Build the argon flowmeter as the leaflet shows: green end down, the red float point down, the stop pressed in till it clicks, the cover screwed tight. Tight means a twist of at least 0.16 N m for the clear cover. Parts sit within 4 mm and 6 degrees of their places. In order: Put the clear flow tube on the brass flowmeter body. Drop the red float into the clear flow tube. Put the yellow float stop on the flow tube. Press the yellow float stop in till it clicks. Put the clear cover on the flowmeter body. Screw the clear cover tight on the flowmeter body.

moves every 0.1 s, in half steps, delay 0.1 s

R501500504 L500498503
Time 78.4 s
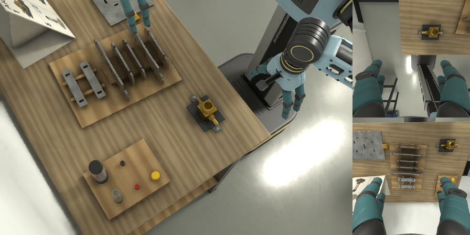C568 R480688395500600500556500417112t519434631i519566631m481566631r481434631e513647463 L572709352500600500444500583112t519566631i519434631m481434631r481566631e642667323

B501499503
B504496511
B508493523
R499500501 L500500503 B512489535
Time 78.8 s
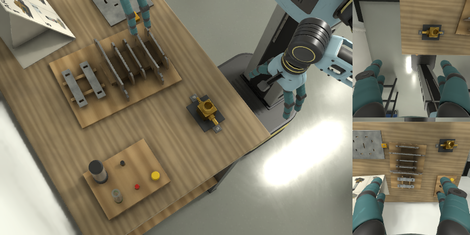C568 R480688392500600500557500418112t519434631i519566631m481566631r481434631e512647462 L573709351500600500442500582112t519566631i519434631m481434631r481566631e642667323

B516486545
B520483555
B523480564
B526478571
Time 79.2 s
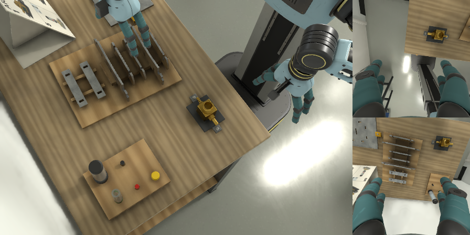C568 R480688376500600500568500427112t519434631i519566631m481566631r481434631e503647450 L577709348500600500432500573112t519566631i519434631m481434631r481566631e649667328

B528477577
B530476581
B531475584
B531475584
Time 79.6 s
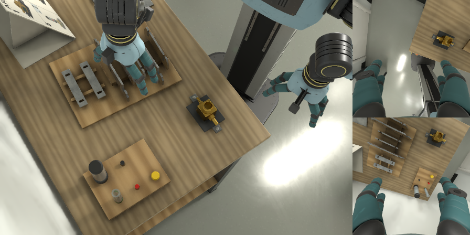C568 R483688349500600500582500443112t519434631i519566631m481566631r481434631e490647428 L585709343500600500417500556112t519566631i519434631m481434631r481566631e659667340

B530475583
B529476580
B528477575
B525479569
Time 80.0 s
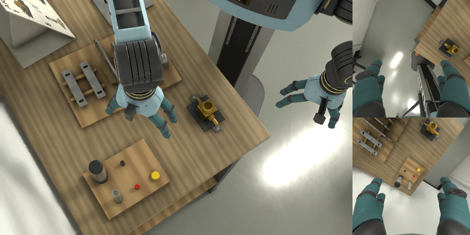C568 R494688322500600500593500464112t519434631i519566631m481566631r481434631e482647400 L593709340500600500407500536112t519566631i519434631m481434631r481566631e667667354

B522482561
B519484552
B515487542
B511490531
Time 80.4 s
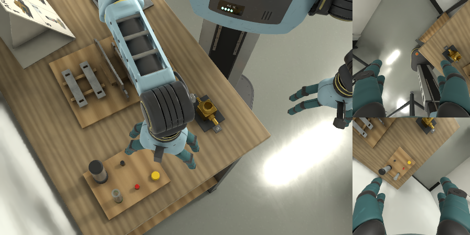C568 R503688306500600500598500479112t519434631i519566631m481566631r481434631e480647379 L599709339500600500402500521112t519566631i519434631m481434631r481566631e670667366

B507494519
B503497508
hold
hold
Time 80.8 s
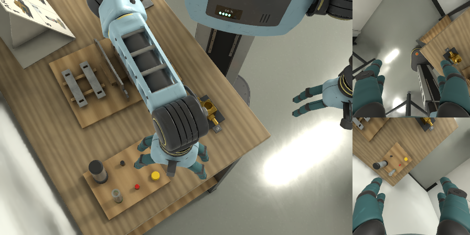C568 R508688300500600500599500485112t519434631i519566631m481566631r481434631e481647371 L602709339500600500401500515112t519566631i519434631m481434631r481566631e671667370

R480516497500486500500t500507500i500493500m500493500r500507500
R459538488500470500500t500512500i500488500m500488500r500512500
R429566476500458500500t500511500i500489500m500489500r500511500
R409584470500452500500t500511499i500489499m500489499r500511499
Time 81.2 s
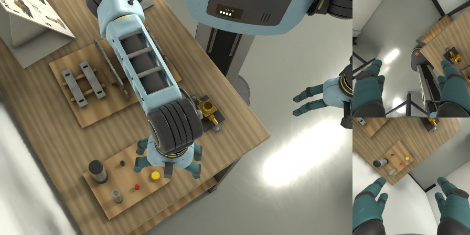C568 R506690300500600500600500490103t519441632i519560632m481560632r481440632e479648371 L602709339500600500401500515112t519566631i519434631m481434631r481566631e671667370

R398594468500452500500t500511500i500489500m500489500r500511500
R393602469500452500500t500511500i500489500m500489500r500511500
R402612472497452500500t500512500i500488500m500488500r500512500
R413620474499452501500t500512500i500489500m500489500r500511500
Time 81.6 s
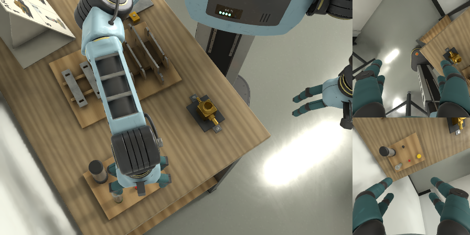C568 R492704294500600501599500517075t519455631i519547631m481547631r481454631e473656368 L602709339500600500401500515112t519566631i519434631m481434631r481566631e671667370

R433622480499452501500t500512500i500489500m500489500r500511500
R453618488499452501500t500505500i500490500m500490500r500510500
R472604495497452500500t500504500i500495500m500495500r500505500
R486588500497454500500t500501500i500499500m500499500r500501500
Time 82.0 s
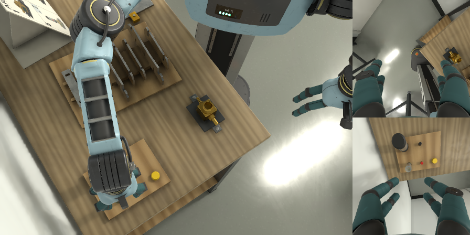C568 R479725290500600501589500545048t519468631i519533631m481533631r481467631e469666366 L602709339500600500401500515112t519566631i519434631m481434631r481566631e671667370

R496564501497466500500t500508498i500491498m500491498r500509498
R497544503t500501500i500499500m500499500r500501500
R500524503i500499500m500499500r500501500
R500512503500498500500
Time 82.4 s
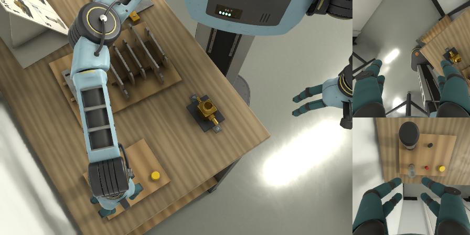C568 R478736290500600500580500560040t519472631i519528631m481528631r481472631e467671366 L602709339500600500401500515112t519566631i519434631m481434631r481566631e671667370

R500504503
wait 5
R501498504
hold
hold
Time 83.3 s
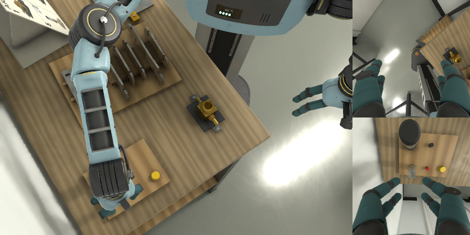C568 R478737290500600500580500560043t519471631i519529631m481529631r481471631e467672366 L602709339500600500401500515112t519566631i519434631m481434631r481566631e671667370

R499498504
hold
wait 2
R501514504t500505500i500495500m500495500r500505500
R502530507
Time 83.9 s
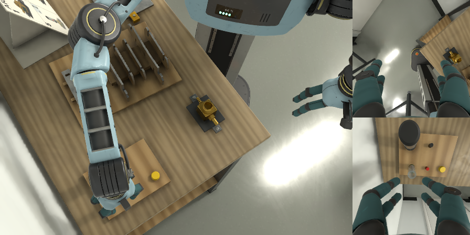C568 R478737290500600500580500560043t519471631i519529631m481529631r481471631e467672366 L602709339500600500401500515112t519566631i519434631m481434631r481566631e671667370

R503546508t500505500i500495500m500495500r500505500
R502552507t500505500i500495500m500495500r500505500
R503544506t500505500i500495500m500495500r500505500
R501532504t500505500i500495500m500495500r500505500
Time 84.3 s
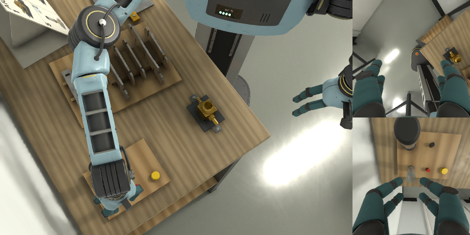C568 R478742291500600500580500560031t519477631i519524631m481524631r481476631e466674366 L602709339500600500401500515112t519566631i519434631m481434631r481566631e671667370

R501518504t500505500i500495500m500495500r500505500
R500508503t500505500i500495500m500495500r500505500
Rt500505500i500495500m500495500r500505500
Rt500501500i500499500m500495500r500505500
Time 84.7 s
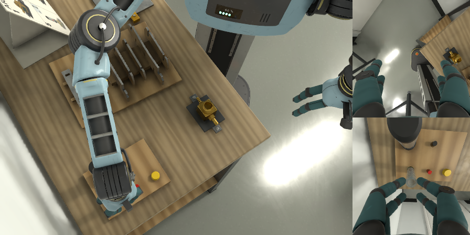C568 R479747291500600500580500560019t519483631i519518631m481518631r481482631e466676365 L602709339500600500401500515112t519566631i519434631m481434631r481566631e671667370

Rm500495500r500505500
Ri500500499m500495500r500505500
Rm500495500r500505500
Rm500495500r500505500
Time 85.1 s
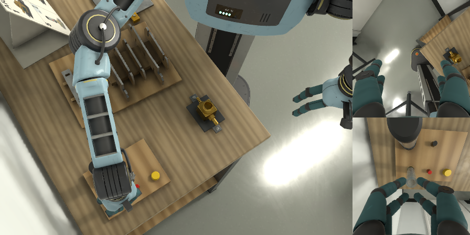C568 R479747291500600500580500560019t519483632i519518632m481513631r481487631e466676365 L602709339500600500401500515112t519566631i519434631m481434631r481566631e671667370

Rm500495500r500505500
Rm500495500r500505500
Rt500505499i500495499m500496498r500504498
Rt500509496i500488496m500490494r500510494
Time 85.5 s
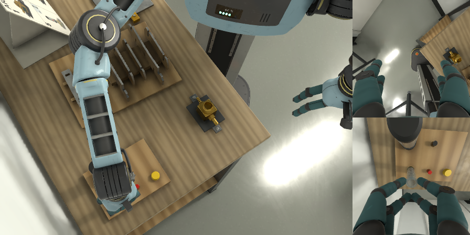C568 R479747291500600500580500560020t519483632i519519631m481507631r481493631e466676365 L602709339500600500401500515112t519566631i519434631m481434631r481566631e671667370

Rt500513494i500481492m500483490r500517490
Ri500480492
R499492504m500484491r500516491
R499482504t500511496
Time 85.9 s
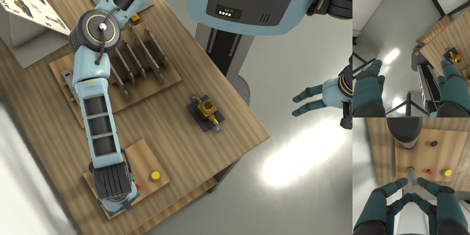C568 R479747291500600500580500560016t519486630i519518631m481505630r481495630e466676365 L602709339500600500401500515112t519566631i519434631m481434631r481566631e671667370

R500462503
R500438503
R506412508e503458508
R514390520e499442516
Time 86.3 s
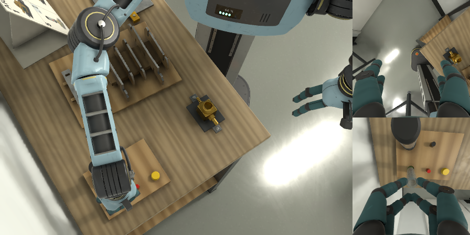C568 R479742291500600500580500560016t519486630i519517631m481505630r481495630e466674366 L602709339500600500401500515112t519566631i519434631m481434631r481566631e671667370

R533386538
R555396561
R573422580
R586452595
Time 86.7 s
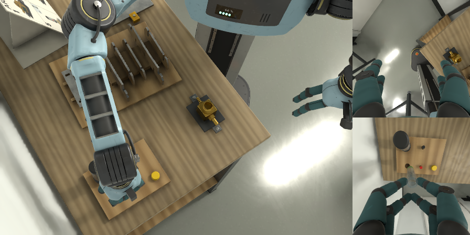C568 R483726295500600499580501560015t519486630i519517631m481505630r481495630e464664370 L602709339500600500401500515112t519566631i519434631m481434631r481566631e671667370

R595476603
R599490607
R601496609
R602498607e500470520
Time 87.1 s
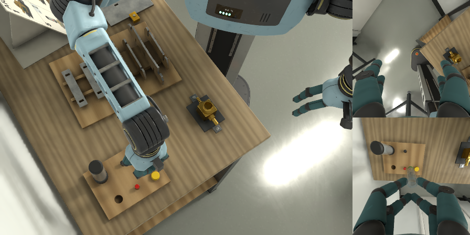C568 R497720310500600499580501560015t519486630i519517631m481505630r481495630e459657377 L602709339500600500401500515112t519566631i519434631m481434631r481566631e671667370

R602500610
R602500610
R602500610
R602500607
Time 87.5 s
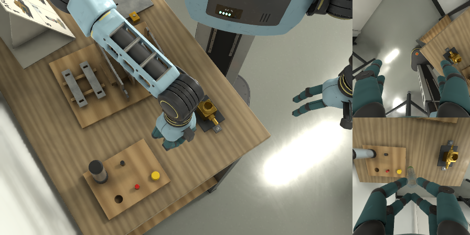C568 R513719326500600499580501560015t519486630i519517631m481505630r481495630e459652380 L602709339500600500401500515112t519566631i519434631m481434631r481566631e671667370

R601500609
R601500609
R595506603
R588516593e556472485
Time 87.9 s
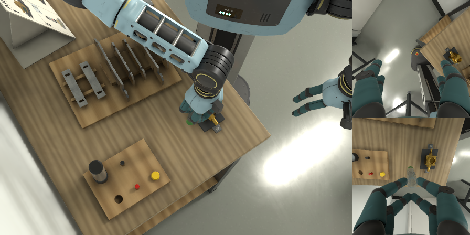C568 R529719343500600499580501560015t519486630i519517631m481505630r481495630e464647380 L602709339500600500401500515112t519566631i519434631m481434631r481566631e671667370

R568530574e551482482
R543546550
R522552529
R507546513501500499500
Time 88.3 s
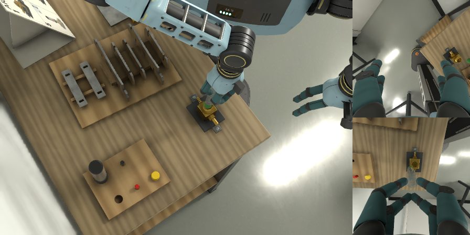C568 R541723355499600499580501560015t519486630i519517631m481505630r481495630e472643378 L602709339500600500401500515112t519566631i519434631m481434631r481566631e671667370

R502532507
R500516503
R500508503
R500504503
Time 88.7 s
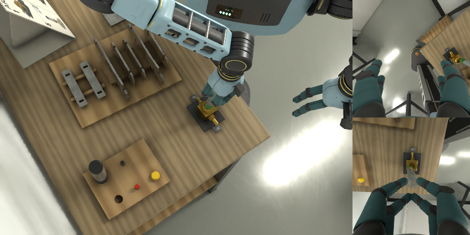C568 R542729356500600500580500560015t519486630i519517631m481505630r481495630e474645375 L602709339500600500401500515112t519566631i519434631m481434631r481566631e671667370

R499504501
R497504503
Rt500511496i500480491
hold
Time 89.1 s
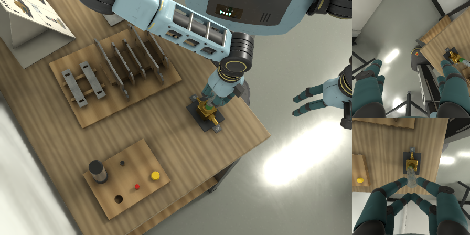C568 R542730356500600500580500560015t519486630i519517631m481505630r481495630e474645375 L602709339500600500401500515112t519566631i519434631m481434631r481566631e671667370

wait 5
R497500503
hold
hold
R497500509
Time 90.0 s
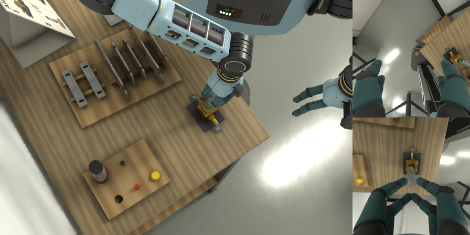C568 R542730356500600500580500560015t519486631i519517630m481505630r481495630e474645375 L602709339500600500401500515112t519566631i519434631m481434631r481566631e671667370

R496502513
R496502513
hold
R497502506
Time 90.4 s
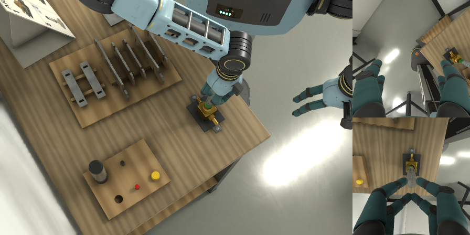C568 R542731358500600500580500561015t519486631i519517630m481505630r481495630e474645375 L602709339500600500401500515112t519566631i519434631m481434631r481566631e671667370

hold
hold
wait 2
R500502503
R500506503
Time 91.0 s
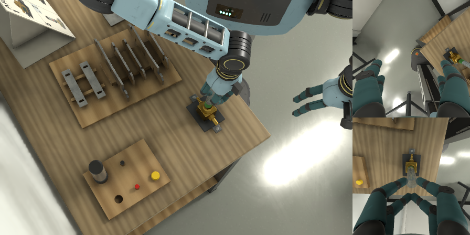C568 R542731358500600500580500560015t519485631i519517630m481505630r481495630e474645375 L602709339500600500401500515112t519566631i519434631m481434631r481566631e671667370

R501510501
R500512503
R500512503
R500512503
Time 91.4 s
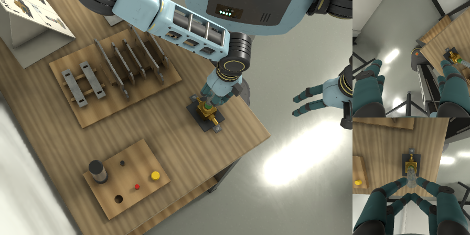C568 R542733358500600500580500560015t519485631i519517630m481505630r481495630e474645375 L602709339500600500401500515112t519566631i519434631m481434631r481566631e671667370

R497512503
R497512503
R497512503
R499512501
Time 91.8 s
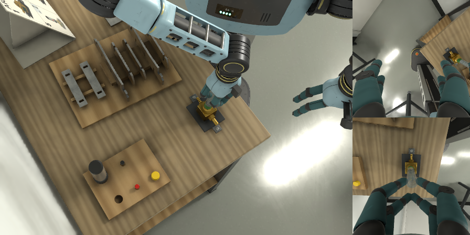C568 R542735358500600500580500560015t519485631i519517630m481505630r481495630e475646374 L602709339500600500401500515112t519566631i519434631m481434631r481566631e671667370

R500512503
R500512503
R500510503
hold
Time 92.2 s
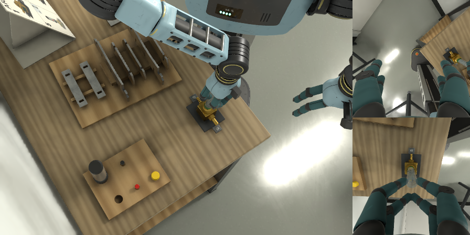C568 R542737358500600500580500560015t519485631i519517630m481505630r481495630e475647373 L602709339500600500401500515112t519566631i519434631m481434631r481566631e671667370

hold
R497500503
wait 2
R499498501t500508497i500485494m500488494r500512494
R499496501t500503499i500495498m500496498r500504498
R499494501t500499500i500501500m500501500r500499500
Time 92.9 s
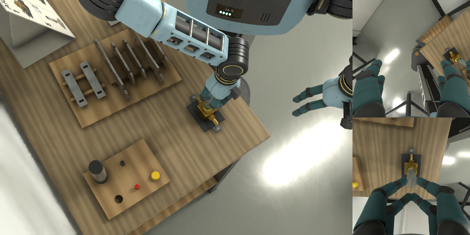C568 R542737358500600500580500560016t519485631i519517630m481505630r481495630e476647373 L602709339500600500401500515112t519566631i519434631m481434631r481566631e671667370

R499488501t500497500i500503500m500503500r500497500
R497470503t500495500i500505500m500505500r500495500
R496452499t500486500i500514500m500518500r500482500
R479438482t500490500i500510500m500518501r500482501
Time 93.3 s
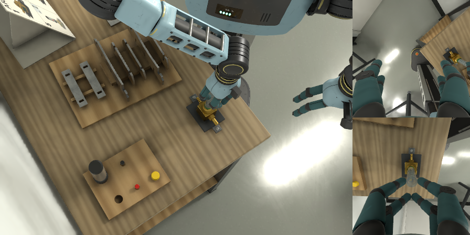C568 R542736358500600500580500560022t519482631i519520630m481509630r481491630e475647373 L602709339500600500401500515112t519566631i519434631m481434631r481566631e671667370

R460438458500502500500t500495500i500504500
R435454432500510500500i500499500
R420474413500518500500m500503500r500497500
R408490402500524500500
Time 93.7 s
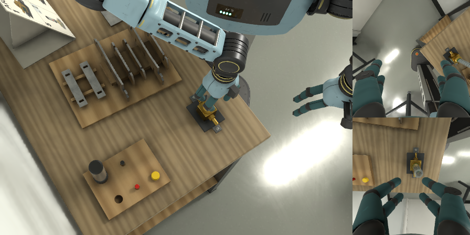C568 R537726353500600500580500559040t519473631i519529631m481525631r481475631e469646377 L602709339500600500401500515112t519566631i519434631m481434631r481566631e671667370

R402498397500526500500
R401500395499528501500
R401500395499528501500
R401502395499528501500
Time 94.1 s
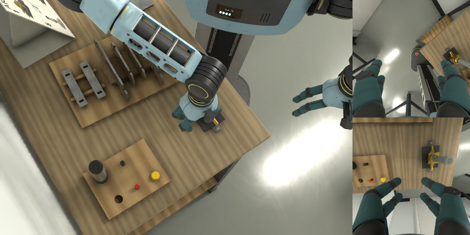C568 R523725336501600500588499548039t519473631i519528631m481527631r481473631e462650379 L602709339500600500401500515112t519566631i519434631m481434631r481566631e671667370

R401502395499528501500e497522489
R401502395499530501500
R401504395497530503500
R404516398497530503500
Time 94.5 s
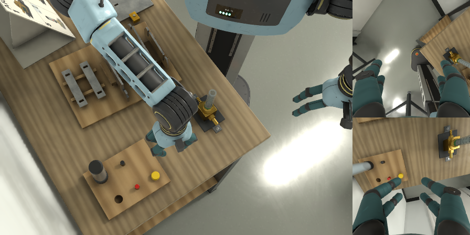C568 R509725322501600501593499536039t519473631i519528631m481527631r481473631e460654378 L602709339500600500401500515112t519566631i519434631m481434631r481566631e671667370

R408534402497528503500
R420566416497528503500
R437592433497528503500
R458608457497528503500e509572465
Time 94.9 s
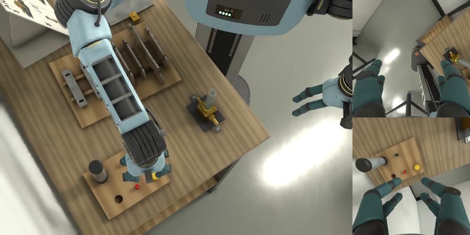C568 R493729304501600501598499519039t519473631i519528631m481527631r481473631e462660373 L602709339500600500401500515112t519566631i519434631m481434631r481566631e671667370

R477612478497528503500
R489600492499530501500
R496584499497528500500
R499562501497520500500
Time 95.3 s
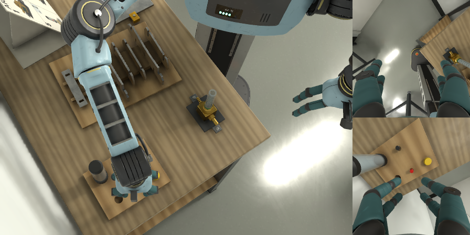C568 R488744298500600501600500506039t519473631i519528631m481527631r481473631e464670368 L602709339500600500401500515112t519566631i519434631m481434631r481566631e671667370

R500542503
R500524503
R500514503
hold
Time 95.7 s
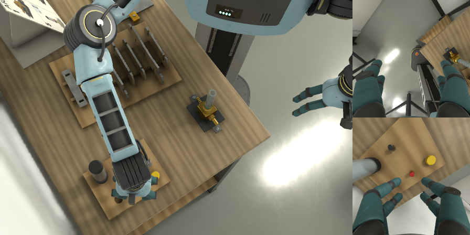C568 R487755298500600500600500495039t519473631i519528631m481527631r481473631e464674367 L602709339500600500401500515112t519566631i519434631m481434631r481566631e671667370

hold
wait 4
R501498501
hold
hold
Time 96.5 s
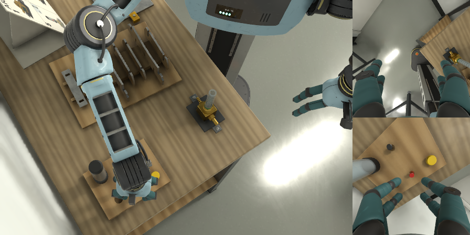C568 R488756298500600500600500495039t519473631i519528631m481527631r481473631e464675367 L602709339500600500401500515112t519566631i519434631m481434631r481566631e671667370

hold
R500498503
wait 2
R500514503t500505500i500496500m500495500r500505500
R503530503
R503546503t500505500i500496500m500495500r500505500
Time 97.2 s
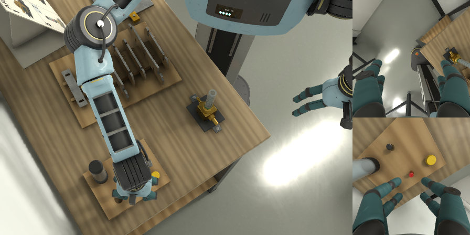C568 R488756298500600500600500495037t519474631i519527631m481526631r481474631e464675367 L602709339500600500401500515112t519566631i519434631m481434631r481566631e671667370

R503552503t500504500i500496500m500495500r500505500
R500544503t500504500i500496500m500495500r500505500
R499532504t500504500i500496500m500495500r500505500
R499516501t500504500i500496500m500495500r500505500
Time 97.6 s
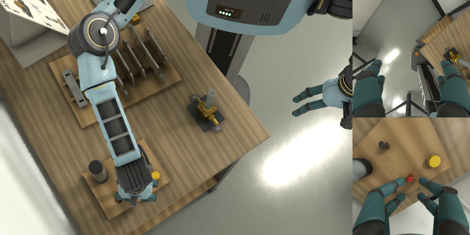C568 R488763298500600500600500495026t519480631i519522631m481520631r481480631e465679365 L602709339500600500401500515112t519566631i519434631m481434631r481566631e671667370

Rt500504500i500496500m500495500r500505500
R500502503t500504500i500496500m500495500r500505500
R500500503t500504500i500496500m500495500r500505500
Rt500504500i500496500m500495500r500505500
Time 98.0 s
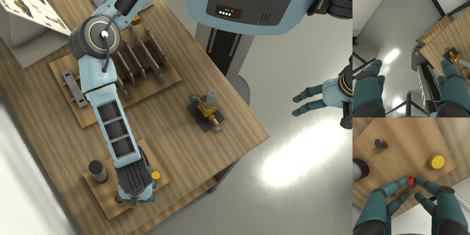C568 R488765298500600500600500495017t519485631i519518631m481515631r481485631e466680365 L602709339500600500401500515112t519566631i519434631m481434631r481566631e671667370

Rt500504500i500496500m500495500r500505500
Ri500496500m500495500r500505500
Rt500499500i500501500m500495500r500505500
Rt500502499i500498499m500499499r500501499
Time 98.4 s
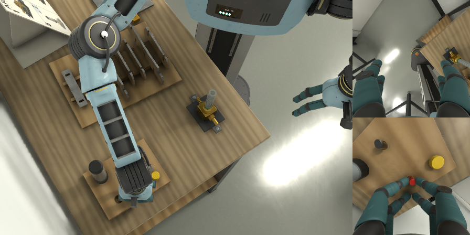C568 R488766298500600500600500495010t519488631i519515631m481508631r481492631e466680365 L602709339500600500401500515112t519566631i519434631m481434631r481566631e671667370

Rt500505498i500493497m500495497r500505497
Rt500509497i500488496m500490495r500510495
Rt500509496i500487495m500489494r500511494
hold
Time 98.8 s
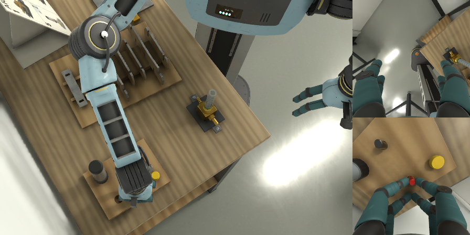C568 R488766298500600500600500495008t519489631i519514631m481506630r481494630e466680365 L602709339500600500401500515112t519566631i519434631m481434631r481566631e671667370

Rm500490495r500510495
R500492503t500508497
R500482503
R500462503
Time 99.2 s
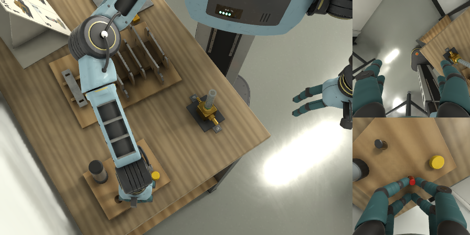C568 R488765298500600500600500495008t519490630i519513631m481506630r481494630e466680365 L602709339500600500401500515112t519566631i519434631m481434631r481566631e671667370

R500440503
R500414503
R499388501
R500370503
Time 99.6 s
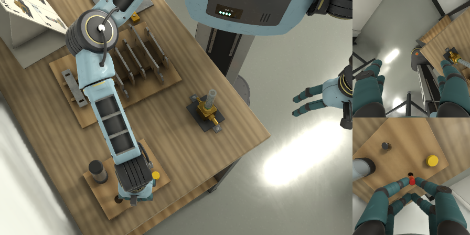C568 R488760298500600500600500495008t519490631i519513631m481506630r481494630e464676366 L602709339500600500401500515112t519566631i519434631m481434631r481566631e671667370

R500360503
R506358508
R514360520e506438520
R530374538
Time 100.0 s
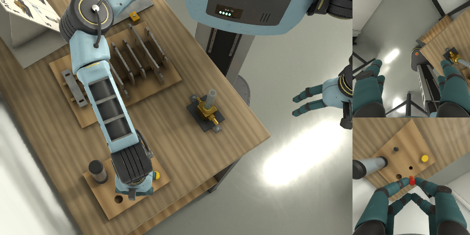C568 R488737298500600499600500495008t519490631i519513631m481506630r481494630e463667369 L602709339500600500401500515112t519566631i519434631m481434631r481566631e671667370

R549390559
R566418581
R579446596
R586470606
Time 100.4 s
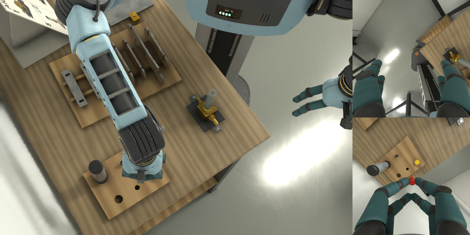C568 R493720303500600499600500495008t519490631i519513631m481506630r481494630e462657375 L602709339500600500401500515112t519566631i519434631m481434631r481566631e671667370

R591486610
R592492612
R592496612
R592496612e514466514
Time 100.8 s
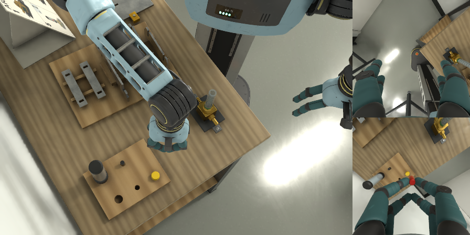C568 R509715321500600499600500495008t519490631i519513631m481506630r481494630e460651381 L602709339500600500401500515112t519566631i519434631m481434631r481566631e671667370

R594496613
R594496613
R594498613
R588504608
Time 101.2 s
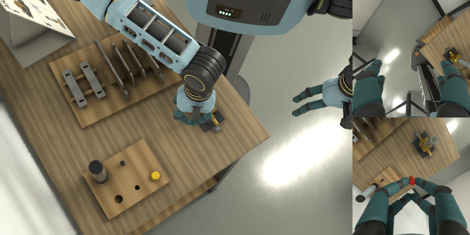C568 R523714338500600499600500495008t519490631i519513631m481506630r481494630e462645383 L602709339500600500401500515112t519566631i519434631m481434631r481566631e671667370

R579514596
R562528577
R539544552
R520550528
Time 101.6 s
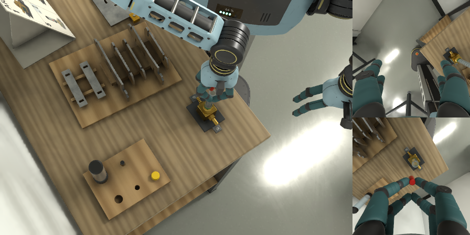C568 R535715352499600499600501495008t519490631i519513631m481506630r481494630e468641383 L602709339500600500401500515112t519566631i519434631m481434631r481566631e671667370

R507544513
R501530504
R499518504
R499508504500500500500
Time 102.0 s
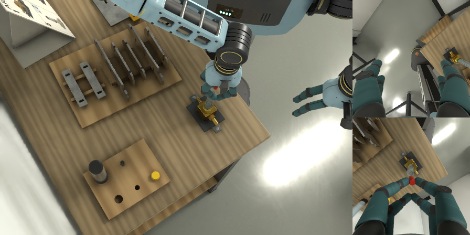C568 R539722357500600500600500495008t519490631i519513631m481506630r481494630e471642380 L602709339500600500401500515112t519566631i519434631m481434631r481566631e671667370

hold
hold
R499500501
hold
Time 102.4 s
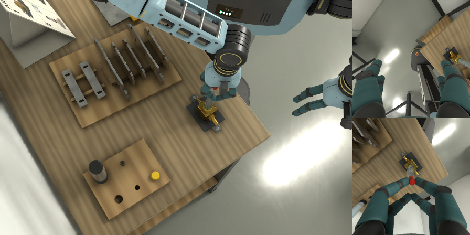C568 R539724357500600500600500495008t519490631i519513631m481506630r481494630e471642380 L602709339500600500401500515112t519566631i519434631m481434631r481566631e671667370

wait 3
R497500503
hold
hold
R497510503
R497522506
R497528506
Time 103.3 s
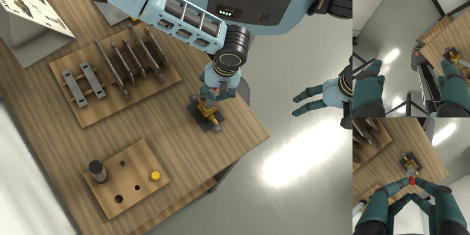C568 R539725357500600500600500495008t519490631i519513631m481506630r481494630e471642379 L602709339500600500401500515112t519566631i519434631m481434631r481566631e671667370

R497528506
R497524503
R497522503
R497522503
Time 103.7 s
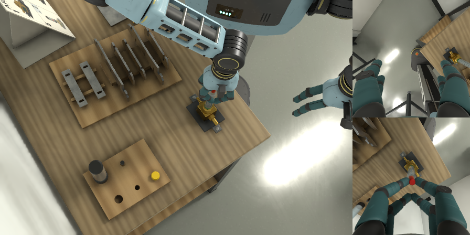C568 R539729357500600500600500495008t519490631i519513631m481506630r481494630e472643378 L602709339500600500401500515112t519566631i519434631m481434631r481566631e671667370

R496520501
R496514501
hold
hold
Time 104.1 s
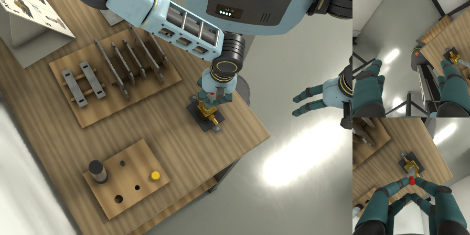C568 R538732357500600500600500495008t519490631i519513631m481506630r481494630e472644377 L602709339500600500401500515112t519566631i519434631m481434631r481566631e671667370

hold
Rt500506498i500490496m500492497r500508497
R499496501t500502499i500497499m500497499r500503499
R499494501t500499500i500501500m500501500r500499500
R499488501t500497500i500503500m500503500r500497500
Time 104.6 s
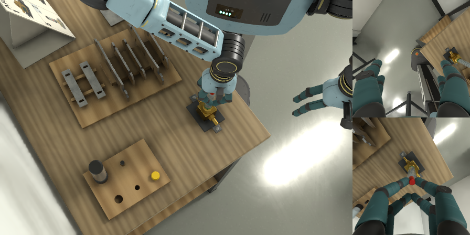C568 R538732357500600500600500495008t519489631i519514631m481506630r481494630e472644377 L602709339500600500401500515112t519566631i519434631m481434631r481566631e671667370

R497478503t500495500i500505500m500505500r500495500
R496468499t500483500i500517500m500519501r500481501
R486460486t500483500i500515500m500520501r500480501
R476460471500498500500t500488500i500509500m500516500r500484500
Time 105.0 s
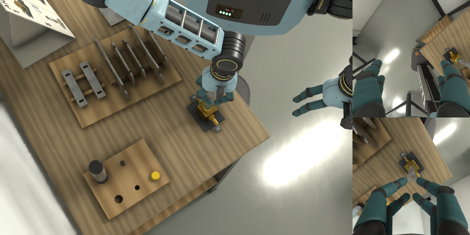C568 R538730357500600500600500495023t519482631i519520631m481513631r481487631e471644378 L602709339500600500401500515112t519566631i519434631m481434631r481566631e671667370

R464470454500484500500i500503500m500509500r500491500
R455486440500468500500
R451498433500456500500
R448502430500450500500
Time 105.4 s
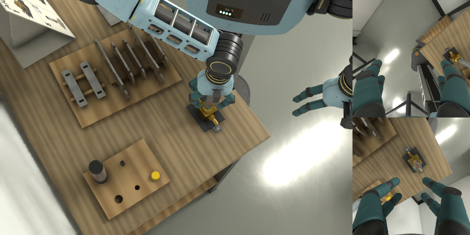C568 R534724351500600500600500502043t519470631i519530631m481529631r481471631e467645380 L602709339500600500401500515112t519566631i519434631m481434631r481566631e671667370

R447504429499448501500
R447504429499448501500
R447504429499448501500
R448504430497446500500
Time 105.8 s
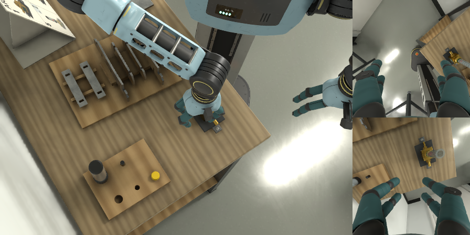C568 R525725339500600501596500529044t519470631i519530631m481530631r481470631e462651378 L602709339500600500401500515112t519566631i519434631m481434631r481566631e671667370

R448506430497446500500
R448506430497446500500
R448512430499448501500e500524486
R449520431499448501500
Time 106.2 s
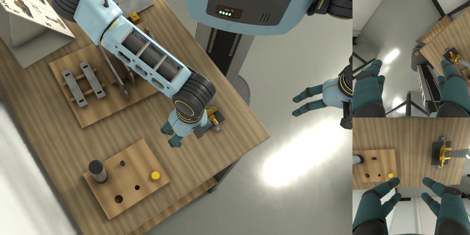C568 R517726328500600500583500555044t519470631i519530631m481530631r481470631e460656377 L602709339500600500401500515112t519566631i519434631m481434631r481566631e671667370

R452532437499448501500
R457544441497446500500
R464558451499446499500
R470568459497446500500
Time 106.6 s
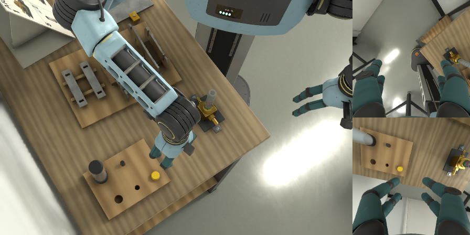C568 R510730317500600501564499577044t519470631i519530631m481530631r481470631e460660374 L602709339500600500401500515112t519566631i519434631m481434631r481566631e671667370

R478578473499448501500
R486584483497448500500
R493582493497448500500
R497576497497446500500
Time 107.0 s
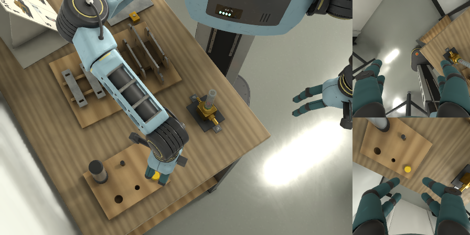C568 R506741311500600501540499592044t519470631i519530631m481530631r481470631e461667371 L602709339500600500401500515112t519566631i519434631m481434631r481566631e671667370

R500562500497446500500
R501550501500450500500
R500536503500464500500
R500526503
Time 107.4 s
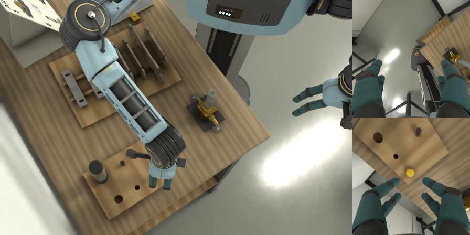C568 R505752310500600500515500599044t519470631i519530631m481530631r481470631e461673369 L602709339500600500401500515112t519566631i519434631m481434631r481566631e671667370

R500514503
R500508503
R500504503
hold
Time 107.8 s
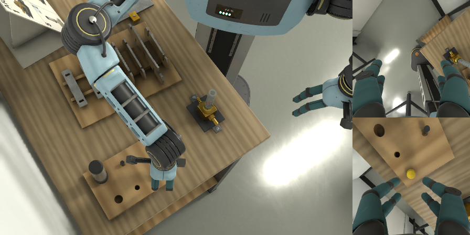C568 R505756310500600500503500600044t519470631i519530631m481530631r481470631e462675368 L602709339500600500401500515112t519566631i519434631m481434631r481566631e671667370

hold
hold
R500514503t500505500i500495500m500495500r500505500
R500530503
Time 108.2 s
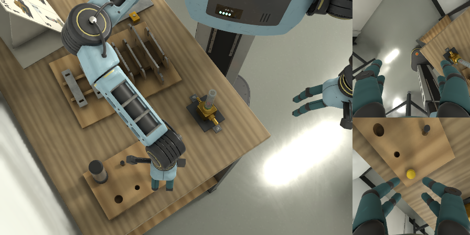C568 R505756311500600500503500600043t519470631i519530631m481530631r481470631e462675368 L602709339500600500401500515112t519566631i519434631m481434631r481566631e671667370

R499544504t500505500i500495500m500495500r500505500
R500550503t500505500i500495500m500495500r500505500
R499542504t500505500i500495500m500495500r500505500e511514491
R500532503t500505500i500495500m500495500r500505500e508510494
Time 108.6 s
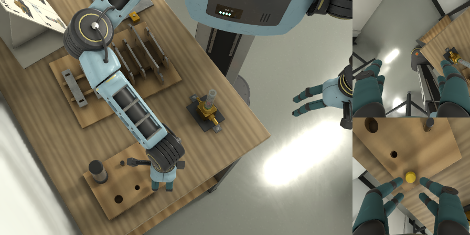C568 R505763311500600501503499600030t519477631i519523631m481523631r481477631e462678367 L602709339500600500401500515112t519566631i519434631m481434631r481566631e671667370

Rt500505500i500495500m500495500r500505500
Rt500505500i500495500m500495500r500505500
Rt500505500i500495500m500495500r500505500
Rt500499500i500501500m500495500r500505500
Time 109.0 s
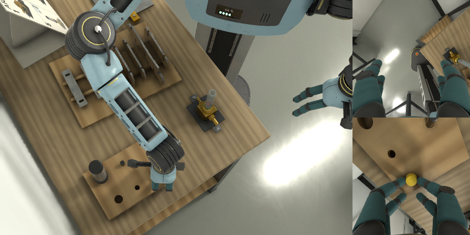C568 R506766311500600500503500600021t519482631i519519631m481518631r481482631e463679366 L602709339500600500401500515112t519566631i519434631m481434631r481566631e671667370

Ri500501500m500495500r500505500
Rm500495500r500505500
Rm500495500r500505500
Rm500495500r500505500
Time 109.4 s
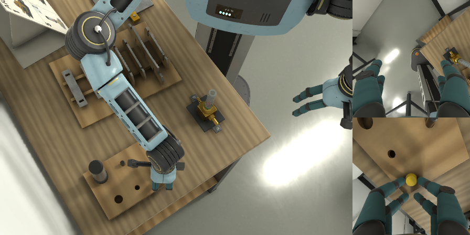C568 R506766311500600500503500600023t519481631i519520632m481512631r481488631e463679366 L602709339500600500401500515112t519566631i519434631m481434631r481566631e671667370

Rm500495500r500505500
Rm500495500r500505500
Rt500503499i500495498m500497498r500504498
Rt500508497i500487496m500490495r500510495
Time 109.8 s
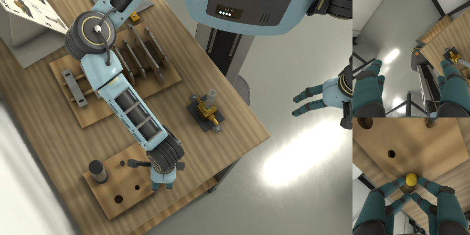C568 R506766311500600500503500600023t519481631i519520631m481507631r481492631e463679366 L602709339500600500401500515112t519566631i519434631m481434631r481566631e671667370

Rt500513496i500480493m500484491r500517491
Rt500514495i500480492m500482490r500518490
R499494501t500507498i500490497m500491496r500509496
R499484501t500505498i500492497m500493497r500506497
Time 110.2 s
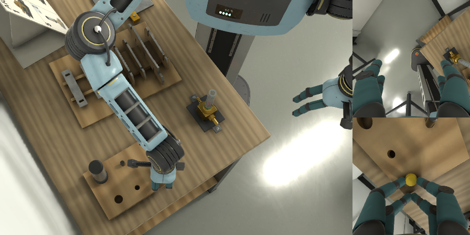C568 R506766311500600500503500600018t519483631i519517631m481505630r481495630e463679366 L602709339500600500401500515112t519566631i519434631m481434631r481566631e671667370

R500462503
R500438503i500491497
R500410503t500506499
R500384503i500490496m500492496r500508496
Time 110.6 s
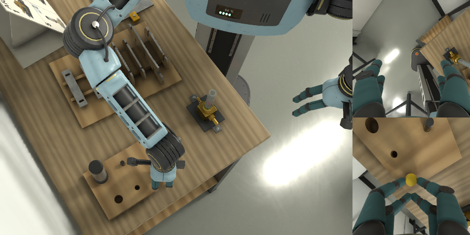C568 R505760311500600500503500600019t519482630i519518631m481506630r481494630e462677367 L602709339500600500401500515112t519566631i519434631m481434631r481566631e671667370

R501366504t500508498i500488496m500490495r500510495
R504356507500498500500t500509497i500486495m500488494r500512494
R514358522t500510496i500484494m500486493r500513493
R529366542t500512496i500482493m500485492r500515492e498438525
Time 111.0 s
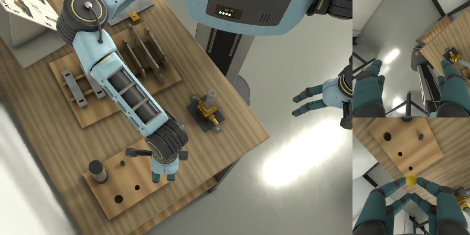C568 R506743311500600500503500600019t519483631i519518631m481506630r481494630e460669371 L602709339500600500401500515112t519566631i519434631m481434631r481566631e671667370

R548386566t500512495i500480492m500483491r500517491
R564412587
R575438604
R582460613
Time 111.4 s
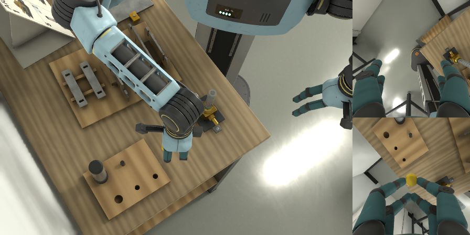C568 R513722321500600499502501600018t519483630i519517631m481505630r481494630e459660375 L602709339500600500401500515112t519566631i519434631m481434631r481566631e671667370

R587474618
R588480619e521464507
R589482620
R588482622
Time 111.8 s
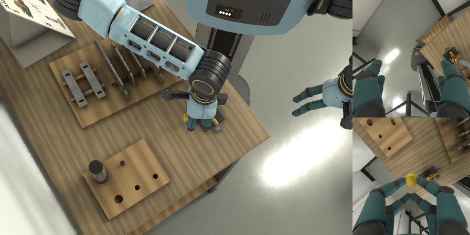C568 R527718339500600499502501600018t519483630i519517631m481505630r481494630e461654377 L602709339500600500401500515112t519566631i519434631m481434631r481566631e671667370

R584488618
R575498606
R559518585
R539538557
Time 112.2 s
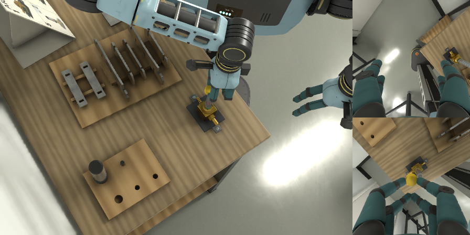C568 R540716356499600499502501600018t519483630i519517631m481505630r481494630e467648377 L602709339500600500401500515112t519566631i519434631m481434631r481566631e671667370

R520548531
R509544514
R502530507
R499518504t500510497i500483493m500486493r500514493
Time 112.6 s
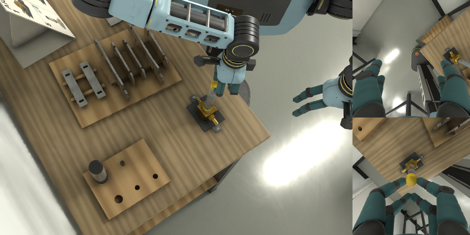C568 R544723361500600500502500600018t519483630i519517631m481505630r481494630e471648374 L602709339500600500401500515112t519566631i519434631m481434631r481566631e671667370

Rt500506498i500489496m500492496r500508496
Rt500504499i500491497m500494497r500506497
Rt500505499
Rm500493497r500507497
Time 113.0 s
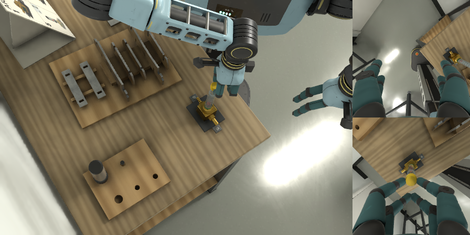C568 R544725362500600500502500600019t519482631i519518631m481506630r481494630e471649374 L602709339500600500401500515112t519566631i519434631m481434631r481566631e671667370

hold
hold
R500512503
R500526503
R499532504
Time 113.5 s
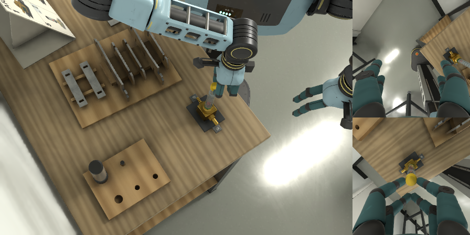C568 R544725361500600500502500600019t519482631i519518631m481506630r481494630e471649374 L602709339500600500401500515112t519566631i519434631m481434631r481566631e671667370

R497530503
R497524503
R497518503
R500514503e506498497
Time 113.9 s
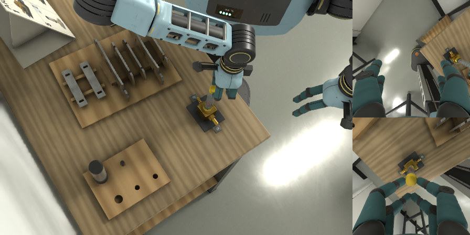C568 R544730362500600500502500600019t519482631i519518631m481506630r481494630e472651372 L602709339500600500401500515112t519566631i519434631m481434631r481566631e671667370

R500512503
hold
hold
R499502501
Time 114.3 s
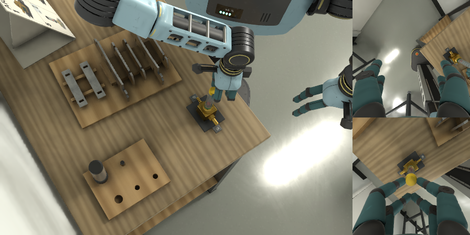C568 R544732362500600500502500600019t519482631i519518631m481506630r481494630e473650372 L602709339500600500401500515112t519566631i519434631m481434631r481566631e671667370

hold
hold
hold
R499498501t500503499i500495499m500496499r500504499
R497496503t500499500i500499500m500501500r500501500
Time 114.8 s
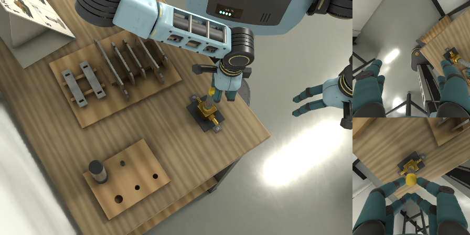C568 R544732362500600500502500600019t519482631i519518631m481506630r481494630e473651372 L602709339500600500401500515112t519566631i519434631m481434631r481566631e671667370

R497494503t500498500i500502500m500502500r500498500
R499490504t500496500i500504500m500504500r500496500
R500480503t500493500i500508500m500513500r500486500
R500470503t500495500i500506500m500514500r500486500
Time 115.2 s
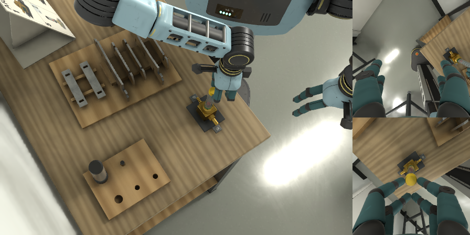C568 R544732362500600500502500600024t519480631i519520631m481508631r481492631e473650372 L602709339500600500401500515112t519566631i519434631m481434631r481566631e671667370

R499474501t500499500i500501500r500489500
Rm500506500
Rt500502500
hold
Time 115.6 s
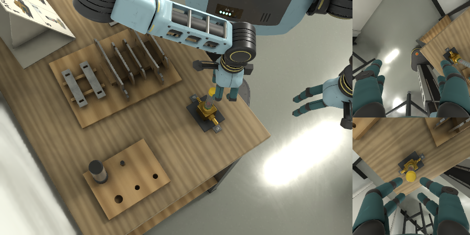C568 R544728362500600500502500600033t519476631i519524631m481521631r481479631e472649373 L602709339500600500401500515112t519566631i519434631m481434631r481566631e671667370

Rr500499500
hold
Rt500505500i500495500m500496500r500504500
R496500504
R496502504t500505500i500495500m500496500r500504500
Rt500505500i500495500m500496500r500504500
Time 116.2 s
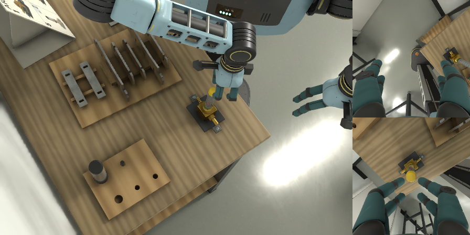C568 R544728362500600500502500600025t519480631i519521631m481521631r481479631e472649373 L602709339500600500401500515112t519566631i519434631m481434631r481566631e671667370

R497502503t500505500i500495500m500496500r500504500
R499502504t500505500i500495500m500496500r500504500
R500502503t500505500i500495500m500496500r500504500
R500504503t500505500i500495500m500496500r500504500
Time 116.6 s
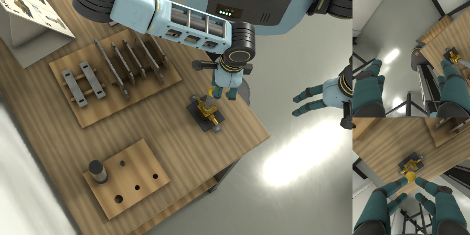C568 R544728362500600500502500600012t519486631i519515631m481516631r481484631e472649373 L602709339500600500401500515112t519566631i519434631m481434631r481566631e671667370

Rt500505500i500495500m500496500r500504500
Rt500505500i500495500m500496500r500504500
R497504503t500505500i500495500m500496500r500504500
R497508503i500495500m500496500r500504500
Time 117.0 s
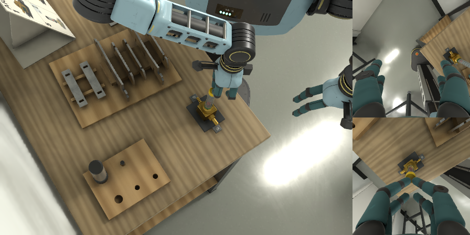C568 R544729362500600500502500600000t519493631i519509631m481511631r481489631e472650373 L602709339500600500401500515112t519566631i519434631m481434631r481566631e671667370

R497512503m500496500r500504500
R499514501m500496500r500504500
R499518501t500504498i500495498m500498499r500502499
R499522501t500508496i500487494m500491495r500509495
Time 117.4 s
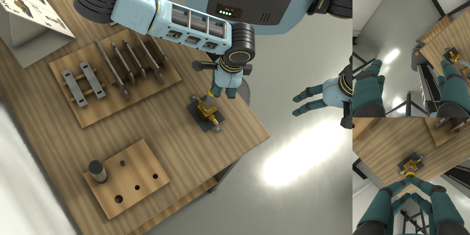C568 R544729362500600500502500600000t519494632i519508632m481507631r481493631e472650373 L602709339500600500401500515112t519566631i519434631m481434631r481566631e671667370

R499522501t500513494i500480490m500484492r500516492
Rt500514494i500478489m500482491r500517491
R497520500t500513494m500483491
hold
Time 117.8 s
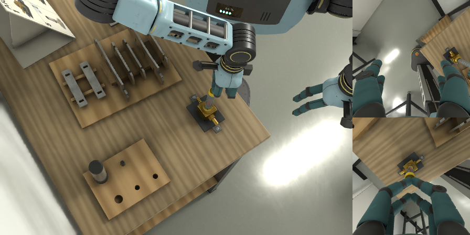C568 R544730362499600500502500600000t519496631i519507631m481505630r481494630e473650372 L602709340500600500401500515112t519566631i519434631m481434631r481566631e671667370

hold
R497506500t500509495i500483491m500487493r500513493
R497492500t500496499i500498497m500501498r500499498
R496474499t500480501i500516500m500518501r500483501
R490458496t500477501i500523501m500523501r500477501
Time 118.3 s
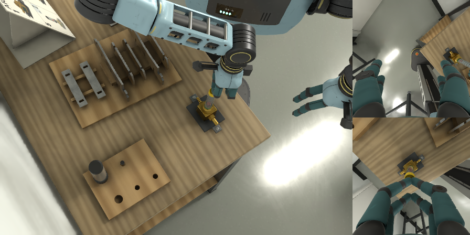C568 R544730362499600500502500600000t519495630i519506630m481506630r481494630e473650372 L602709339500600500401500515112t519566631i519434631m481434631r481566631e671667370

R472450486t500481500
R449456472499498499500
R427470457500484500500t500497500
R412484448500468500500m500502500
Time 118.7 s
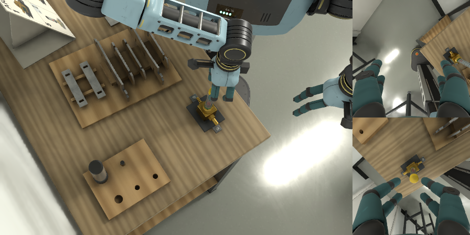C568 R539723359500600500502500600041t519471631i519528631m481528631r481472631e468649376 L602709339500600500401500515112t519566631i519434631m481434631r481566631e671667370

R404496441500456500500
R402500441500450500500
R402500441499448501500
R402500441499446501500e452532532
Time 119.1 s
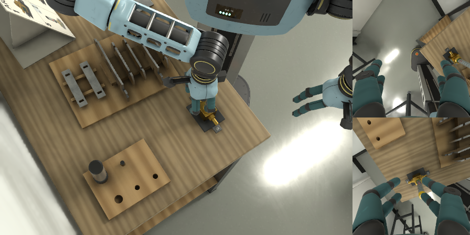C568 R525721349501600500479500598042t519471631i519529631m481529631r481471631e456655381 L602709339500600500401500515112t519566631i519434631m481434631r481566631e671667370

R402500441499446501500e459528530
R400500439499446501500
R401500438499448501500
R401500438499448501500
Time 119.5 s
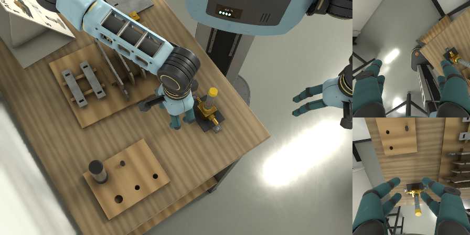C568 R511721341501600500455500589042t519471631i519529631m481529631r481471631e449660386 L602709339500600500401500515112t519566631i519434631m481434631r481566631e671667370

R401502438499446501500
R400502439499446501500
R402500441499446501500
R402500441499446501500
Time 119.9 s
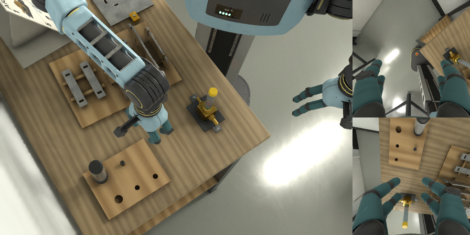C568 R494722329501600501429500570042t519471631i519529631m481529631r481471631e445664388 L602709339500600500401500515112t519566631i519434631m481434631r481566631e671667370

R403500439499446501500
R401500438497448503500
R401500438497448503500e508506483
R403502439497448503500
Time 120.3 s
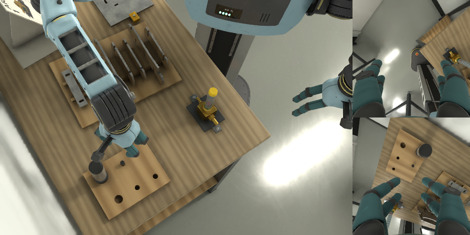C568 R478722320501600501412501547042t519471631i519529631m481529631r481471631e444667388 L602709339500600500401500515112t519566631i519434631m481434631r481566631e671667370

R413512446499446501500
R429526456499446501500
R451540470499446501500
R473546482497448500500
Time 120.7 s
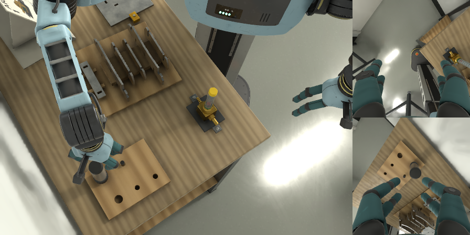C568 R465724311501600501402501520042t519471631i519529631m481529631r481471631e445669385 L602709339500600500401500515112t519566631i519434631m481434631r481566631e671667370

R490540493497462500500
R497530500
R500518503499492501500
R500510503
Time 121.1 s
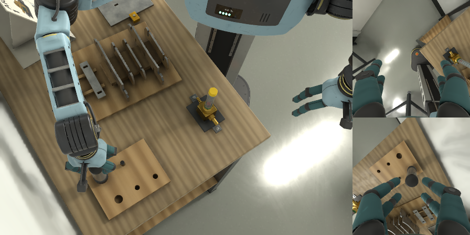C568 R463730309501600501400501500042t519471631i519529631m481529631r481471631e445672384 L602709339500600500401500515112t519566631i519434631m481434631r481566631e671667370

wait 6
R501498501
hold
hold
R501514504t500505500i500494500m500495500r500505500
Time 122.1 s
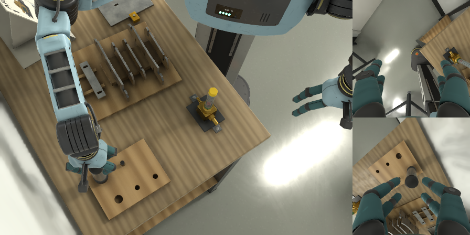C568 R463731309500600500400500500042t519471631i519529631m481529631r481471631e445672384 L602709339500600500401500515112t519566631i519434631m481434631r481566631e671667370

R500532506
R500546506t500505500i500494500m500495500
R500550506t500505500i500494500m500495500r500505500
R499544504t500505500i500494500m500495500
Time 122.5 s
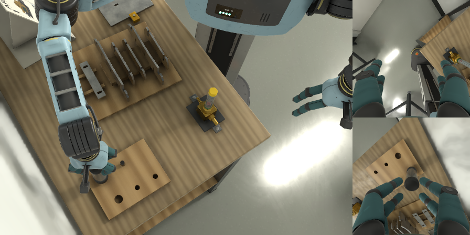C568 R463736310500600500400500500031t519476631i519523631m481524631r481475631e445674384 L602709339500600500401500515112t519566631i519434631m481434631r481566631e671667370

R500532503t500505500i500494500m500495500r500504500
R500518503t500505500i500494500m500495500r500504500
Rt500505500i500494500m500495500r500504500
Rt500505500i500494500m500495500r500504500
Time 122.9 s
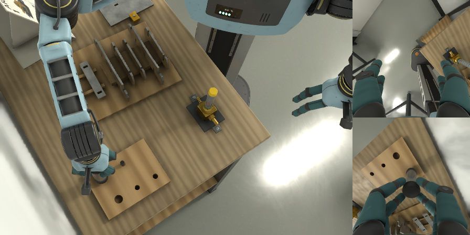C568 R463741310500600501400500500017t519483631i519516631m481518631r481480631e445676384 L602709339500600500401500515112t519566631i519434631m481434631r481566631e671667370

Rt500505500i500494500m500495500r500504500
Rt500500499i500499500m500501500r500504500
Rt500503499i500495498m500496499r500503499
Rt500508497i500488495m500488496r500510497
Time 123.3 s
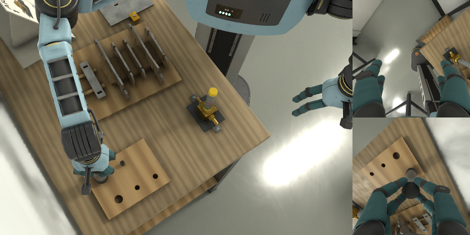C568 R463741310500600500400500500012t519485631i519514632m481517631r481483631e445676384 L602709339500600500401500515112t519566631i519434631m481434631r481566631e671667370

Rt500512495i500481491m500481492r500516493
Rt500509497i500486494m500486494r500513495
Rm500488495
R500492503
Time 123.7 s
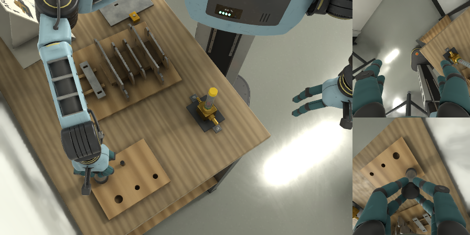C568 R463741310500600500400500500007t519488630i519511631m481513631r481484631e445676384 L602709339500600500401500515112t519566631i519434631m481434631r481566631e671667370

R500482503
R501462501
R501438501
R501410501500492500500e508464500
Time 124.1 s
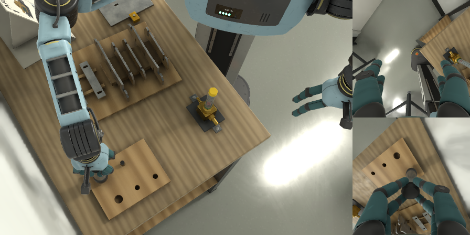C568 R463738310500600500400500500007t519488631i519511631m481513631r481484631e445676384 L602709339500600500401500515112t519566631i519434631m481434631r481566631e671667370

R500384503500476500500
R501366504500460500500t499508497i500487494m500487495r500513495
R501358504500450500500t499509496i500485493m500485494r500515494
R510356507500448500500t499510496i500483492m500483493r500517493
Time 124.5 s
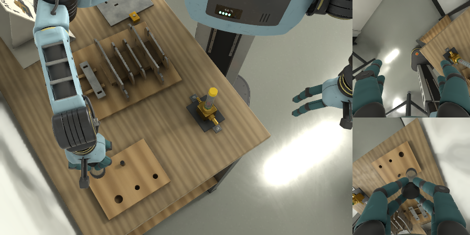C568 R463723310500600500400500490007t519488631i519511631m481513631r481484631e445670385 L602709339500600500401500515112t519566631i519434631m481434631r481566631e671667370

R521358515500446500500t499511495i500482491m500482492r500518492
R544372532501446501500
R570394548501446501500
R593424565501446501500e504466515
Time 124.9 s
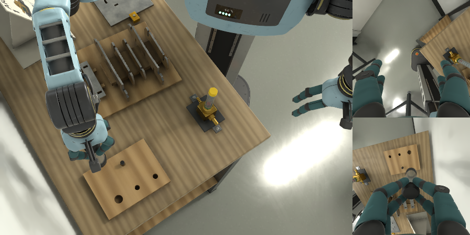C568 R466699312500600500409500459006t519488630i519510631m481513631r481485630e448663385 L602709339500600500401500515112t519566631i519434631m481434631r481566631e671667370

R607454576501446501500e499474518
R616476582501446499500
R619492585501446499500
R621498585501446499500
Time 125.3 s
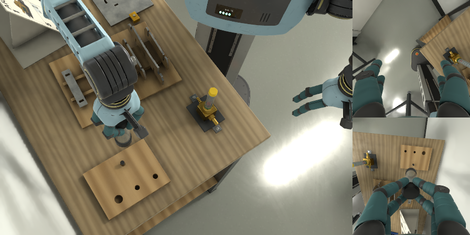C568 R483691323499600499425499434006t519488630i519510631m481513631r481485630e448658388 L602709339500600500401500515112t519566631i519434631m481434631r481566631e671667370

R621500585501448499500
R623500586501448499500
R621500587504448499500e524480484
R621500587504446499500e531476480
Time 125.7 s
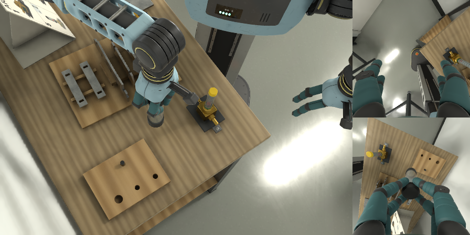C568 R502691336499600499446499416006t519488630i519510631m481513631r481485630e449657388 L602709339500600500401500515112t519566631i519434631m481434631r481566631e671667370

R621500587503446497500e538474475
R621500585501446499500e546474470
R621500585501446499500e555472467
R616506582501446499500e559476462
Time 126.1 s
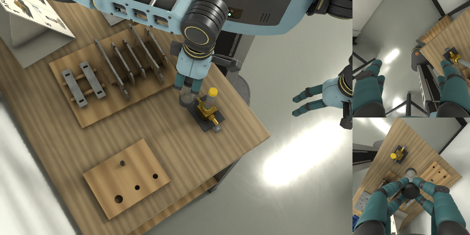C568 R521691349499600499473499404006t519488630i519510631m481513631r481485630e454652385 L602709339500600500401500515112t519566631i519434631m481434631r481566631e671667370

R604516576503446497500e557482464
R581532560503446497500
R553546540503446497500
R526552522503456497500
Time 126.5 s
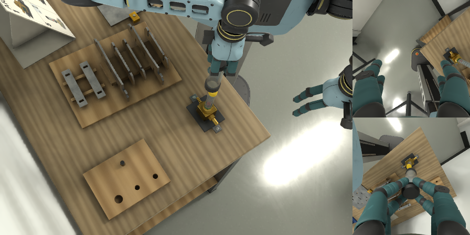C568 R537694360499600500502500400006t519488630i519510631m481513631r481485630e463649379 L602709339500600500401500515112t519566631i519434631m481434631r481566631e671667370

R509544511501472499500
R503530506
R501518504
Rt499506498i501488495m501488494r501512495
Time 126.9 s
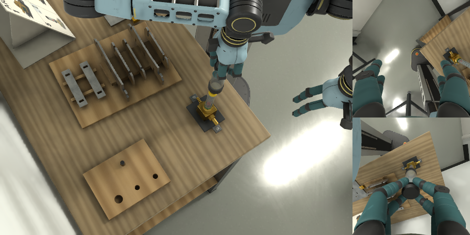C568 R539701362499600500518500402006t519488630i519510631m481513631r481485630e465652376 L602709339500600500401500515112t519566631i519434631m481434631r481566631e671667370

R500504503
Ri501488495r501512495
Ri501488495r501512495
hold
hold
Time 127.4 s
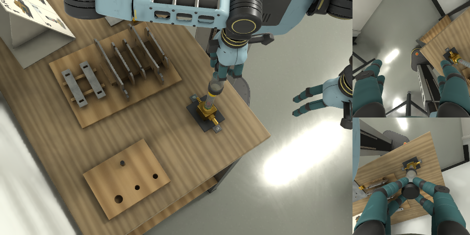C568 R540701362499600500518500402007t519488631i519511631m481513630r481485630e465652375 L602709339500600500401500515112t519566631i519434631m481434631r481566631e671667370

hold
hold
R497498503
hold
R496500504
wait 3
R499506501
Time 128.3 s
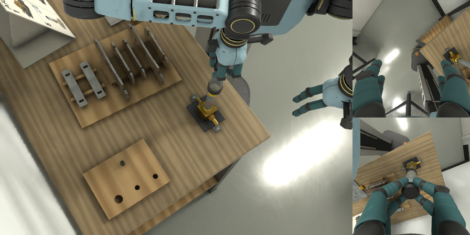C568 R539702362499600500518500402007t519488631i519511631m481513630r481485630e464652376 L602709339500600500401500515112t519566631i519434631m481434631r481566631e671667370

R499514501
R499524501
R497532503499496499500
R497548503499482499500
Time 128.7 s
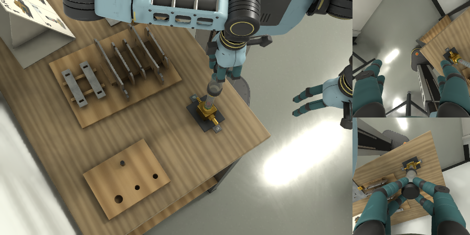C568 R539704362499600500518500402007t519488631i519511631m481513630r481485630e464653375 L602709339500600500401500515112t519566631i519434631m481434631r481566631e671667370

R497566503499468499500e493528487
R497584503500456500500e497538480
R499596504500450500500t499508497i501487494m501486494r501515494e498542479
R500590503501448499500t499509496i501485492m501484493r501517492
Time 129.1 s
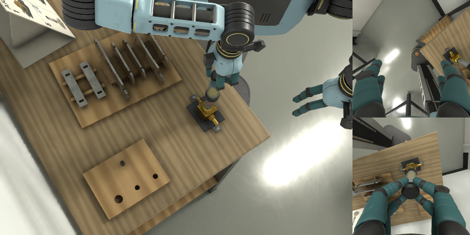C568 R539715362499600500534500406007t519488631i519511631m481513630r481485630e464657373 L602709339500600500401500515112t519566631i519434631m481434631r481566631e671667370

R500578503501446499500t500510495i501483491m501482492r501518491
R500556503500446500500t500510496i501483492m501482492r501518492
R499538504500450500500i501483492m501482492r501518492
R499520504499464499500i501483492m501482492r501518492
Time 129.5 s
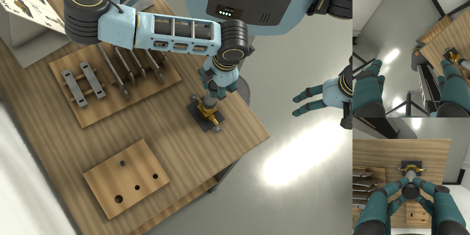C568 R539727362499600500560501420006t519488630i519510630m481513630r481485630e464664370 L602709339500600500401500515112t519566631i519434631m481434631r481566631e671667370

hold
R499504501t499508498i501486494m501485494r501515494
R499502501t499506498i501489495m501488495r501512495
Ri501488495m501488495r501512495
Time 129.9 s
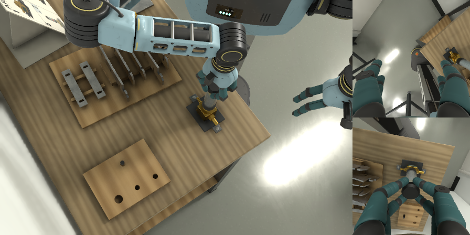C568 R539729362500600500569500428006t519488631i519511631m481513630r481485630e463666369 L602709339500600500401500515112t519566631i519434631m481434631r481566631e671667370

Ri501488495m501488495r501512495
Ri501488495m501488495r501513495
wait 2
R497502503
R497506503
R497510503
R499510504
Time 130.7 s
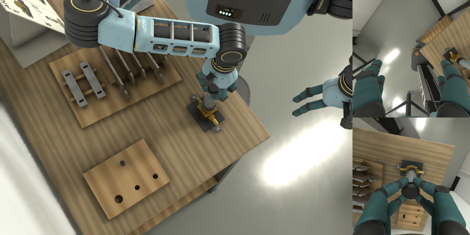C568 R539729362500600500569500428007t519488631i519511631m481513630r481485630e463666369 L602709339500600500401500515112t519566631i519434631m481434631r481566631e671667370

R499510504
R500510503500498500500
R499510501
R499510501
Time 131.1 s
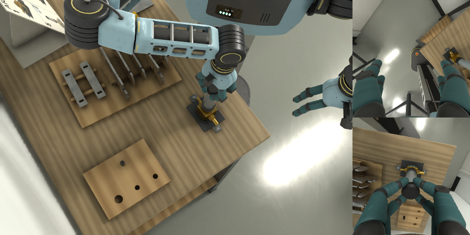C568 R539731362500600500569500428007t519488631i519511631m481513630r481485630e463667369 L602709339500600500401500515112t519566631i519434631m481434631r481566631e671667370

R499508501
R499498501i501487494m501487495r501512495
R497498503t499507497i501485493m501486494r501514494
Ri501486493m501486494r501514494
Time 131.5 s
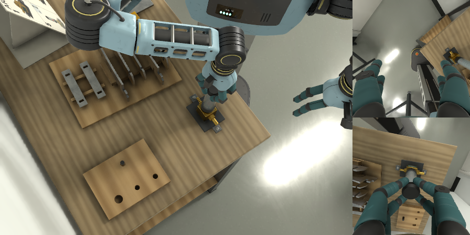C568 R539732362500600500570500428007t519488630i519511631m481513630r481485630e463668369 L602709339500600500401500515112t519566631i519434631m481434631r481566631e671667370

Ri501486493m501486494r501514494
Ri501486494m501486494r501514494
Ri501486494m501486494r501514494
Ri501485494m501485494r501514494
R497498503500510500500t499509496i501483492m501483492r501516493
R497500503500526500500i501482491m501482492r501517492
R497502503500556500500i501482491m501482492r501517492
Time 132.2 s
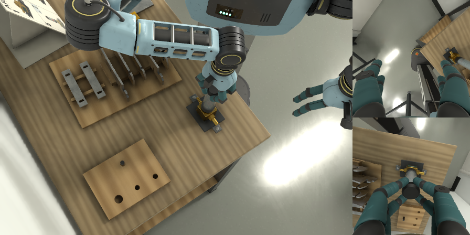C568 R539732362500600500568500427006t519488630i519511631m481513630r481486630e463668369 L602709339500600500401500515112t519566631i519434631m481434631r481566631e671667370

R497502503500592500500i501482491m501482492r501517492
R497502503500620500500t499509496i501482491m501482491r501517492
R497502503500636500500i501483492m501482492r501517493
R497502503500642500500i501483492m501482492r501517493
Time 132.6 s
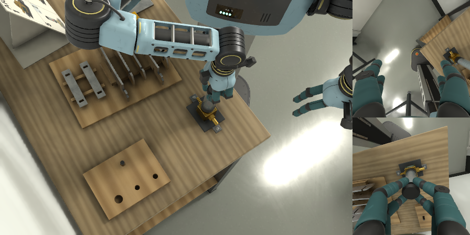C568 R539732362500600500535500406006t519489630i519511631m481513630r481486630e464667369 L602709339500600500401500515112t519566631i519434631m481434631r481566631e671667370

R497502503499644501500i501483491m501482492r501517492
R497502506499646501500i501482491m501482492r501517492
R497500506499646501500i501483491m501482492r501517492
R497500506500646500500i501483492m501482492r501517493
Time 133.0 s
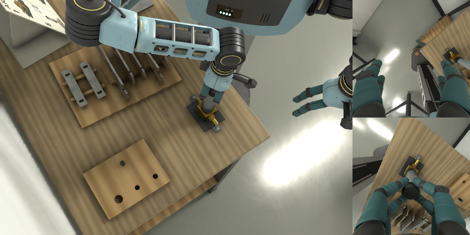C568 R539733361500600500451500413006t519489630i519511631m481513630r481486630e464665369 L602709339500600500401500515112t519566631i519434631m481434631r481566631e671667370

R499500504500644500500i501483492m501482492r501517493
R499502504500644500500i501482492m501482492r501517493
R499502504500644500500i501482492m501482492r501517493
R499500504500644500500i501482492m501482492r501517493
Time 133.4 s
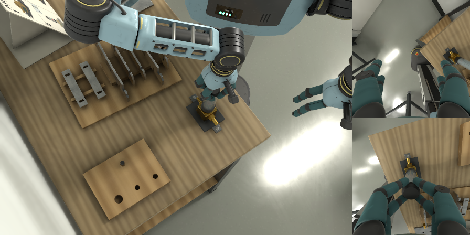C568 R539733361500600500404500474006t519489630i519511631m481513630r481486630e464663370 L602709339500600500401500515112t519566631i519434631m481434631r481566631e671667370

R500500506499646501500i501482492m501482492r501517493
R500500506499646501500i501483491m501482492r501517492
R501500504499646501500i501482491m501482492r501517492
R501500504500644500500i502482491m501482492r501517492
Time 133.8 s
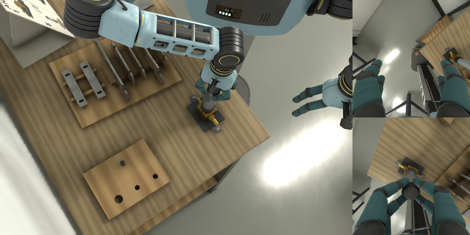C568 R539733362500600500409500541006t519488630i519511631m481513630r481486630e465660371 L602709339500600500401500515112t519566631i519434631m481434631r481566631e671667370

R500500503500644500500i502483491m502482492r501517492
R500500503500644500500i502482492m502482492r502517493
R500500503499644501500i502483491m502482492r502517492
R500500503499644501500i502483491m502482492r502517492
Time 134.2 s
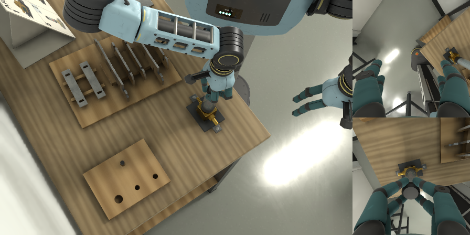C568 R539733362500600500465500594006t519488630i519510631m481513630r481486630e466657372 L602709339500600500401500515112t519566631i519434631m481434631r481566631e671667370

R501500501499644501500i502483491m502482492r502517492
R501502501500644500500i502483491m502482492r502517492
R500500500500644500500i502483491m502483492r502517492
R499500501500644500500i502483492m502483492r502517493
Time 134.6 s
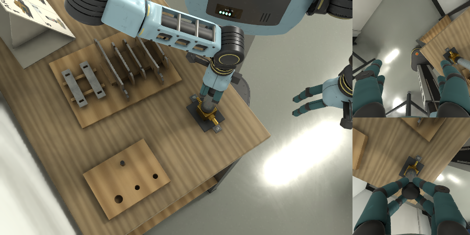C568 R539733362500600500550500586006t519488630i519510630m481513630r481486630e468652374 L602709339500600500401500515112t519566631i519434631m481434631r481566631e671667370

R499500501500644500500i502483492m502483492r502517493
R499500501500618500500i502483492m502482492r502517493
R499500501500576500500i502483491m502482492r502517492
Ri502483491m502482492r502517492
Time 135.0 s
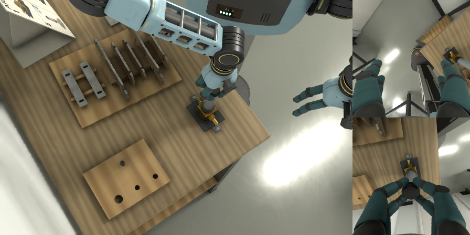C568 R539733362500600500595500531006t519488630i519510631m481513630r481486630e470648375 L602709339500600500401500515112t519566631i519434631m481434631r481566631e671667370

Ri502483491m502483492r502517492
Rt499505498i502488495m502488495r502511495
Ri502488495m502488495r502511495
R499500501500498500500t499504499i501492497m501491497r501508497
R497500500500494500500t500502499i500497499m500497499r500503499
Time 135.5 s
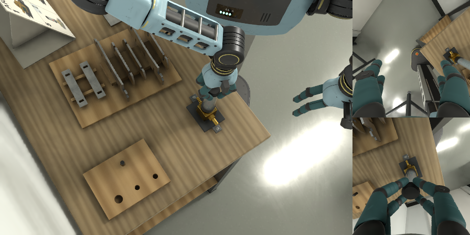C568 R539733362500600500598500522007t519488630i519511631m481513630r481485630e470647376 L602709339500600500401500515112t519566631i519434631m481434631r481566631e671667370

R497500500500488500500t500499500i500501500m500501500r500499500
R497500500500478500500t500497500i500503500m500503500r500497500
R500498500500464500500t500494500i500506500m500505500r500495500
R500498500500430500500t499489500i500512499m500510500r500490500
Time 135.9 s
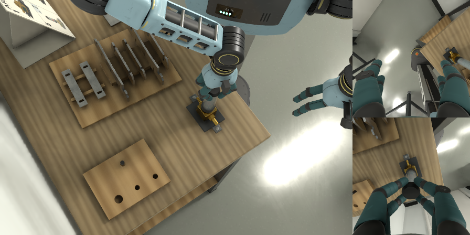C568 R539733362500600500596500527011t519486630i519513631m481515630r481483630e470647376 L602709339500600500401500515112t519566631i519434631m481434631r481566631e671667370

R500498500500396500500t499489500i500512499m500511500r500493501
R499498501500370500500t500494501i500508500m500506501r500497501e487528487
R499500504500358500500t500499501i500502501m500501501
R499500504500354500500
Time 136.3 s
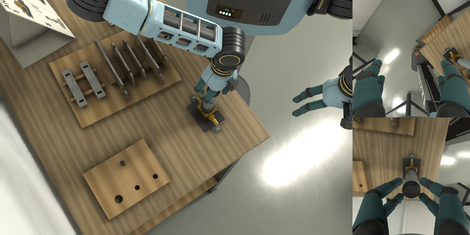C568 R539732361500600500574500567034t518475631i519525631m481525631r481476631e468651374 L602709339500600500401500515112t519566631i519434631m481434631r481566631e671667370

R499500504501354499500i500498500m500499500
R499500501501354499500t500501500e487530490
R499500501501354499500
R499500501499354499500
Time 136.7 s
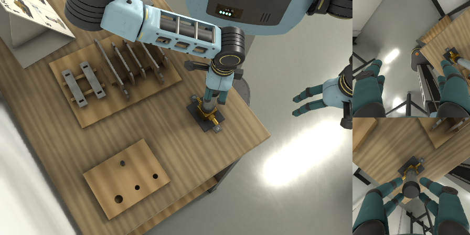C568 R539732362500600500503500600032t519476631i519524631m481524631r481476631e466656372 L602709339500600500401500515112t519566631i519434631m481434631r481566631e671667370

R500500503499354499500
R500500503499354499500
R499500501500354500500e497524492
R499500501500354500500
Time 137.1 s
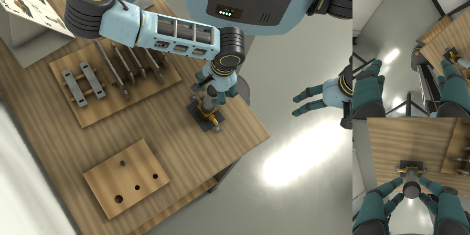C568 R539733362500600500431500572031t519476631i519524631m481524631r481476631e465660371 L602709339500600500401500515112t519566631i519434631m481434631r481566631e671667370

R497498503500354500500
R497498503500354500500
R497500503501354499500e493522496
R500500503501354499500
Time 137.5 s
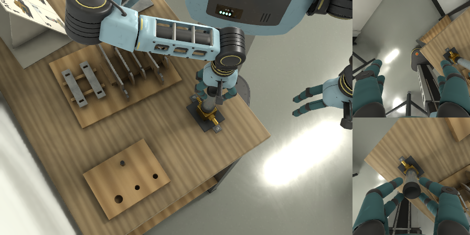C568 R539732361500600500401500510031t519476631i519524631m481524631r481476631e464664370 L602709339500600500401500515112t519566631i519434631m481434631r481566631e671667370

R500500503501354499500
R500498503499354499500
R499500501499352499500e494518497
R499500501501352499500
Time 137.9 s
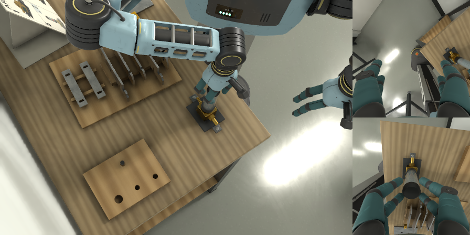C568 R539732362500600500430500428031t519476631i519524631m481524631r481476631e464668369 L602709339500600500401500515112t519566631i519434631m481434631r481566631e671667370

R499500501500354500500
R499500501500354500500
R500500503500354500500e499516496
R499500504500354500500
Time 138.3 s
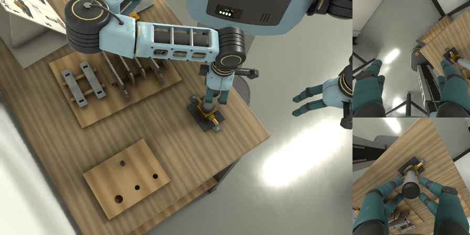C568 R539733361500600500503500400031t519476631i519524631m481524631r481476631e463671368 L602709339500600500401500515112t519566631i519434631m481434631r481566631e671667370

R499500504500354500500
R499500501501354499500
R499498501501364499500e499512499
R499498501500402500500
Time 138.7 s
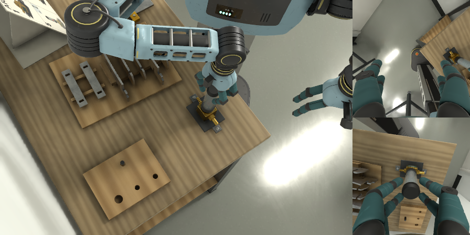C568 R539733362500600500574500433031t519476631i519524631m481524631r481476631e463673368 L602709339500600500401500515112t519566631i519434631m481434631r481566631e671667370

hold
hold
R500500503500494500500
hold
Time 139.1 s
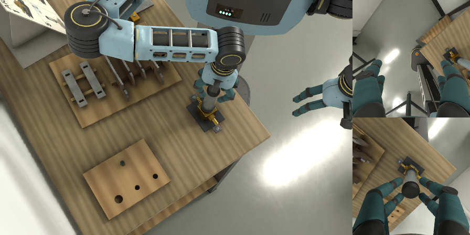C568 R539732362500600500595500468031t519476631i519524631m481524631r481476631e463674367 L602709339500600500401500515112t519566631i519434631m481434631r481566631e671667370

hold
Rt500502500i500499500m500499500r500501500
R497500503500506500500t500506500i500495500m500495500r500505500
R497500503500512500500
R497500503500522500500t500506500i500495500m500495500r500504500
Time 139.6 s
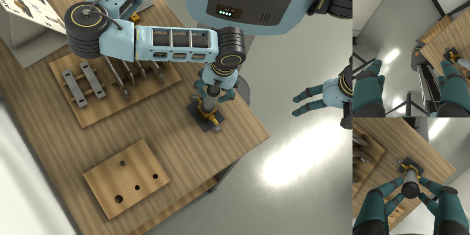C568 R539733362500600500595500470029t519478631i519523631m481523631r481477631e463674367 L602709339500600500401500515112t519566631i519434631m481434631r481566631e671667370

R499498501500534500500t500506500i500495500m500495500r500504500
R499498501500566500500t500506500i500495500m500495500r500504500
R499498501500600500500t500500499i500495500m500495500r500504500
R500500503499628501500t500499499i500498500m500495500r500504500
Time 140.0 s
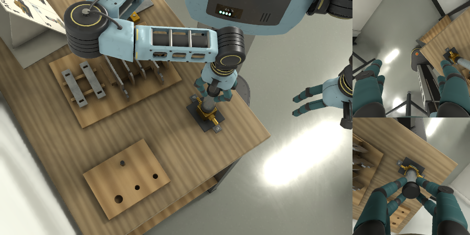C568 R539732362500600500588500453015t519485632i519516631m481516631r481483631e463674368 L602709339500600500401500515112t519566631i519434631m481434631r481566631e671667370

R501500501499640501500t500505499i500497499m500497499r500503499e504482501
R500500503499646501500t500511497i500491496m500490496r500509496
R499500501500646500500t500515495i500484493m500483492r500517493
R499500501500646500500t500514494i500482492m500482491r500519492
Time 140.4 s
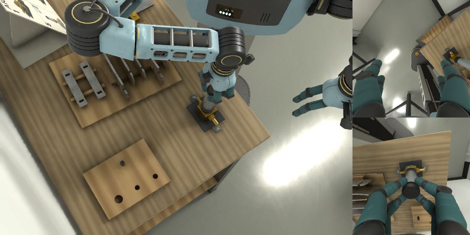C568 R539733362499600500545500411013t519485631i519514631m481515631r481484631e463672368 L602709339500600500401500515112t519566631i519434631m481434631r481566631e671667370

R499498501500646500500m500482491e500480506
R500498500499646501500r500516493
R500498503497646500500
R500498503499646501500
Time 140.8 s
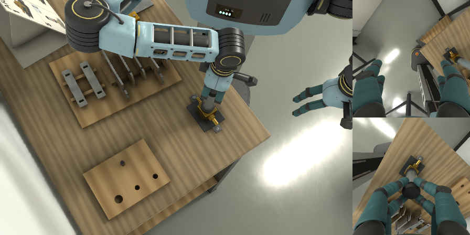C568 R539733362500600501458501409008t519488630i519513630m481513630r481487630e463669368 L602709339500600500401500515112t519566631i519434631m481434631r481566631e671667370

R500498503499646501500e503476506
R499498501500646500500
R499498501499646501500
R500498503499646501500
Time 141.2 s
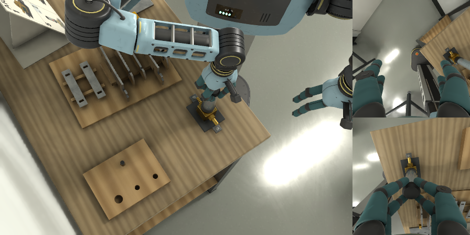C568 R539733362500600501406500466008t519488630i519513630m481513630r481487630e464666369 L602709339500600500401500515112t519566631i519434631m481434631r481566631e671667370

R500498503499646501500
R501498501500646500500e507474507
R500498503500646500500
R500498503500646500500
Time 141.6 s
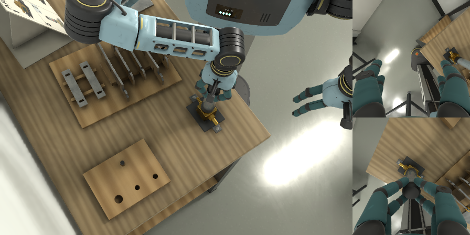C568 R539733362500600500410500544008t519489630i519513630m481513630r481487630e465662370 L602709339500600500401500515112t519566631i519434631m481434631r481566631e671667370

R500498503499646501500
R501498501499646501500
R501498501499646501500e511470508
R500498503500646500500
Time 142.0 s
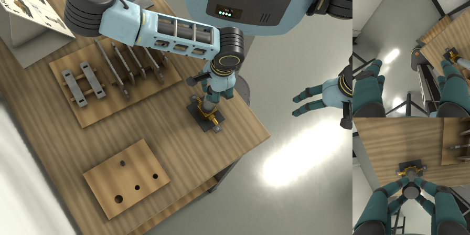C568 R539733362500600500460500591008t519489630i519513630m481513630r481487630e466658371 L602709339500600500401500515112t519566631i519434631m481434631r481566631e671667370

R501498501500646500500
R501498501500646500500
R501498501500646500500e516466512
R500498500500646500500
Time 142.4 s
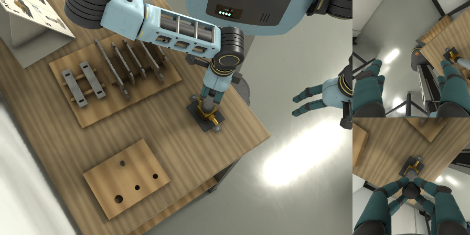C568 R539733362500600500546500589008t520488630i519513630m481513630r481487630e467654373 L602709339500600500401500515112t519566631i519434631m481434631r481566631e671667370

R501498501500640500500
R501498501500602500500
R500498500500560500500
Rt499511495i501483492m501483492r501516492
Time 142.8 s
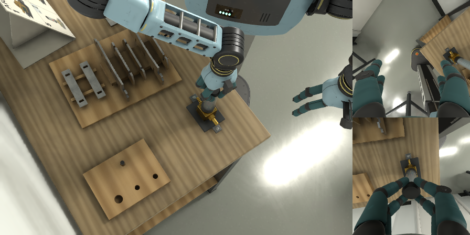C568 R539733362500600500592500540008t520488630i519513630m481513630r481487630e470648375 L602709339500600500401500515112t519566631i519434631m481434631r481566631e671667370

hold
hold
hold
R500498503500492500500t499506498i501491497m501491497r501508497
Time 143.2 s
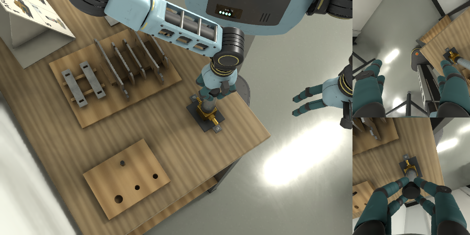C568 R539733362500600500597500523008t520488630i519513630m481513630r481487630e470648375 L602709339500600500401500515112t519566631i519434631m481434631r481566631e671667370

R500498503500486500500t500501500i500499500m500499500r500500501
R500498503500478500500t500498500i500502500m500502500r500498500
R500498500500466500500t500496500i500504500m500504500r500497500
R499500501500432500500t499490500i500509500m500509500r500492500
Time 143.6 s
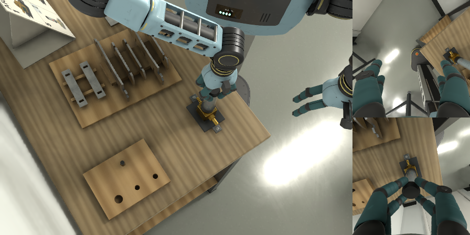C568 R539733362500600500595500530012t520486631i519515631m481514631r481485631e470648375 L602709339500600500401500515112t519566631i519434631m481434631r481566631e671667370

R499500501500398500500t499489500i500510500m500511500r500490500
R499500501500372500500t499490500m500507500r500494500
R499500501500360500500t499497500i500503500m500503500e487530487
R500500503500356500500t500501500
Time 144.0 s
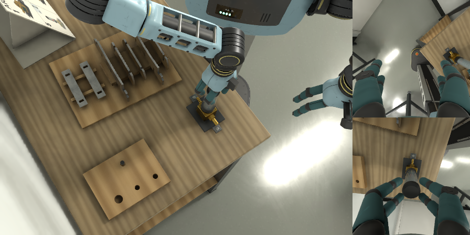C568 R539733361500600500574500568032t519476631i519524631m481523631r481477631e468652374 L602709339500600500401500515112t519566631i519434631m481434631r481566631e671667370

R499500504500354500500i500499500
R499498504500354500500
R499498504501354499500e489528492
R499500501501354499500
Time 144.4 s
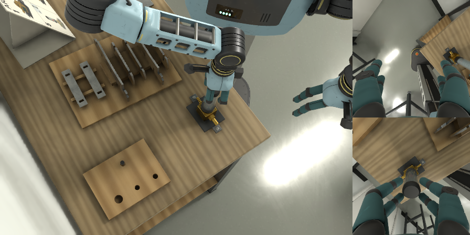C568 R539733362500600500494500600031t519476631i519524631m481524631r481476631e466656372 L602709339500600500401500515112t519566631i519434631m481434631r481566631e671667370

R499500501500354497500
R499500501499354499500
R499500501499354499500e493522493
R499500501500354500500
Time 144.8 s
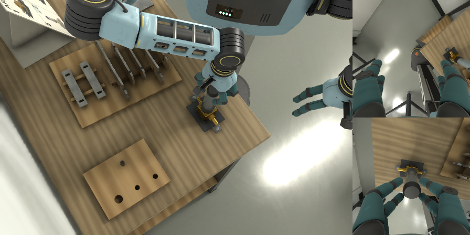C568 R539733361500600500424500565031t519477631i519524631m481524631r481476631e465661371 L602709339500600500401500515112t519566631i519434631m481434631r481566631e671667370

R500500503500354500500
R500500503500354500500
R499500504501354499500
R497498503501354499500e494520497
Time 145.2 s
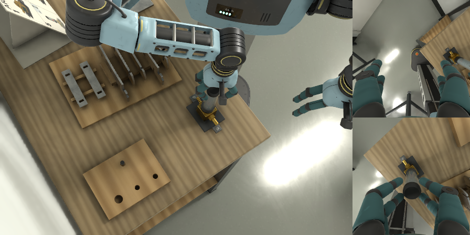C568 R539733362500600500400500491031t519477631i519524631m481524631r481476631e464665369 L602709339500600500401500515112t519566631i519434631m481434631r481566631e671667370

R497498503501354499500
R499498501501354499500
R499500501500354500500
R499500501499354499500e497516497
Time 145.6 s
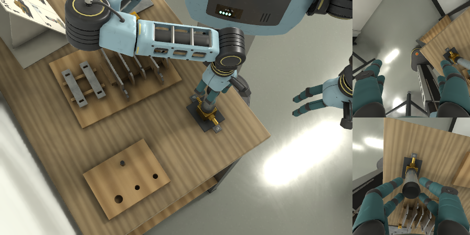C568 R539733362500600501437500422031t519477631i519524631m481524631r481476631e464668369 L602709339500600500401500515112t519566631i519434631m481434631r481566631e671667370

R499500501499354499500
R500500503501354499500
R500500503501354499500
R500500503501354499500
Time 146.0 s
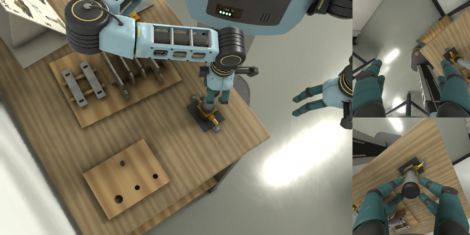C568 R539733362500600500512500401031t519477631i519524631m481524631r481476631e463671368 L602709339500600500401500515112t519566631i519434631m481434631r481566631e671667370

R499500501500354500500e496512499
R499500501500354500500
R497498503500362500500
R499498504500400500500
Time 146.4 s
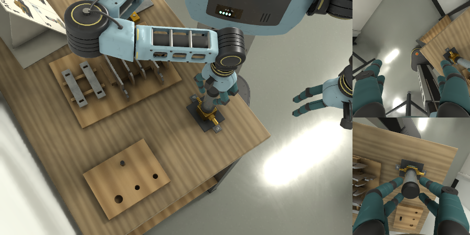C568 R539733361500600500580500439031t519477631i519523631m481524631r481476631e463673368 L602709339500600500401500515112t519566631i519434631m481434631r481566631e671667370

R499500504500442500500
R500500503
hold
hold
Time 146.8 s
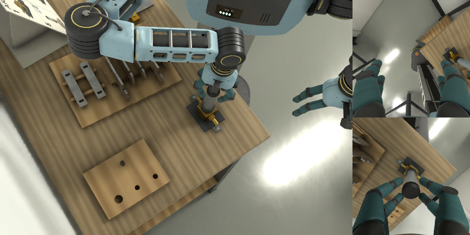C568 R539733362500600500595500470031t519477631i519524631m481524631r481476631e463675367 L602709339500600500401500515112t519566631i519434631m481434631r481566631e671667370

hold
R499498501500506500500t500504500i500496500m500496500r500504500
R499498501500512500500
R499498501500522500500t500505500i500496500m500496500r500504500
R499498501500534500500t500504500i500496500m500496500r500504500
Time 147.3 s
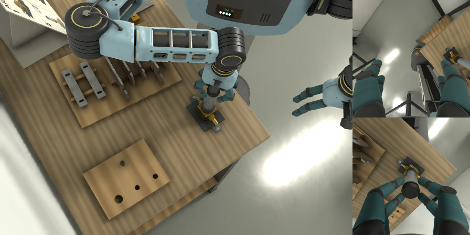C568 R539733362500600500595500468026t519479631i519521631m481521631r481479631e463675367 L602709339500600500401500515112t519566631i519434631m481434631r481566631e671667370

R497498503500566500500t500504500i500496500m500496500r500504500
R497498503500602500500t500504500i500496500m500496500r500504500e499484504
R500500503499628501500t499500500i500496500m500496500r500501500
R500500503499640501500t500499500i500496500m500496500r500498500
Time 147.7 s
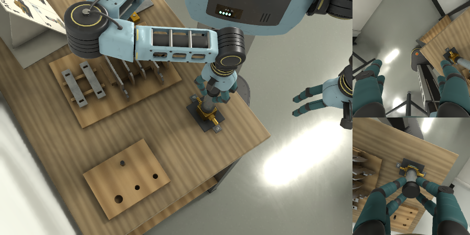C568 R539733362500600500576500434017t519483631i519516631m481517631r481483631e463674367 L602709339500600500401500515112t519566631i519434631m481434631r481566631e671667370

R500500503499644501500t500502500i500499500m500499500r500501500
R499500501499646499500t500507498i500493497m500493497r500509497
R497500503499646499500t500511496i500487494m500486494r500516494e500482506
R499500501499646499500t500512495i500483492m500482492r500519492
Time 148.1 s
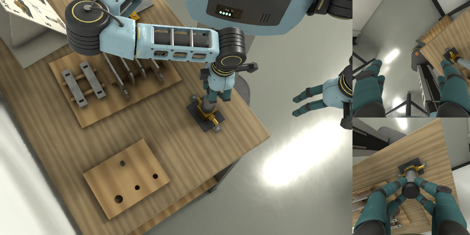C568 R539733362500600500507500400011t519486631i519513630m481515630r481484630e463671368 L602709339500600500401500515112t519566631i519434631m481434631r481566631e671667370

R500498503500646500500
R500498503500646500500t500511496i500484493r500518493
R500498503499646501500m500483492e504478504
R500498503499646501500
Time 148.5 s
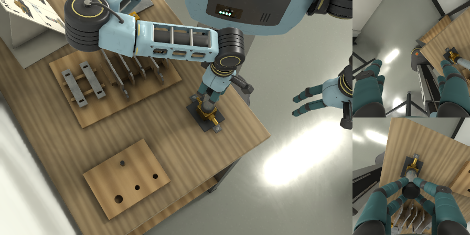C568 R539733362500600501434501425008t519488630i519512630m481513630r481486630e463669368 L602709339500600500401500515112t519566631i519434631m481434631r481566631e671667370

R500498503499646501500t499509496
R500498503500646500500
R500498503500646500500e504476507
R500498503500646500500
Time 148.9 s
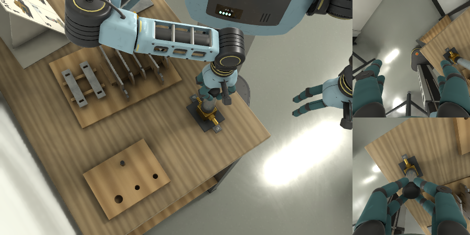C568 R539733362500600500400500495008t519488630i519512630m481514630r481487630e464665369 L602709339500600500401500515112t519566631i519434631m481434631r481566631e671667370

R500498503499646501500
R500498503499646501500
R500498503499646501500
R500498503499648501500e509472508
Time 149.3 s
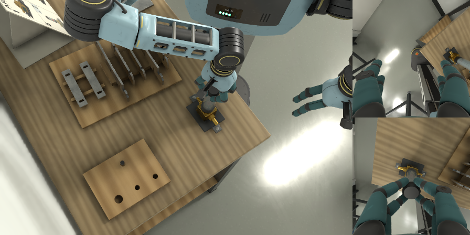C568 R539733362500600500427500568008t519488630i519512630m481513630r481487630e465662370 L602709339500600500401500515112t519566631i519434631m481434631r481566631e671667370

R501498501500648500500
R501498501500646500500
R501498501500646500500
R501498501500646500500e513468510
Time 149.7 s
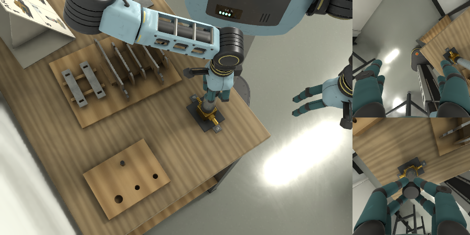C568 R539733362501600500498500600008t519488630i519512630m481513630r481487630e466657372 L602709339500600500401500515112t519566631i519434631m481434631r481566631e671667370

R501498501500646503500
R501498501499646501500
R501498501500646500500
R501498501500640500500
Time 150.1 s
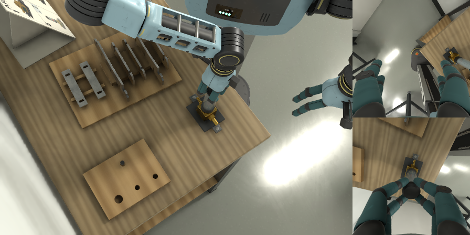C568 R539733362500600500570500571009t519488630i519512630m481513630r481487630e468652373 L602709339500600500401500515112t519566631i519434631m481434631r481566631e671667370

R500498500500602500500
R500498500500560500500
R500498500500524500500
hold
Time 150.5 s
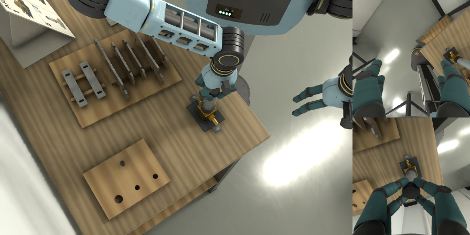C568 R539733362500600500597500525008t519487630i519512630m481513630r481487630e470649375 L602709339500600500401500515112t519566631i519434631m481434631r481566631e671667370

hold
hold
R500498500500492500500t500505499i500491497m500491497r500509497
R500498500500486500500t500501500i500501500m500501500r500501500
R500498500500478500500t500498500i500502500m500502500r500498500
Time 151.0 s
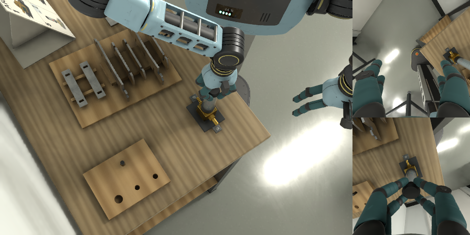C568 R539733362500600500597500523009t519487630i519512630m481513630r481486630e470648375 L602709339500600500401500515112t519566631i519434631m481434631r481566631e671667370

R500498500500466500500t500496500i500504500m500504500r500496500
R500498500500432500500t499491500i500508500m500508500r500492500e494512494
R500500503500398500500t499490500i500509500m500510500r500492500
R500500503500372500500t499491500i500508500m500506501r500495500
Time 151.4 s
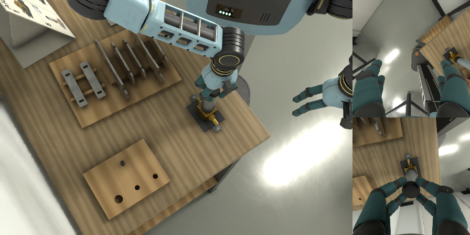C568 R539733362500600500594500535016t519484630i519516630m481516630r481483631e469650374 L602709339500600500401500515112t519566631i519434631m481434631r481566631e671667370

R499500504501360499500t500497501i500503501
R497500503501356499500
R497500503500356500500t500502500e487530490
R499500501500356500500
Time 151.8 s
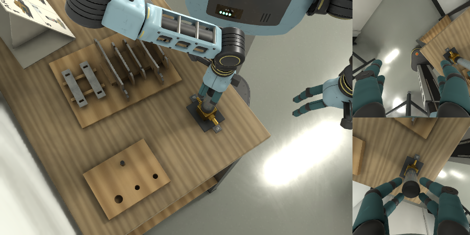C568 R539733362500600500543500590033t518475631i519524631m481524631r481477631e467654373 L602709339500600500401500515112t519566631i519434631m481434631r481566631e671667370

R500498503499356499500
R500500503500356500500
R499500501500356500500e491524492
R497500503500356500500
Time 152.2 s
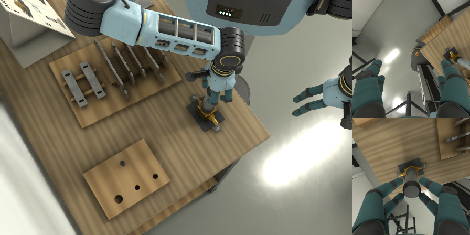C568 R539733362500600500466500594031t518477631i519524631m481524631r481477631e466659371 L602709339500600500401500515112t519566631i519434631m481434631r481566631e671667370

R499500501501356499500
R499500504501356499500
R499500501501354499500e494522494
R499498501499354499500
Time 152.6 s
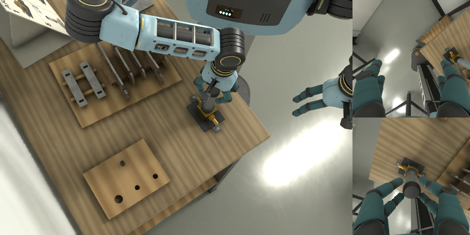C568 R539733362500600501409500542031t518477631i519524632m481524631r481477631e465663370 L602709339500600500401500515112t519566631i519434631m481434631r481566631e671667370

R499498501499356499500
R500498503499356499500
R499500504501356499500
R499500501501356499500e499518496
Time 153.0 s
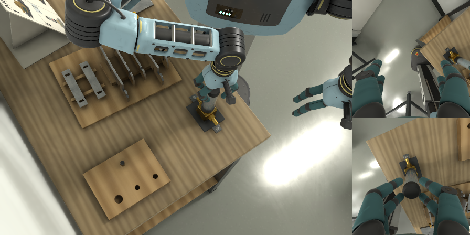C568 R539733362500600500406500465031t518477631i519524632m481524631r481477631e464666369 L602709339500600500401500515112t519566631i519434631m481434631r481566631e671667370

R497500503501356499500
R499500501500356500500
R500500503500354500500
R499500501500354500500
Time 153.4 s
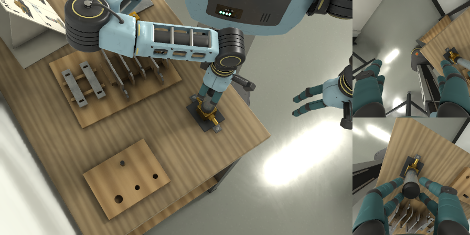C568 R539733362500600501450500413031t518477631i519524632m481524631r481477631e463669368 L602709339500600500401500515112t519566631i519434631m481434631r481566631e671667370

R500500503501362499500e500514497
R499498501500400500500
hold
R497500503500478500500
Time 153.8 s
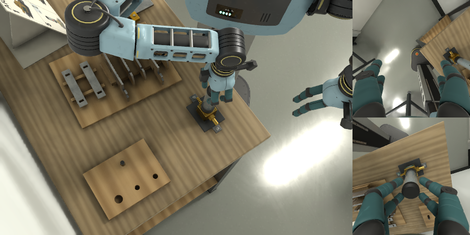C568 R539733361500600500526500403031t518477631i519524632m481524631r481477631e463672368 L602709339500600500401500515112t519566631i519434631m481434631r481566631e671667370

hold
hold
R500500503
R500498503500502500500t500504500i500494500m500495500r500505500
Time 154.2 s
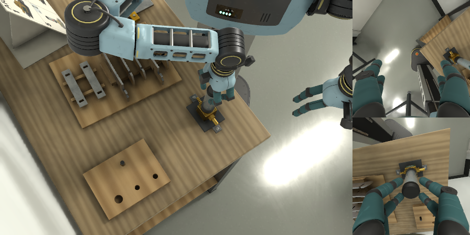C568 R539733362500600500541500409031t518477631i519524632m481524631r481477631e463672368 L602709339500600500401500515112t519566631i519434631m481434631r481566631e671667370

R500498503500508500500
R499498504500516500500t500504500i500494499m500495500r500505500
R497500503500526500500t500504500i500494499m500495500r500505500
R497500503500548500500t500504500i500494500m500495500r500505500
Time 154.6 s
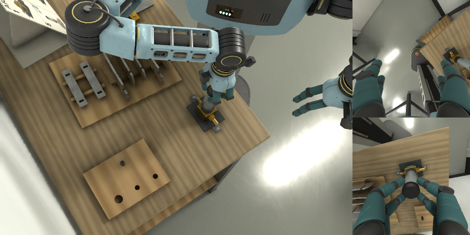C568 R539733362500600500538501407022t518480631i519518631m481519631r481481631e463672368 L602709339500600500401500515112t519566631i519434631m481434631r481566631e671667370

R499500501500580500500t500504500m500495500r500505500
R500500503499610501500t500502500i500501500m500499500r500499500
R500500503499628501500t500504498i500494497m500492497r500507497e500484503
R497500503497634500500t500508496i500486494m500484493r500514494
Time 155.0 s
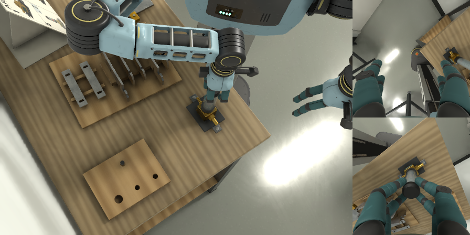C568 R539733362500600501494501400015t518484631i519515631m481517632r481484631e463671368 L602709339500600500401500515112t519566631i519434631m481434631r481566631e671667370

R497500503497636500500t500512495i500481491m500479490r500520491
R499498504499638499500t500510496m500481491r500518492
R500498503500638500500m500483492e503476506
R500498503500638500500
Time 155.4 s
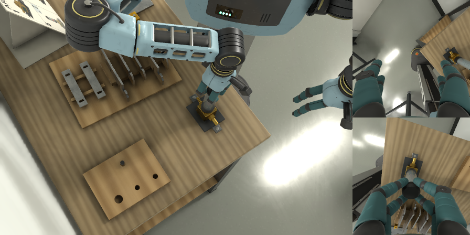C568 R539733362500600500435500424009t519487629i519512630m481513630r481487630e463669369 L602709339500600500401500515112t519566631i519434631m481434631r481566631e671667370

R500498503500638500500
R500498503499638501500
R500498503499636501500
R500498503499628501500
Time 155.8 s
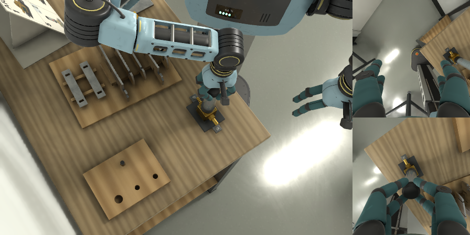C568 R539733362500600500401500490008t519487629i519512630m481513630r481487630e464665369 L602709339500600500401500515112t519566631i519434631m481434631r481566631e671667370

R500498503500614500500
R500498503500602500500e503480506
R500498503500592500500
R500498503499590501500
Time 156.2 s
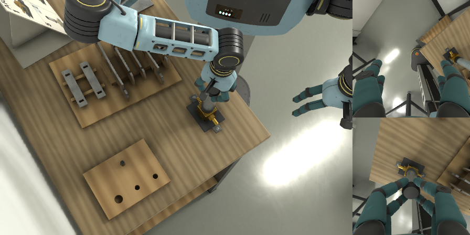C568 R539733362501600500415500553008t519487629i519512630m481513630r481487630e464663370 L602709339500600500401500515112t519566631i519434631m481434631r481566631e671667370

R500498503499588501500
R500498503499588501500
R500498503500588500500
R500498503500588500500
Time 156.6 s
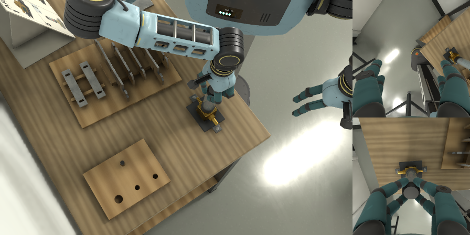C568 R539733362500600500455500589008t519487629i519512630m481513630r481487630e465660371 L602709339500600500401500515112t519566631i519434631m481434631r481566631e671667370

R500498503500588500500
R500498503500578500500
R500498503500562500500e507484504
R500498503500480500500i500486494r500515494
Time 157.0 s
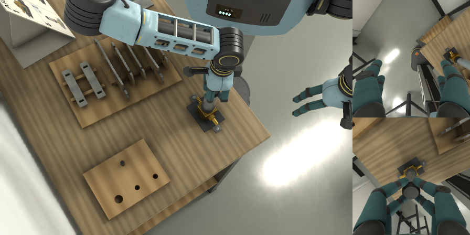C568 R539734362500600500498500600007t519487629i519510629m481513630r481489630e466658371 L602709339500600500401500515112t519566631i519434631m481434631r481566631e671667370

hold
hold
hold
Ri500484492m500486493r500516492
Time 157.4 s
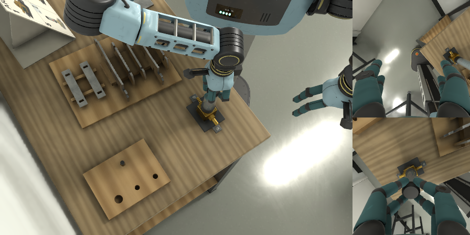C568 R539733362500600500486500599007t519488629i519511630m481512630r481487630e466658371 L602709339500600500401500515112t519566631i519434631m481434631r481566631e671667370

Rt499504499i500491496m500492497r500509496
Rt500501500i500499500m500499500r500501500
R499496501t500498500i500502500m500502500r500498500
R500494503t500496500i500504500m500504500r500496500
R500484503t499490500i500511500m500510500r500490500
R500466503t499474501i500526500m500525500r500475500
R496446501t499469501i500533499m500531500r500472500
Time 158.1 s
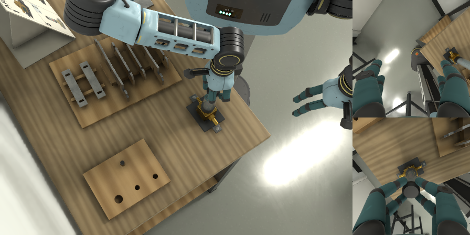C568 R539733362500600500485500599018t520483629i519517631m481516630r481482631e466658372 L602709339500600500401500515112t519566631i519434631m481434631r481566631e671667370

R487422499t499481501i500521500m500521500r500480500
R470412496i500509500m500510500r500491500
R445414488m500502500
R425430483t500501500i500499500
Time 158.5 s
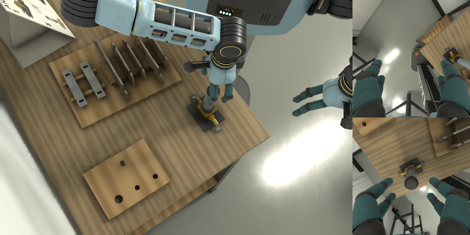C568 R538722361500600500485500599071t518456631i519544631m481543631r481457631e463655375 L602709339500600500401500515112t519566631i519434631m481434631r481566631e671667370

R418450481
R423466484
R439478488
R457486492
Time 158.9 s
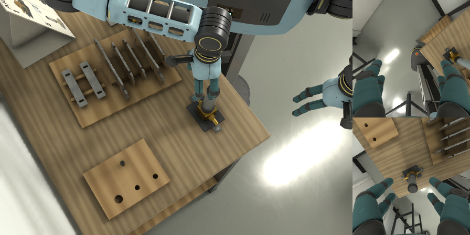C568 R527713359501600500485500599070t518457631i519543631m481543631r481457631e453656383 L602709339500600500401500515112t519566631i519434631m481434631r481566631e671667370

R476492496
hold
hold
hold
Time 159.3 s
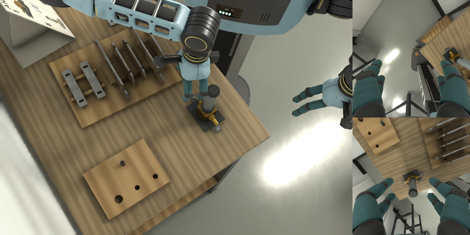C568 R521711357501600500485500599070t518457631i519543631m481543631r481457631e450657386 L602709339500600500401500515112t519566631i519434631m481434631r481566631e671667370

hold
hold
hold
hold
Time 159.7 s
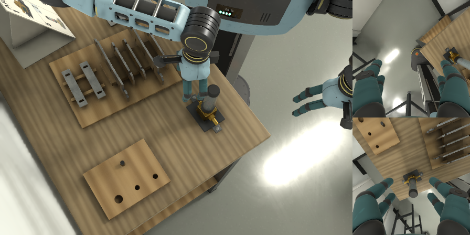C568 R521711357500600500485500599070t518457631i519543631m481543631r481457631e450657386 L602709339500600500401500515112t519566631i519434631m481434631r481566631e671667370

hold
hold
hold
hold
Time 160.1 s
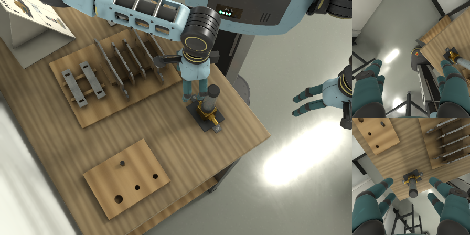C568 R521711357500600500485500599070t518457631i519543631m481543631r481457631e450657386 L602709339500600500401500515112t519566631i519434631m481434631r481566631e671667370

done
